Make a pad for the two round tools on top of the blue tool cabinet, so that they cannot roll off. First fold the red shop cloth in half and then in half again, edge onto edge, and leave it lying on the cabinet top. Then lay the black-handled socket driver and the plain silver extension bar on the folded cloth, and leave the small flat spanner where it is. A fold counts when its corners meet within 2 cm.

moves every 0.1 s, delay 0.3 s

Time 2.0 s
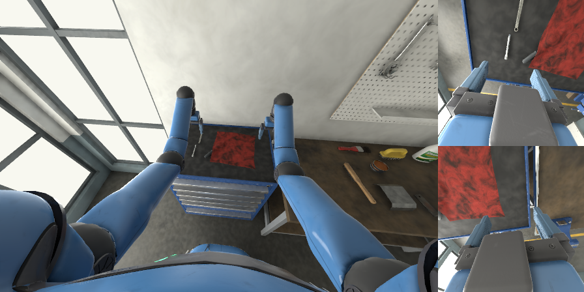C551 R571650384500600500600500490094e564616308 L464648395500600500600500490094e457615320

hold
R500502500 L500502500
R500509500e500509500 L500509500e500509500
R500518499e500519500 L500517499e500518500
R500523499e500523499 L500523500e500523499
R500523501e500522499 L500524501e500522499
R500522500e500521500 L500522500e500521500
R500516500e500519501 L500516499e500519501
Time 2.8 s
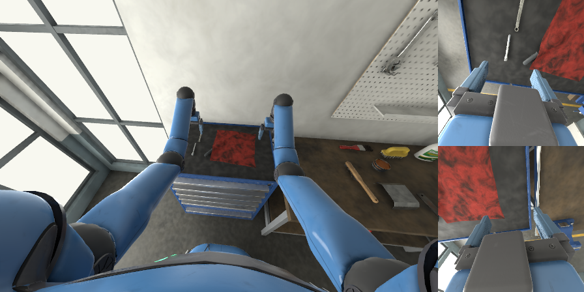C551 R571651384500600500600500490094e564615308 L464649395500600500600500490094e457614320

R500507499e500512501 L500507499e500512501
hold
hold
hold
hold
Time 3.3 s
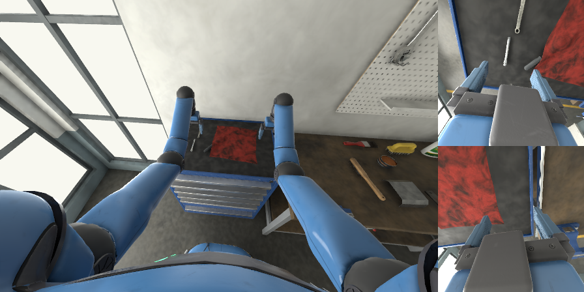C551 R571650384500600500600500490094e564616308 L464648395500600500600500490094e457615319

R499501499506502500460 L501500499507502499460
R498500498511505499460 L503500498514505499460
R496499495510510500460 L505500494512510500460
R493498492508514501500 L507499493507514501500
R492500492506517502473 L509500493504516502500
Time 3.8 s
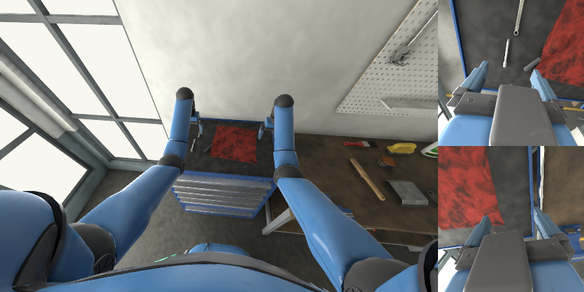C551 R571651384500600506599500488094e564618306 L464648395501600507599500488094e456617317

R493501493505518503500 L510500493504518502469
R493501493504517503500 L510501493503518503500
R492501492504517503500 L509500493503518503500
R492500492504518504500 L509500492503518503500
R492499491504518505500 L509499492503518503500
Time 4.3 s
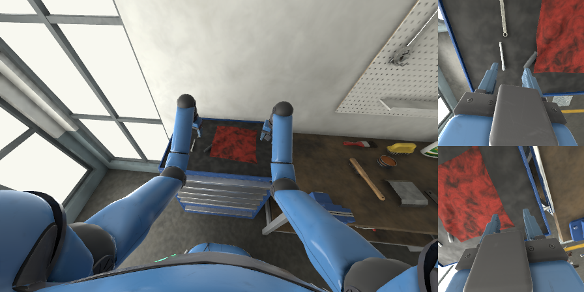C551 R568650380501598519591506460052e562628299 L469648391503598520592505460052e458627310

R492499491503517505500 L510500492503517503500
R493500492503517505500 L510500492503517503500
R493501492503518505500 L509500493502518504500
R492500492503518505500 L509500493502518504500
R492501492502517505500 L510502493502518504500
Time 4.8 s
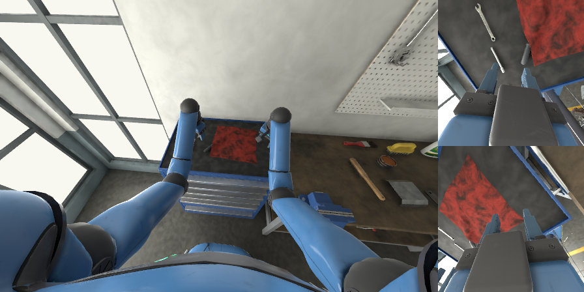C551 R563650376501597526572517433052e559633293 L474648387504597524572514432052e460631306

R492503492501517506500 L510504492501518504500
R492506492500517506500 L509506492500517504500
R493508492499517506500 L510508493499517504500
R493511492498518505500 L510511493498518504500
R492513492497518505500 L509514493497518504500
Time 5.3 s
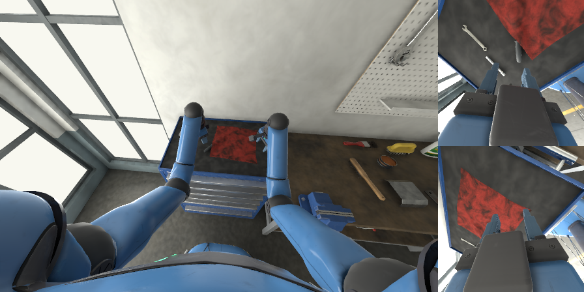C551 R559651371500596529543526414052e558638287 L480650383505597525544521412052e461634302

R492515492496517505500 L509517493495517505500
R493518492495516505500 L509519492494517505500
R493520492494516504500 L509521493493516504500
R493521493492515503500 L508524493492516504500
R493524493491515503500 L508526494491515504500
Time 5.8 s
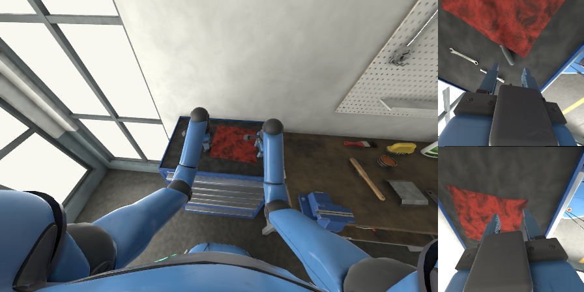C551 R555658367500597524510524403052e556640284 L485657380504598518510517402052e463635300

R494524494492514502500 L508526495492514503500
R497516496495509501500 L505517497495509502500
R499506498 L502507498
R499501499500501500500 L500501498500501500500
hold
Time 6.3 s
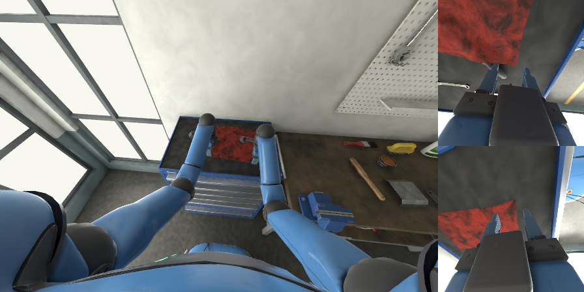C551 R551671363500600509481509402052e555640283 L489671376500600502481502402052e466633301

hold
L500500500
R501501500499499500478 L500502500500499500478
R506508498495498500500 L502509496499498500500
R509515495492497500500 L503516491499497500500
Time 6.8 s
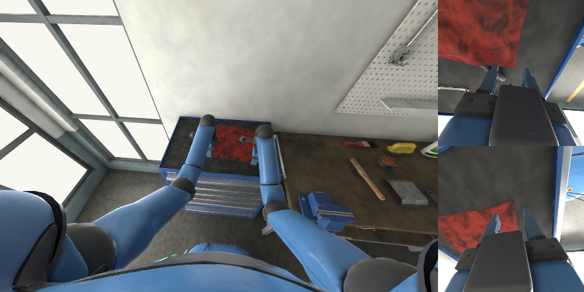C551 R551672363500600509479509403052e554640283 L489672376500600501480501402052e467633301

R506518496494498500500 L502517493
R502515499 L501514498
R500508500 L500508500
hold
hold
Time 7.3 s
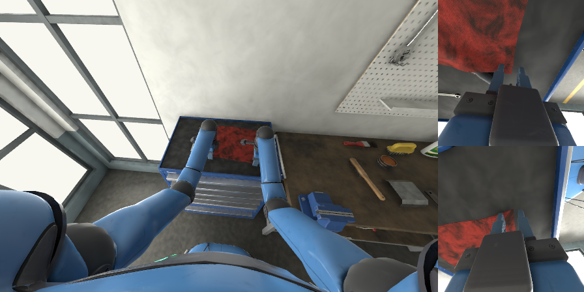C551 R554678362500600500483500402030e555639284 L490678373500600500483500401030e466635299

hold
R500502500499500500490 L500502500499500500490
R500501501499500500482 L500501500499500500481
L500501501
R500501501499500500484 L500501502499500500477
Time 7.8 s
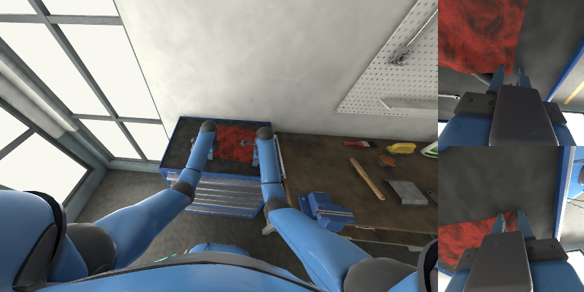C551 R554679363500600501483501402030e555640285 L490679374500600501483501401030e466635299

R500501501
R500501501 L500501500
L500501500
hold
hold
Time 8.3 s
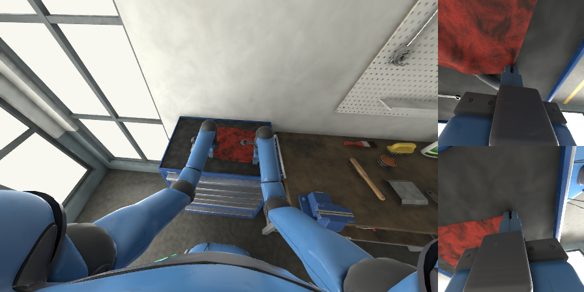C551 R554679363500600500482500402005e555639285 L490679374500600500483500401005e466634299

R500501500500500500495 L500501500500500500495
hold
hold
hold
hold
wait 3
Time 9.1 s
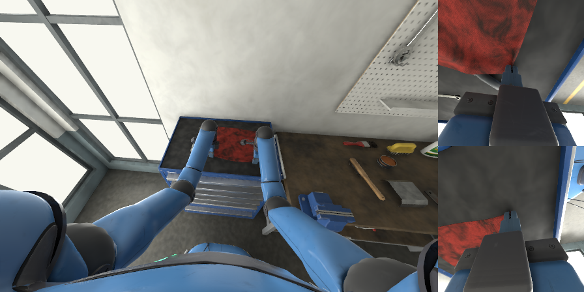C551 R554679363500600500482500402003e555639285 L490679375500600500483501401002e466634299

R501486502505500499500 L500486502503500500500
R501471504510500498500 L501471504507500499500
R501461505513500498500 L502461505508500499500
R502458506514500499500 L502458505508500498500
R503456507515499499500 L503455507511500497500
R505456509515499498500 L504456508513500496500
R506455511515500498500 L506455509514500495500
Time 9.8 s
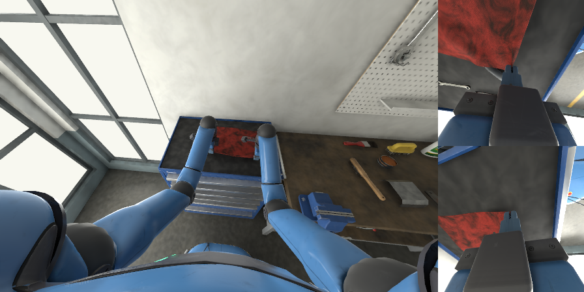C551 R554668364502599513483513402003e555640283 L491668376501600509483509402002e466635298

R508454513514499499500 L507454510514499495500
R510454515513499499500 L509454511513499495500
R512456513512499498500 L512456509512499495500
R516462501512497498500 L515462496511498494500
R519471487512497498500 L517471480511497493500
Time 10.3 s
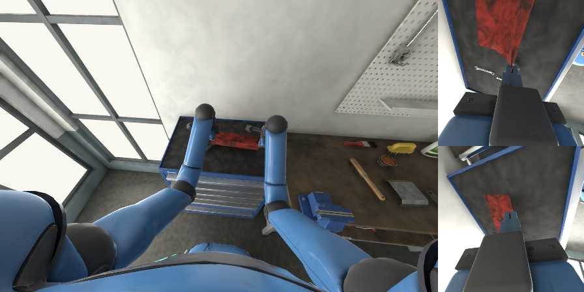C551 R557643370504592540485540410003e556640284 L494643381509594532485533407002e467634300

R516488474509497498500 L515488467509498494500
R511504465505498498500 L511504460505499495500
R506516462 L505516459501499496500
R501522463499500500500 L500523461
R497525464497500500500 L497526464498500499500
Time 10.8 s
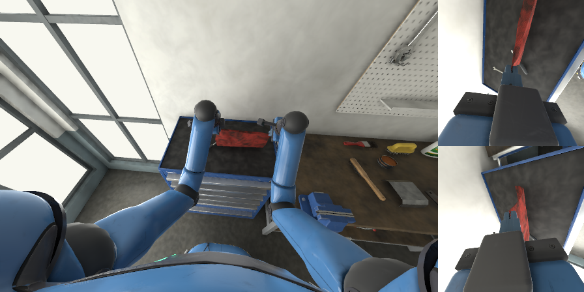C551 R565626367504581558490559420003e559641282 L501626374518584551494553415002e470636295

R496526467495500500500 L496527468496501500500
R496529480492500500500 L497529480493501502500
R498531496490500501500 L498531495491500504500
R500529514489500501500 L499529514489500505500
R502525528489500501500 L501524529488500504500
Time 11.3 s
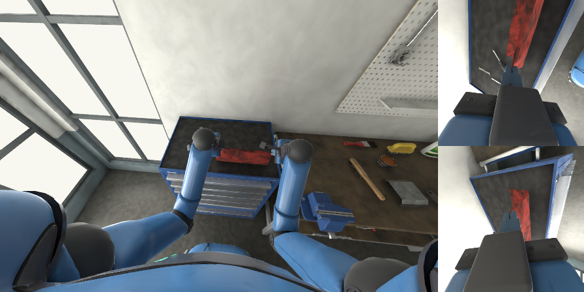C551 R566638347505582557491557419003e559650262 L502638354521584550496552415002e465647276

R502520533489500501500 L502520533489500504500
R502515529490500501500 L502515529490500504500
R501507517 L502508517494500502500
R501501505498500500500 L501501505
R500499499 L500499499
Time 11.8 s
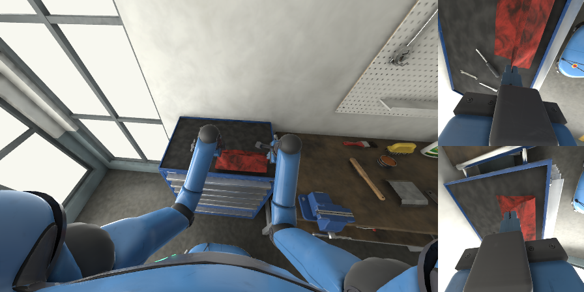C551 R566652355503592539490539409003e559647269 L502652362514594532492534406002e467644283

hold
hold
L500500501
R500500501
hold
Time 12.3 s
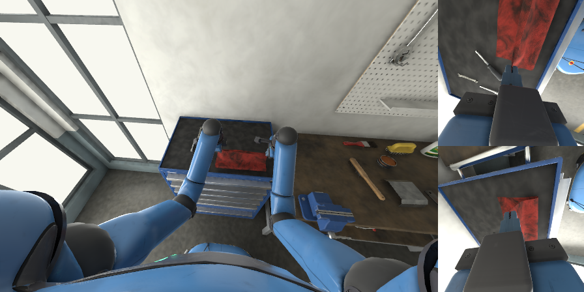C551 R566654360503594534490534407003e560645275 L502654367512595528492529405002e468641289

hold
hold
R500500499 L500499499
hold
hold
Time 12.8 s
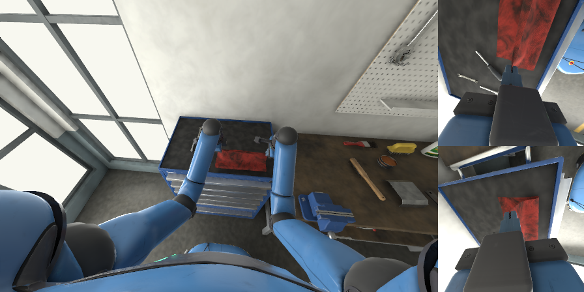C551 R566654360503594534490534406003e560645274 L502655367512595527492528405002e468641288

hold
R499507507495500501500 L499507508494500503500
R497515514491500501500 L497515514489500505500
R497519518488500501500 L497519517487500506500
R498521517487500501500 L498522516487500506500
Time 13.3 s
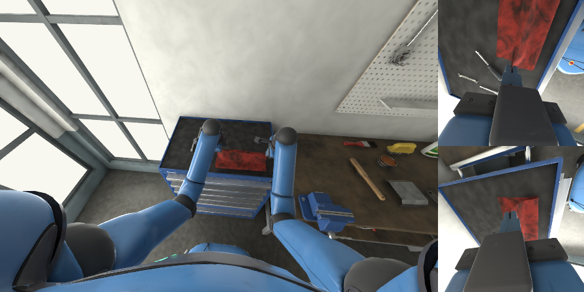C551 R566655360503594534490534406003e560645274 L502654367512595527492529405002e468641288

R499522515487500501500 L499522515488500505500
R500523512487500501500 L499522513491500504500
R501522510490500501500 L500521510495500502500
R501520508494500500500 L501520508
R501517506497500500500 L501518506
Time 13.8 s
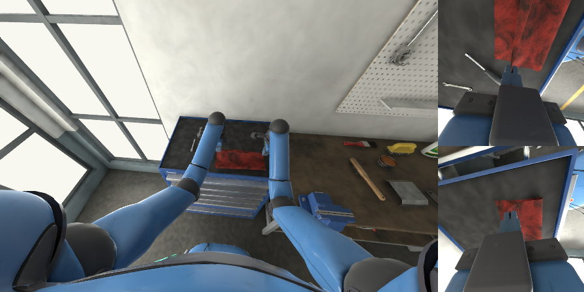C551 R565665368501599512490512401003e560637287 L501665375502600504490504401002e472631301

R500514504499500500514 L500514504501500500514
R500507502 L500508502
R500502501500500500500
hold
hold
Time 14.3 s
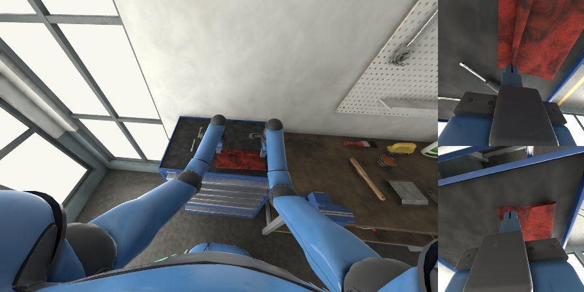C551 R566676373500600500490500401003e560632294 L501676379500600500490500401002e473627306

hold
hold
hold
hold
hold
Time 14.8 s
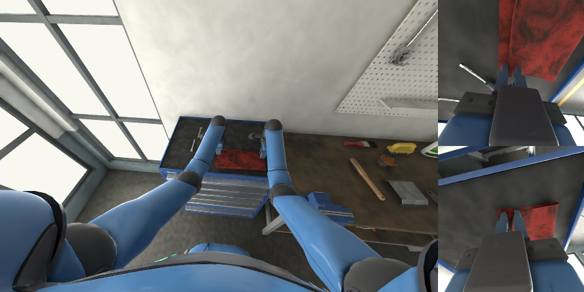C551 R566677373500600500489500401017e560632294 L501677380500600500490500401016e473627306

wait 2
R500495506 L500495506
R501489512500499500534 L500488512500500500540
R501482510500497500500 L498479511500498500540
R501479503500494500500 L493473506500495500540
R501483497501489501500 L484474502501489500540
R500489494501484501500 L475479500501484500539
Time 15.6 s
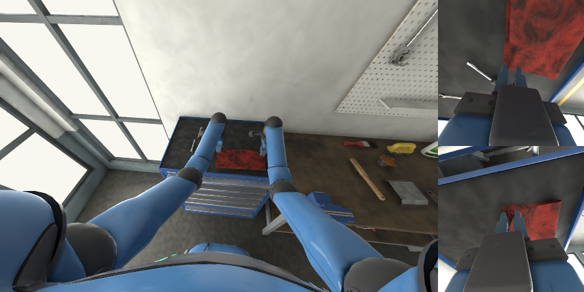C551 R566674376500600500491500400017e561629297 L501673383500600500490500400016e473625308

R500493493502482500500 L472485499501482499500
R500495493502482500500 L472489500501482499500
R500497493502483500500 L473493500502483499500
R501497494503483500500 L474494500504483499500
R501498494503482500500 L474495500506483498500
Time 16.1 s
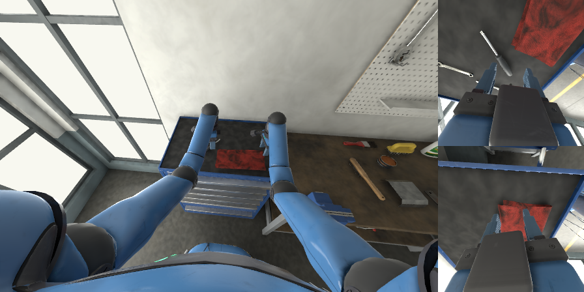C551 R566667375499600503517503401051e561630297 L490662384501600502516502401060e469625310

R501498493503482499500 L474496500506483498500
R500498493503483499500 L473497500504483498500
R500499494503483499500 L472497500503482498500
R501499495502483498500 L472497500503482498500
R501500494502483498500 L473497501503482498500
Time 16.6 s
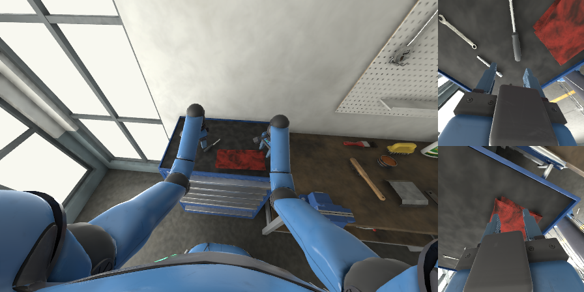C551 R566665371498600508549507413051e561634292 L476659384502599511547509412060e461631305

R500501494502483498500 L473498500502482498500
R500502494502483498500 L472498500502483498500
R500501495501482498500 L472497500502483498500
R500501495501482498500 L472497500501482497500
R500502495501483498500 L472499500500482497500
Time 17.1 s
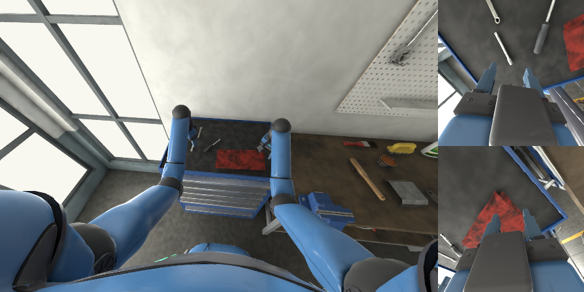C551 R567666368498599512575509434051e561637287 L460658384501599517575510434060e454634302

R501503494501483498500 L472499500500482498500
R501504495500482497500 L472499500500482498500
R500504495500482497500 L472499500500482497500
R500504495500483498500 L473499501499483497500
R500504495500484498500 L474499501499484498500
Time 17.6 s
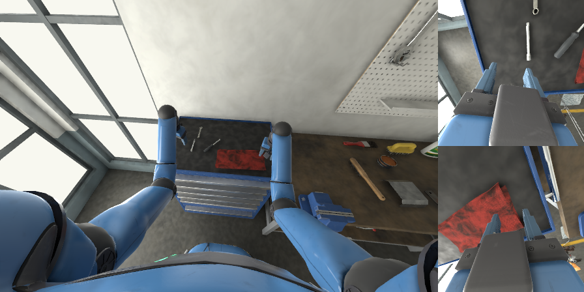C551 R567667365498599513593507463051e561639284 L445657384500598519593507464060e448634302

R500503497500489499500 L483499500500489499500
L493499499500495499500
R501500499500499500500
L500500500
hold
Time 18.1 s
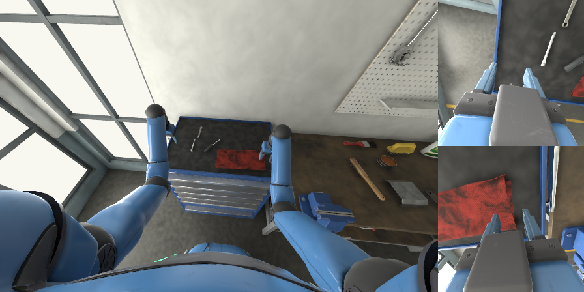C551 R567669363498599512599503490051e561641282 L433656385500598518599502490060e442633303

hold
R498507503495502500488
R497514506490504501500
R498517506491503501500
R499517503495502500500
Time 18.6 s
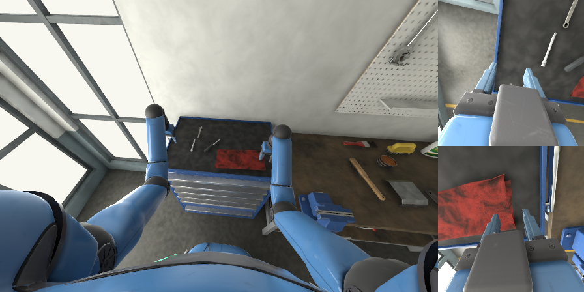C551 R567669363498599512599503490051e561641282 L432656385500598518599502490060e441633303

R500515501
R500511500
R500506499
hold
hold
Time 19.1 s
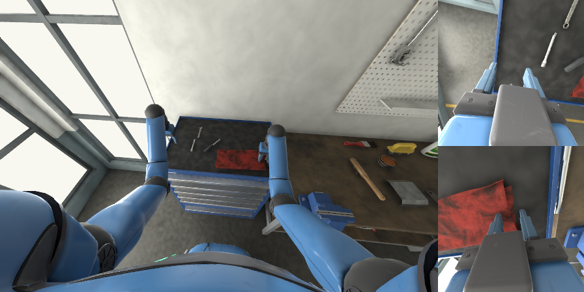C551 R566678365498600500599502485039e561637287 L432657385500598517599502490060e442633303

hold
R501502499499500500491
hold
R500501500500500500500
hold
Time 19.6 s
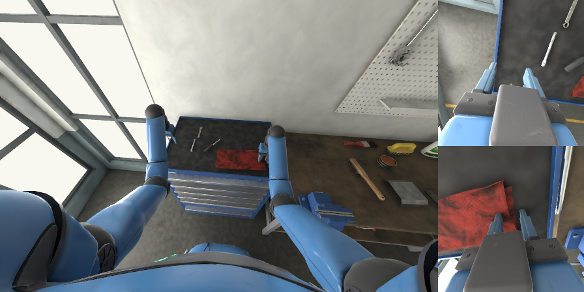C551 R566679365498600501599503485039e561638287 L432656385500598518599502490060e442633303

R500501500500500500491
R499501500
R497502500500500500492
R495502500
R495502500500500499495
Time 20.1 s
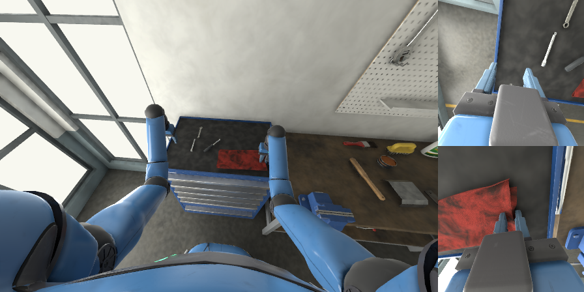C551 R566679365497600500599503485021e561637287 L432656385500598518599502490060e442633303

R495502500
R495502500
R495502500
R495502500
R496502500
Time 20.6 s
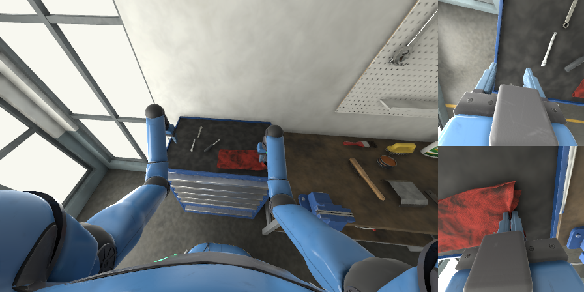C551 R564679366498600501599502485007e560637287 L432656385500598518599502490060e442633303

hold
hold
hold
R496491500501498502500
R492481500503496502500
R490474501506497501495
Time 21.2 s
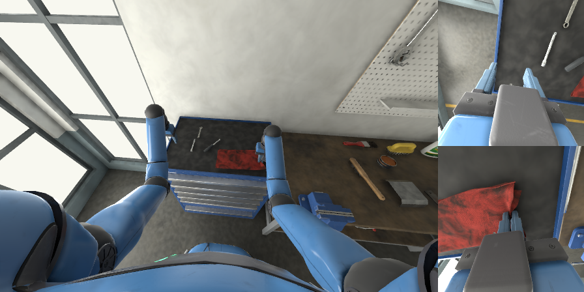C551 R562679366498600501599502485007e559637288 L432656385500598518599502490060e442633303

R487472501509498500500
R484472501511499498500
R483474501511500496500
R482476502510501494500
R483480502507501493500
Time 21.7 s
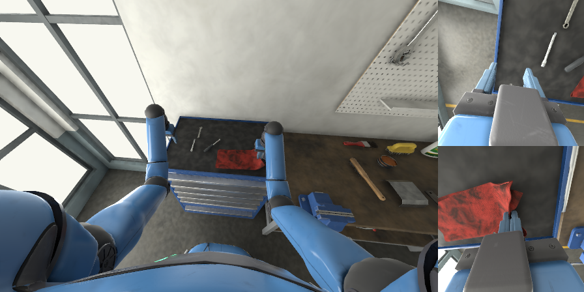C551 R558668366496599510599505490005e558639285 L432656385500598517599502490060e442633303

R489488501504500496500
hold
hold
hold
hold
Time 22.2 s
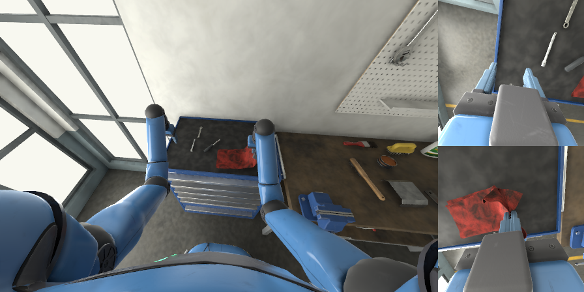C551 R549657367505597525599497490003e552640283 L432656385500598518599502490060e442633303

hold
hold
hold
hold
hold
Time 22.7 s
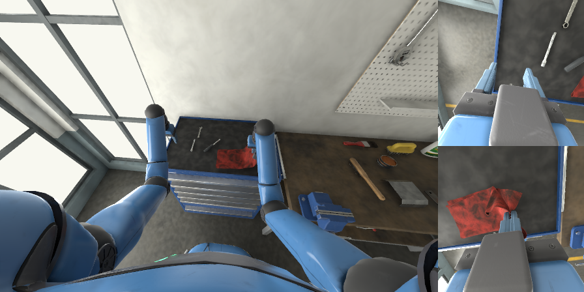C551 R549657367505597525599498490003e552640283 L432656385500598518599502490060e441633303

hold
hold
hold
hold
hold
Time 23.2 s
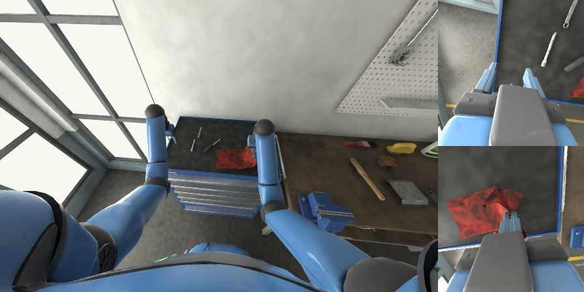C551 R549657367505597525599498490003e552640283 L432656385500598518599502490060e442633303

hold
hold
hold
R496495500506500498500
R490490501511500497500
R483486501507500496500
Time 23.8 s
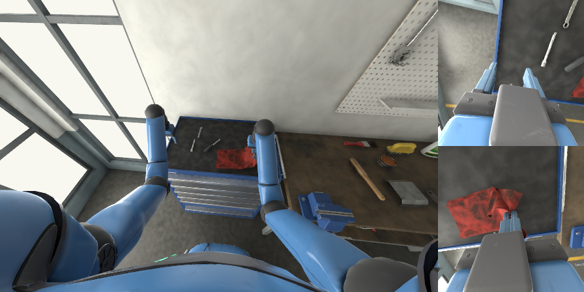C551 R549657367505597525599498490003e552640283 L432656385500598518599502490060e442633303

R476484502501501495500
R469487504499502493500
R464494504499502491500
R463500504498502490500
R465503503497502489500
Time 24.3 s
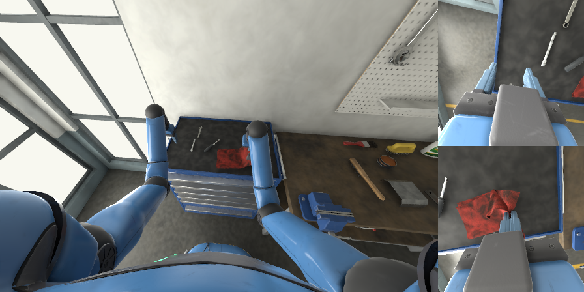C551 R542651368511593534599493489003e548641282 L432656385500598518599502490060e441633303

R468506502496502489500
R473509502496502490500
R483507502497501494500
R493503501499500498500
R499500500
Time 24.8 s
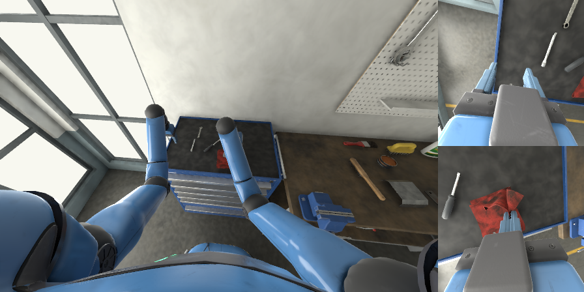C551 R523652369530591529595473485003e534634287 L432656385500598518599502490060e442633303

hold
hold
hold
hold
hold
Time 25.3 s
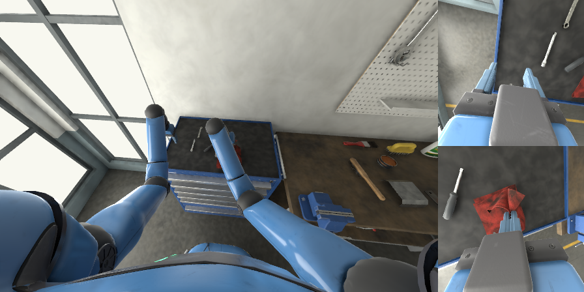C551 R518654370535590526593467485003e530632288 L432656385500598518599502490060e442633303

R494509504498506500500
R488518508496511500500
R485521508497510498500
R484522505498508495500
R483521502499505493500
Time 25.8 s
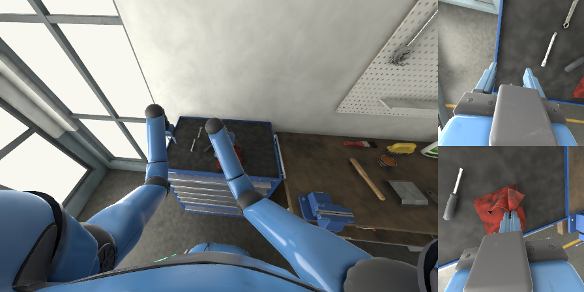C551 R517655371536590524593467482003e529630290 L432656385500598518599502490060e442633303

R484519500500502491500
R489517498500501490500
R494515496499500489500
R497513494499500489500
R498510493500501490500
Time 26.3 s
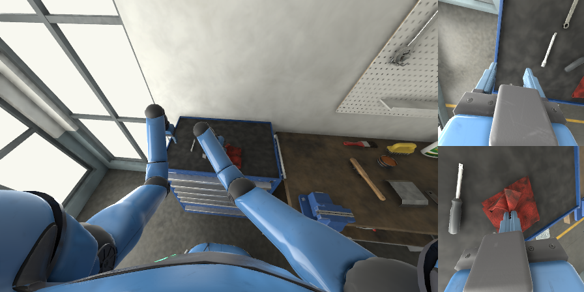C551 R509667373549586515585456472003e521620295 L432657385500598518599502490060e442633303

R500505495500501494500
R500502497
hold
hold
R500499499500500499500
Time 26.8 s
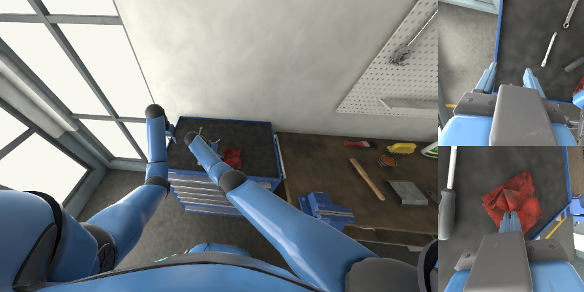C551 R507674371564576513576441471003e514612298 L432657385500598518599502490060e442633303

hold
R500500500
hold
hold
R502492502504498502500
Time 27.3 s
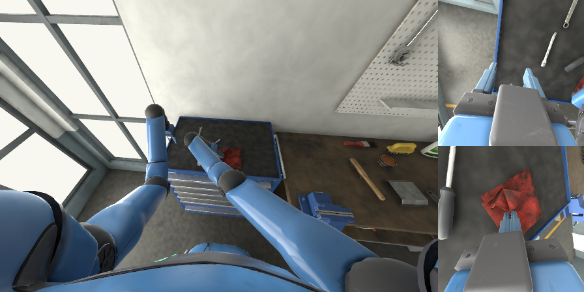C551 R507674370564575513575441471003e513612298 L432656385500598518599502490060e442633303

R503484503507497504500
R505484505510496504500
R506488509514495502500
R505494509512496501500
R502497506507498500500
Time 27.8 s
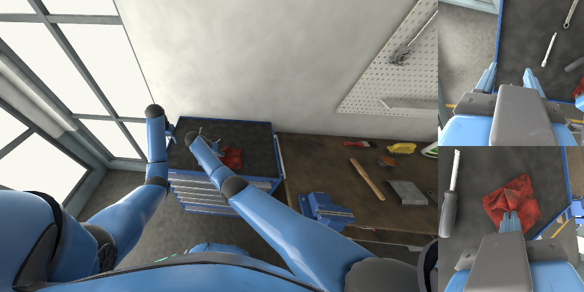C551 R508671371561577519578445470003e516619294 L432657385500598517599502490060e442633303

hold
hold
hold
hold
hold
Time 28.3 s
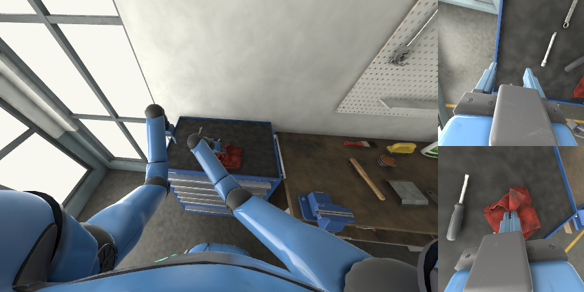C551 R509667375558574534581452466003e520627289 L432656385500598518599502490060e442633303

R500501499
R497506495498501498500
R494512490496502495500
R494512490496502495500
R496510492496502496515
R498506495
hold
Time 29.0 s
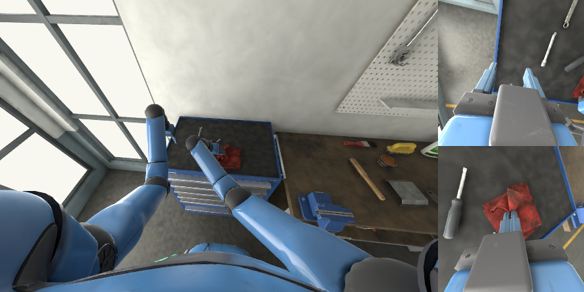C551 R508670373561573531579448466003e518625289 L432656385500598518599502490060e441633303

hold
hold
hold
hold
hold
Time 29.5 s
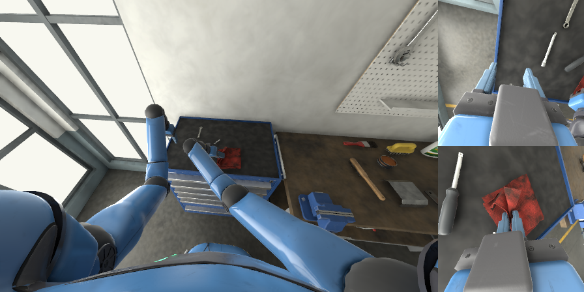C551 R507673370564572527576444467017e516623290 L432656385500598518599502490060e442633303

R501498507502500500500
R502497514503499499500
R502497517503499499500
R501498515502499500500
R500499510
R500500504501500500500
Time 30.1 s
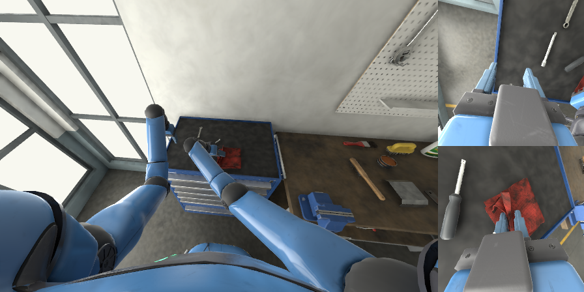C551 R507673374565570529576444466018e516621292 L432656385500598518599502490060e442633303

hold
hold
hold
hold
R501500507504498502500
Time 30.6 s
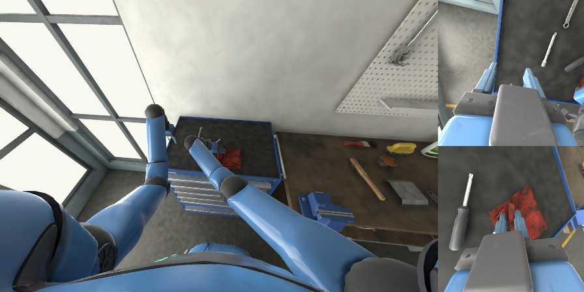C551 R508672378565569531576445465018e514617295 L432656385500598518599502490060e442633303

R502500514507497504500
R501501514503498504500
R500502512497500503500
R499502507
R499500503498500501500
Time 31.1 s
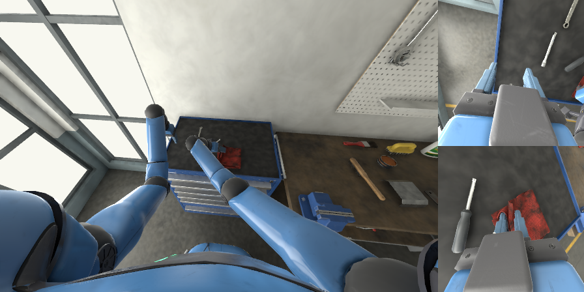C551 R508673381562570537578449464018e516619294 L432656385500598518599502490060e442633303

R500500500499500500500
hold
hold
R500499500
hold
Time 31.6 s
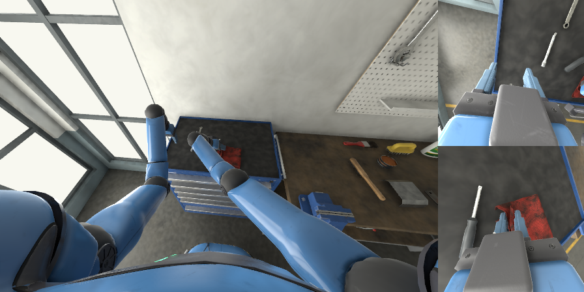C551 R508673384560573534580450466018e515612299 L432657385500598517599502490060e442633303

R500500500500500500491
R499499500501500501500
R498498499502499501500
R499498498500500500500
R499498498
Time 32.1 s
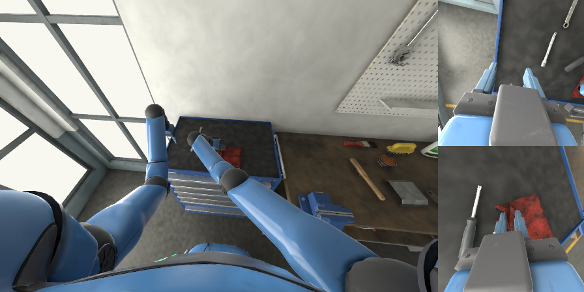C551 R508673385560572534580450466018e515612299 L432656385500598518599502490060e442633303

R499498499499500500497
hold
R500499500500500500505
R500499500500501500495
hold
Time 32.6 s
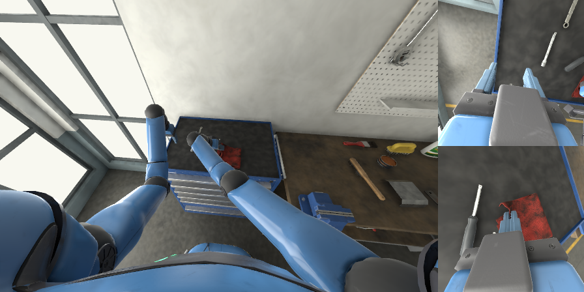C551 R507673384559573534580451466003e515613298 L432656385500598518599502490060e442633303

hold
hold
hold
hold
hold
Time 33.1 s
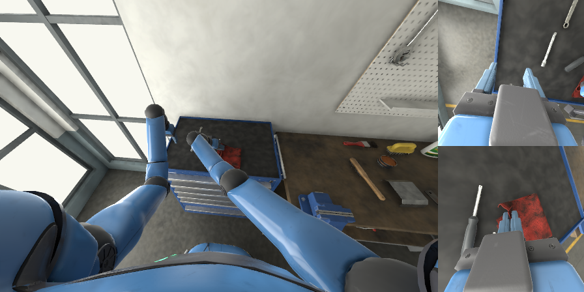C551 R507672384560573534580451465004e515612299 L432656385500598518599502490060e442633303

hold
R499500496499499499500
R498500492498499498500
R497500490496499498500
R496500489494499498500
R496502491494498499500
R498504493496498499511
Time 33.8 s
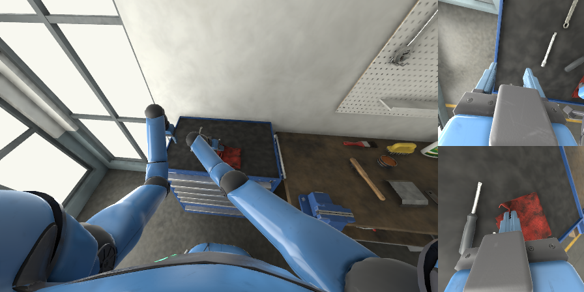C551 R507672383560573533579449467003e514613298 L432656385500598518599502490060e442633303

R500503496
R500501498499499500500
hold
hold
hold
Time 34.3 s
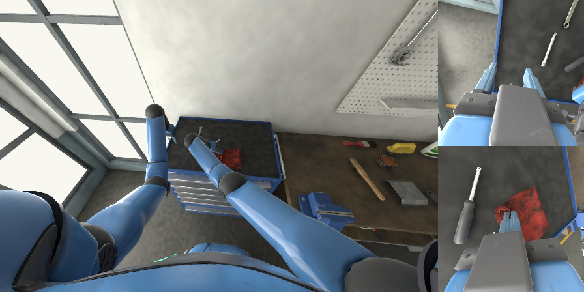C551 R505674378561574529579445473007e514614297 L432656385500598518599502490060e442633303

R493499501502500501500 L512501501499504501482
R485498501503499501500 L523503502498508501500
R483494501503499501500 L527503502497509501500
R486489501501499502500 L528503502497509502500
R491481500496500505500 L526503502498508502500
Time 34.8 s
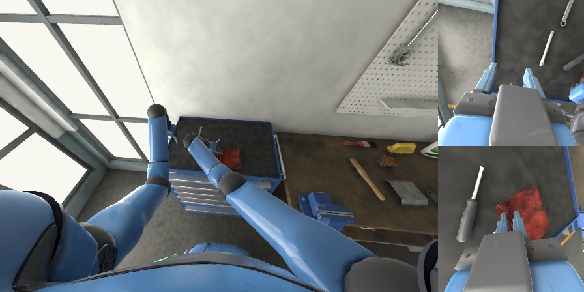C551 R504674379560574530580446474014e513614297 L434657385500599517599502488060e443633303

R496477500492501508500 L517502502499505500500
R500484500494501506500 L507500501500502500500
hold
hold
hold
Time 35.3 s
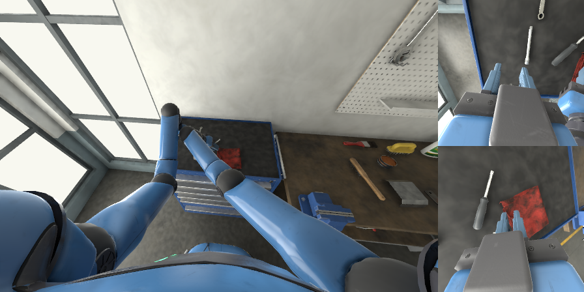C551 R498665379553580526584452476014e511611298 L448659386500599513596504473042e448632305

hold
hold
R513495499499500503540
R526490497498500505540
R534489496498499506540
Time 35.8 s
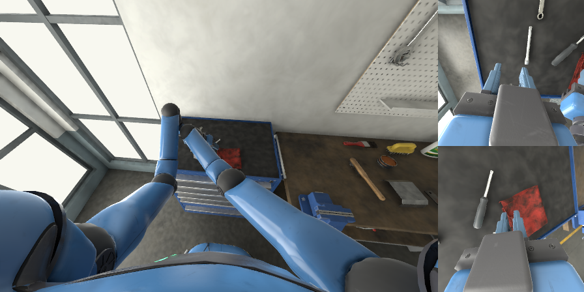C551 R498665379553581526584452477014e512611298 L448659386500599513596504473042e449632305

R537488496497499507540
R541489495496499507540
R544490495496499508531 L501499500500501500500
R547494495496499509500 L510501501499504500500
R550496495496499509500 L521503502498507501500
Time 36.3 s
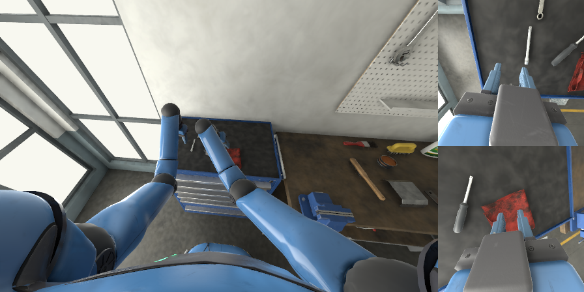C551 R513660377544587523590460480036e523623295 L448659386500599513596504473042e448632305

R551498495496499509500 L526503502497508501500
R551499495497499509500 L526502502497508501500
R551499494500498509500 L525502502498509501500
R550498494502498509500 L524503502498509500500
R550498494502498509500 L524503502498508500500
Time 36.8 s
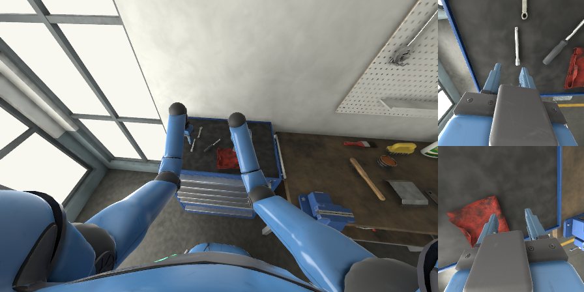C551 R540657375527595517596476485060e540631293 L457660387500600509593504463042e452630307

R550499494502498509500 L525503502498508500500
R550500495501498508500 L525503502498508500500
R547500495500498507500 L525503502498509500500
R531499497500499505500 L525503503498509500500
R513499499 L524503502498508500500
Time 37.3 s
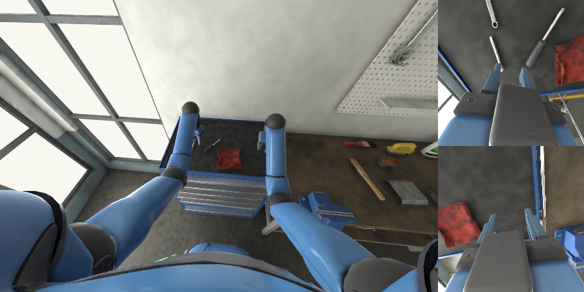C551 R568657371509597521599493488060e558636289 L471662389500600505585503448042e458627310

R503499499 L524503502498508500500
L522502502498508500500
L515501501498506500500
R500500500 L507500500
hold
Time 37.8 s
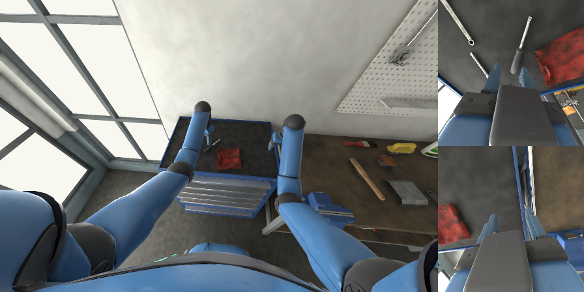C551 R579656370503598521599500490060e565636288 L483663390500600501577501436042e465622313

hold
hold
hold
L500500500
L502505501
L505514503500501500500
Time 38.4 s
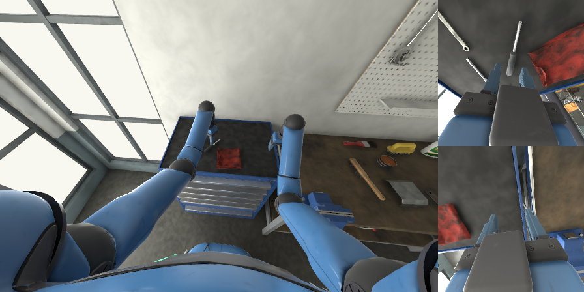C551 R579656370503598521599499490060e566636288 L487664390500600499573500432042e467620314

L506522503
L504524502
L502523500
L500519500
L500513500
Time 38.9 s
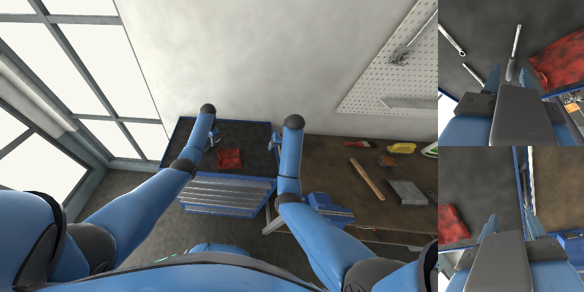C551 R579656370503598521599499490060e566636288 L489670391500600499573499431042e468619315

hold
L500500499
L500500499500500500460
L500500500500500500460
L500499500500500500460
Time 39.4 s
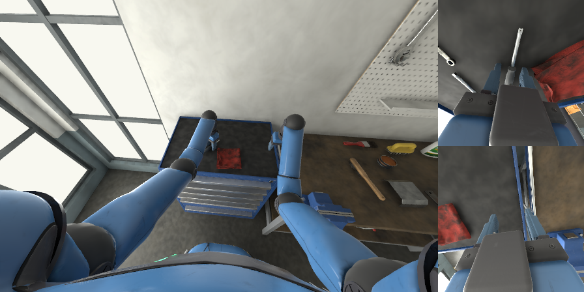C551 R579656370503598521599499490060e566636288 L489678391500600499573500431042e468619315

L499499500500500500460
hold
L500500499
hold
hold
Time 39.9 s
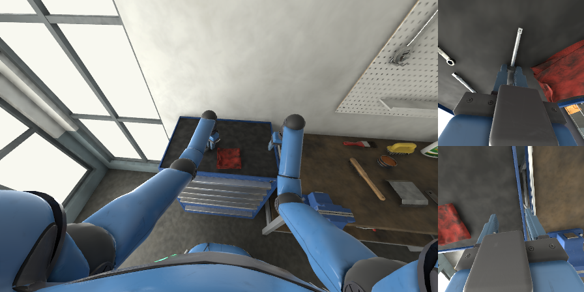C551 R579656370503598521599499490060e566636288 L489678391500600499573500431017e468619314

L500500500
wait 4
L502486499
L504472497
L511468491500494500500
L518471485500488500500
L522479482500485500500
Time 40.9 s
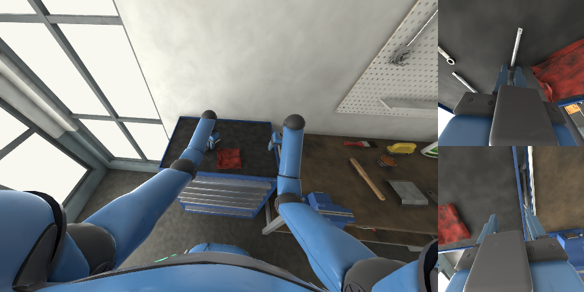C551 R579656370503598521599499490060e566636288 L490676391500600499573500431016e468619314

L522488482500483500500
L521494483500482500500
L520497484499483500500
L519499484499483500500
L520499484500482500500
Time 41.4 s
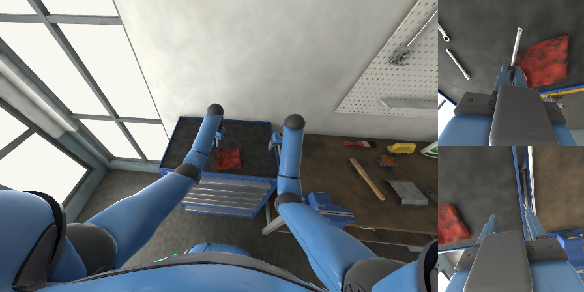C551 R579656370503598521599499490060e566636288 L499663384500600500586500449016e472623310

L523499482500482500500
L526501479500483500500
L527506478500486500500
L525509480500490499500
L516507487500494499500
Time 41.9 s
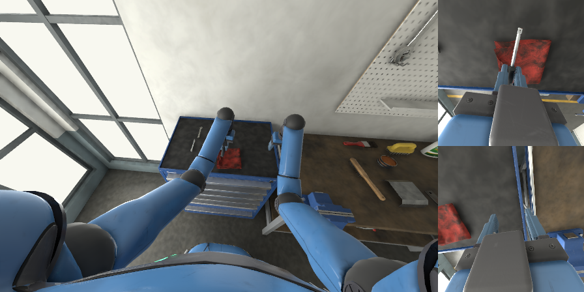C551 R579656370503598521599499490060e566636288 L510662374500600500598500481016e478626305

L506503495
hold
L500500500
hold
hold
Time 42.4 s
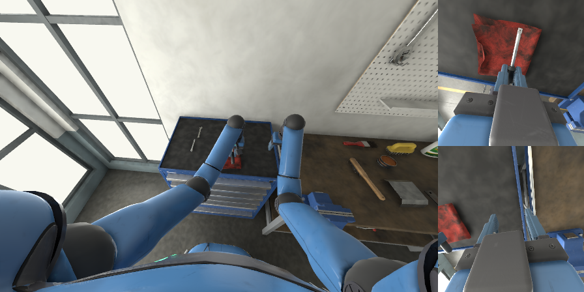C551 R579656370503598521599499490060e565636288 L521666366500600500600500498016e481628300

L501508499
L501516500
L501519500
L500518500
L500516499
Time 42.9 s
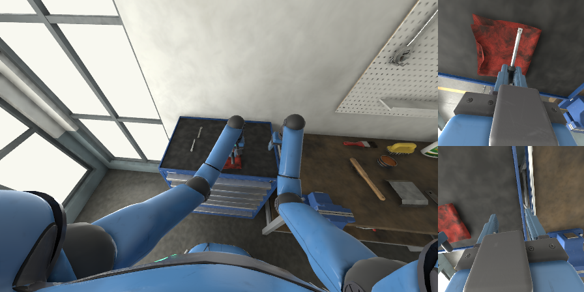C551 R579656370503598521599499490060e566636288 L521667366501600500600499497016e481629300

L500512499500500500512
L500506500
L500501500
hold
hold
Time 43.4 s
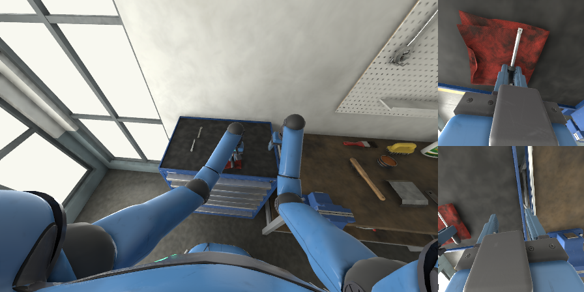C551 R579656370503598521599499490060e566636288 L521677366501600500600499497016e481630298

hold
hold
hold
L500486500
L498473500500500500504
L488471504501500500500
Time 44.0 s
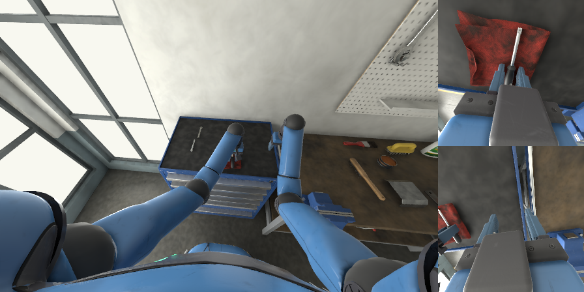C551 R579656370503598521599499490060e566636288 L521677366501600500600499497028e481630298

L477477509502501499500
L467483513503501498500
L461489516504501498500
L457494517504502499500
L456498517
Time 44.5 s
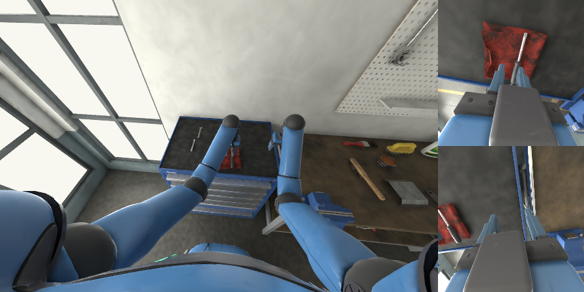C551 R579656370503598521599499490060e565636288 L514665369502600502600498496028e479630300

L458499517500502501500
L460499517499502502500
L462500515497502502500
L464501514496501502500
L465500514497501502500
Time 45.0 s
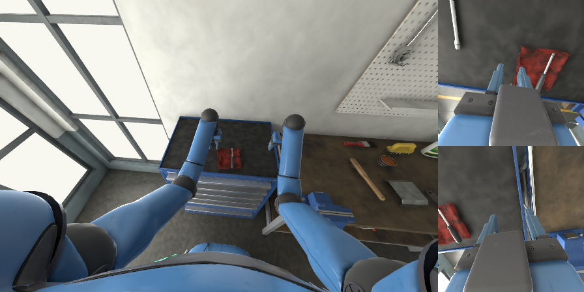C551 R579656370503598521599499490060e566636288 L491662379503600506600497493032e468631303

L467501513497501501500
L469501512498501500500
L471501511500501500500
L473501511501501501500
L475501510500501501500
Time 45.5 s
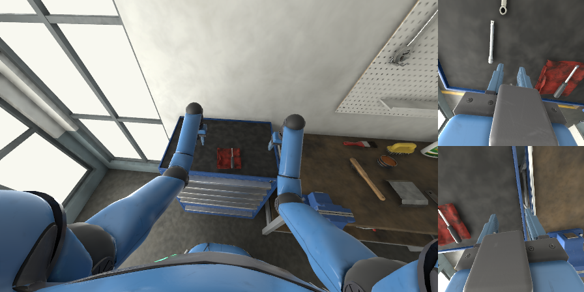C551 R579656370503598521599499490060e566636288 L472663386501600500600499491032e460626310

L484500506500501500500
L494500502
L498500500
hold
hold
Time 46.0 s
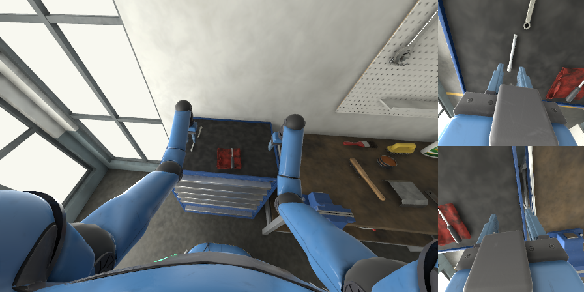C551 R579656370503598521599499490060e566636288 L460664391501600500599499488032e454623314

hold
L501510505
L502520510
L502524509500501500500
L501524506
L500522502
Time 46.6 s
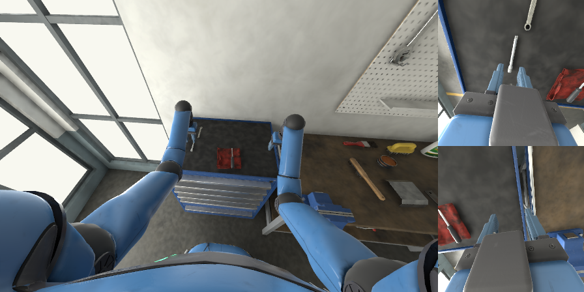C551 R579656370503598521599499490060e566636288 L460666392500600500599500489032e454622314

L500517500
L500509499
hold
L500500500
L500500500500500500468
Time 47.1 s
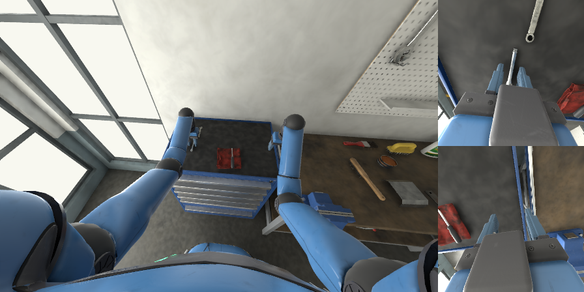C551 R579656370503598521599499490060e566636288 L460678395500600500599500488032e454621315

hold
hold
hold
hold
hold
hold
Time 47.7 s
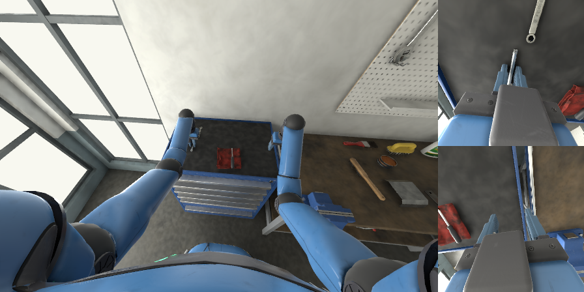C551 R579656370503598521599499490060e566636288 L460679395500600500599500488017e454621315

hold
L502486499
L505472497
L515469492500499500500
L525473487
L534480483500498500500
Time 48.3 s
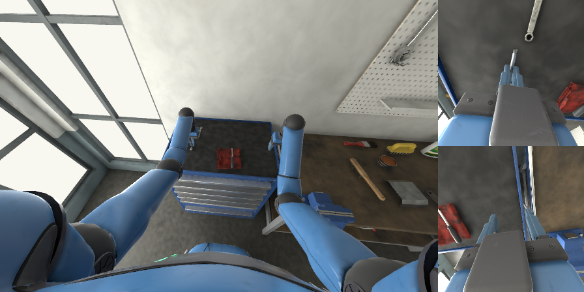C551 R579656370503598521599499490060e566636288 L460677395500600500599500488006e454621315

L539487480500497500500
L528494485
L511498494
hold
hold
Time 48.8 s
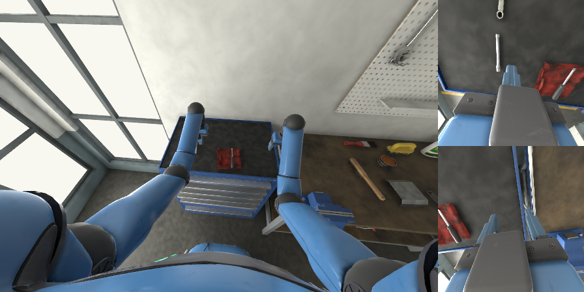C551 R579656370503598521599499490060e566636288 L477663387500600501600500491000e461625311

L489500502500498500532
L480501503500495500500
L477502503500494500500
L478501503500495500500
L485500502500496500500
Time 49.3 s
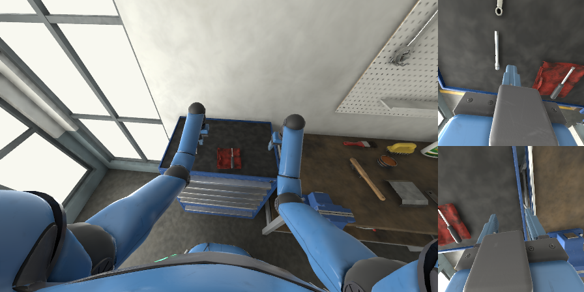C551 R579656370503598521599499490060e566636288 L475663387500600500600500494000e462625310

L493500501
hold
hold
hold
hold
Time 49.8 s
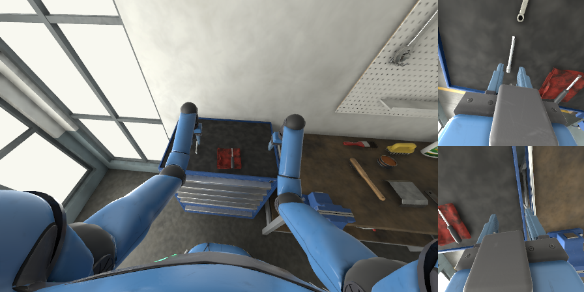C551 R579656370503598521599499490060e566636288 L467664388500600500600500501032e457626311

L498510505
L497520509
L497524507
L499525504
L500522501
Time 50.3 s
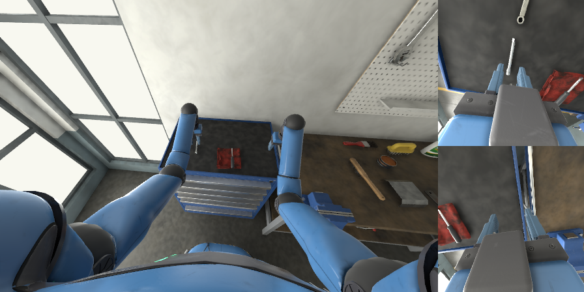C551 R579656370503598521599499490060e566636288 L466667390500600500600500501032e457625312

L500517500
L500509499
hold
hold
L500500500500500500468
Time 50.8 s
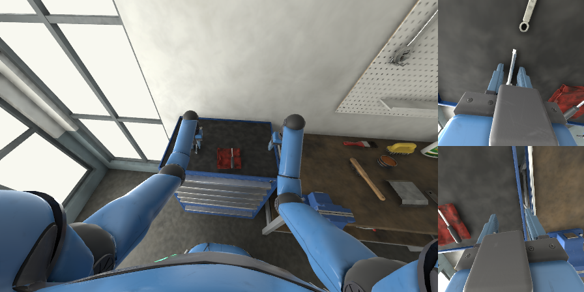C551 R579656370503598521599499490060e566636288 L466679391500600500600500501032e457625312

hold
hold
hold
hold
hold
hold
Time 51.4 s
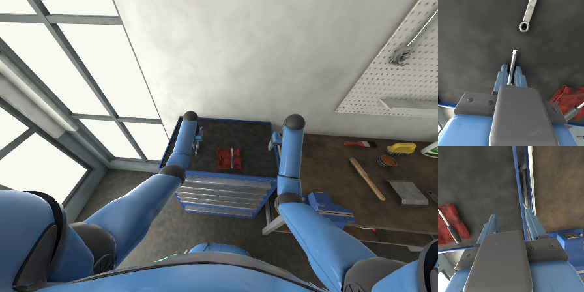C551 R579656370503598521599499490060e566636288 L466679391500600500600500501010e457625311

hold
L502485499
L506471497
L516467492
L527472486
L537480482
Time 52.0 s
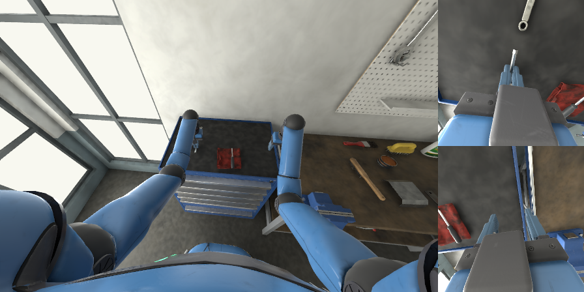C551 R579656370503598521599499490060e566636288 L467675391500600500600500501006e457625311

L543488479501501500500
L546494478503502499500
L547498478505501498500
L546499478504501498500
L544502478501501499500
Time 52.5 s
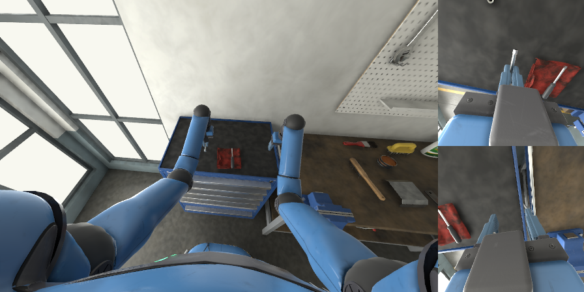C551 R579656370503598521599499490060e566636288 L485663382500600502600500500006e464628308

L539506481497501500500
L532509485495500501500
L519506492496500501500
L507503497
L501500499
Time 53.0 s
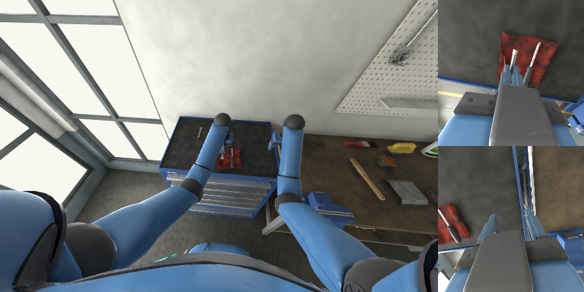C551 R579656370503598521599499490060e566636289 L508665371501600504600499498006e474632300

hold
hold
hold
L500509500499500501500
L500517500
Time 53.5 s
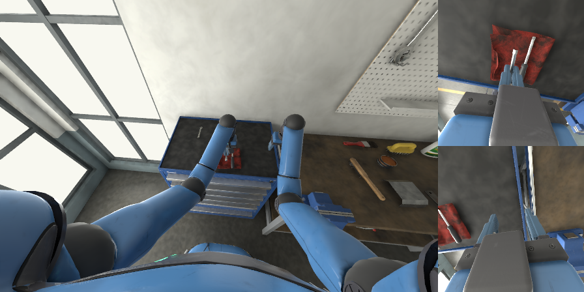C551 R579656370503598521599499490060e566636288 L512666369501600501600499498006e477630300

L500519500
L500518499
L500515499
L500511500500500500512
L500506500
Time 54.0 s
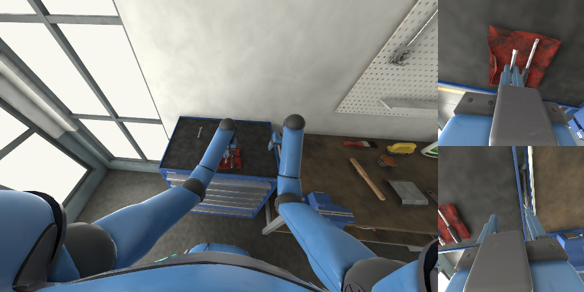C551 R579656370503598521599499490060e566636288 L512673369500600500600500498006e477631299

L500502500
hold
hold
hold
hold
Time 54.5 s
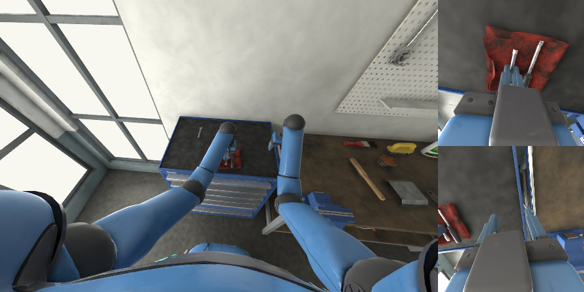C551 R579656370503598521599499490060e566636288 L512678369500600500600500498011e476632299

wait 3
L500486500503500498500
L500472499507500496500
L498465496510500495500
L496463491513500494540
L493463487514500493540
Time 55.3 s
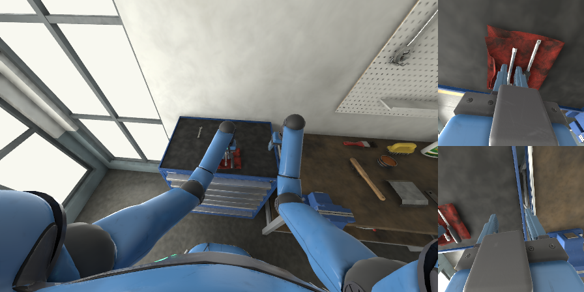C551 R579657370503598521599499490060e566636288 L512673369502600504600498498018e476632298

L491465483514500493540
L490470481512500494540
L491476482509500495540
L495486489505500497540
L498496496501500499539
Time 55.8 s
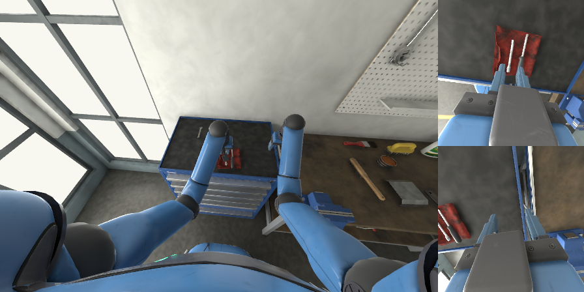C551 R579656370503598521599499490060e566636288 L509654363514595528599487496033e471641288

hold
hold
hold
hold
L498504510498500502460
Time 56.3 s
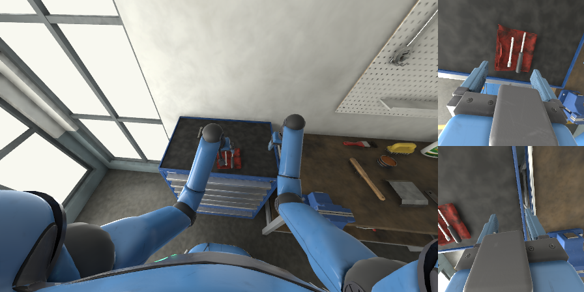C551 R579656370503598521599499490060e566636288 L507649359518592534598483495094e468644283

L496509521495500504460
L494513528492500505460
L494516531489501506500
L494518532487501507460
L493519531486500507460
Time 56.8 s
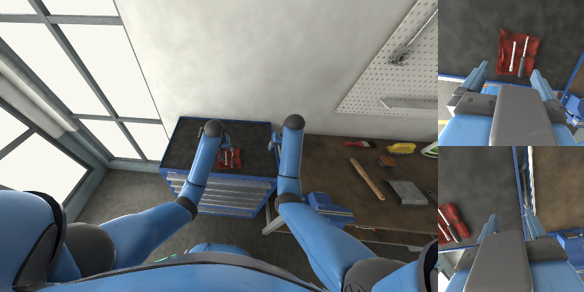C551 R579656370503598521599499490060e566636289 L506652365514595529599487496093e469642287

L493520530487500506460
L493520529490500505460
L495521524494500503460
L496523518498500501460
L498523510500500500473
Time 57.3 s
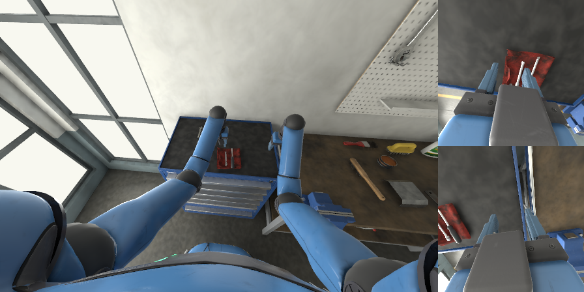C551 R579656370503598521599499490060e566636288 L502663382502600504600498497049e473627306

L499520503
L500516501
L500512501
L501508501
L501506501
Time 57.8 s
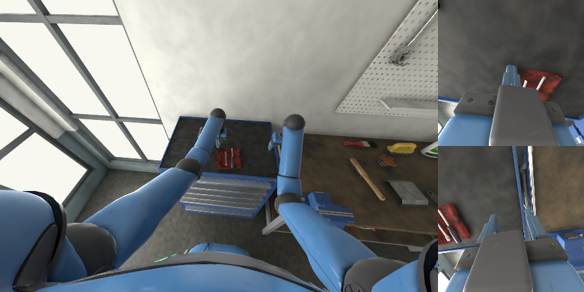C551 R579656370503598521599499490060e566636288 L500675389500600500600500497000e474618314

hold
hold
L500500500
hold
L500498500
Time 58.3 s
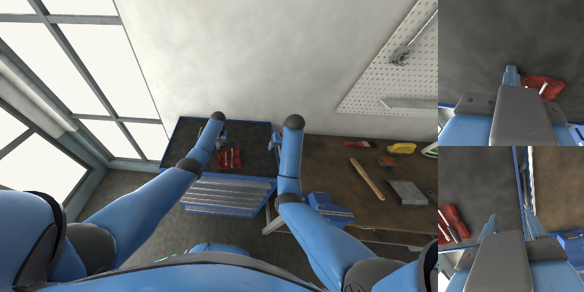C551 R579656370503598521599499490060e566636288 L501678390500600500600500497000e474617314

L499489500
L499479500500500500540
L496475499
L492474498
L485475498
L478476498499500500540
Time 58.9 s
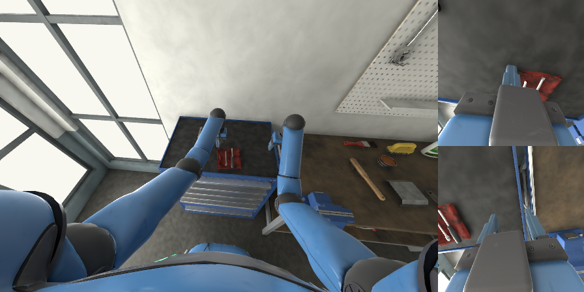C551 R579656370503598521599499490060e566636288 L500672390500600500600500497000e473617314

L469481497499500500540
L463487496500501500540
L462492497503502500536
L464495498505503500500
L467497498505504500500
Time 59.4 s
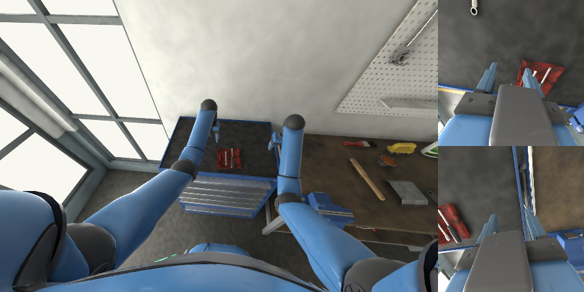C551 R579656370503598521599499490060e566636288 L488660388500600500600500497065e469620314

L471498498505504500500
L482499499
L493500500
L498500500
hold
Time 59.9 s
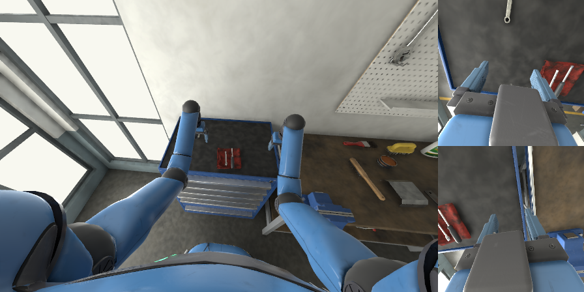C551 R579656370503598521599499490060e566636288 L471658388501600508600499491094e459628309

hold
hold
hold
L500499500
hold
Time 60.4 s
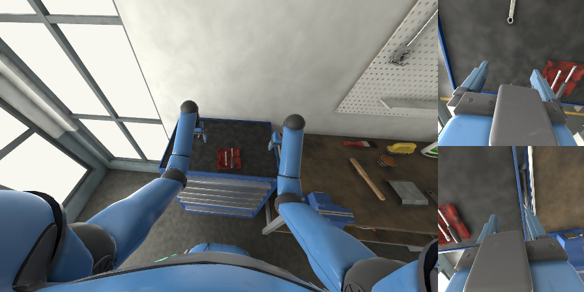C551 R579656370503598521599499490060e566636288 L469658387501600509600500490094e458628308

hold
hold
hold
hold
hold
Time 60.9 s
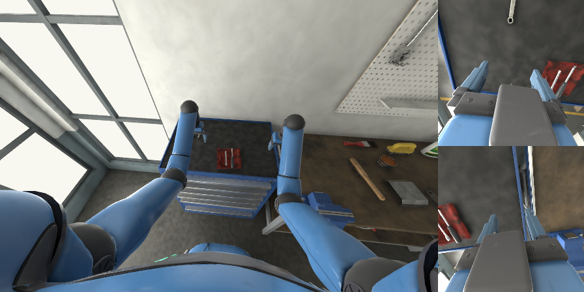C551 R579656370503598521599499490060e566636288 L469658388501600509600500490094e458628308

done
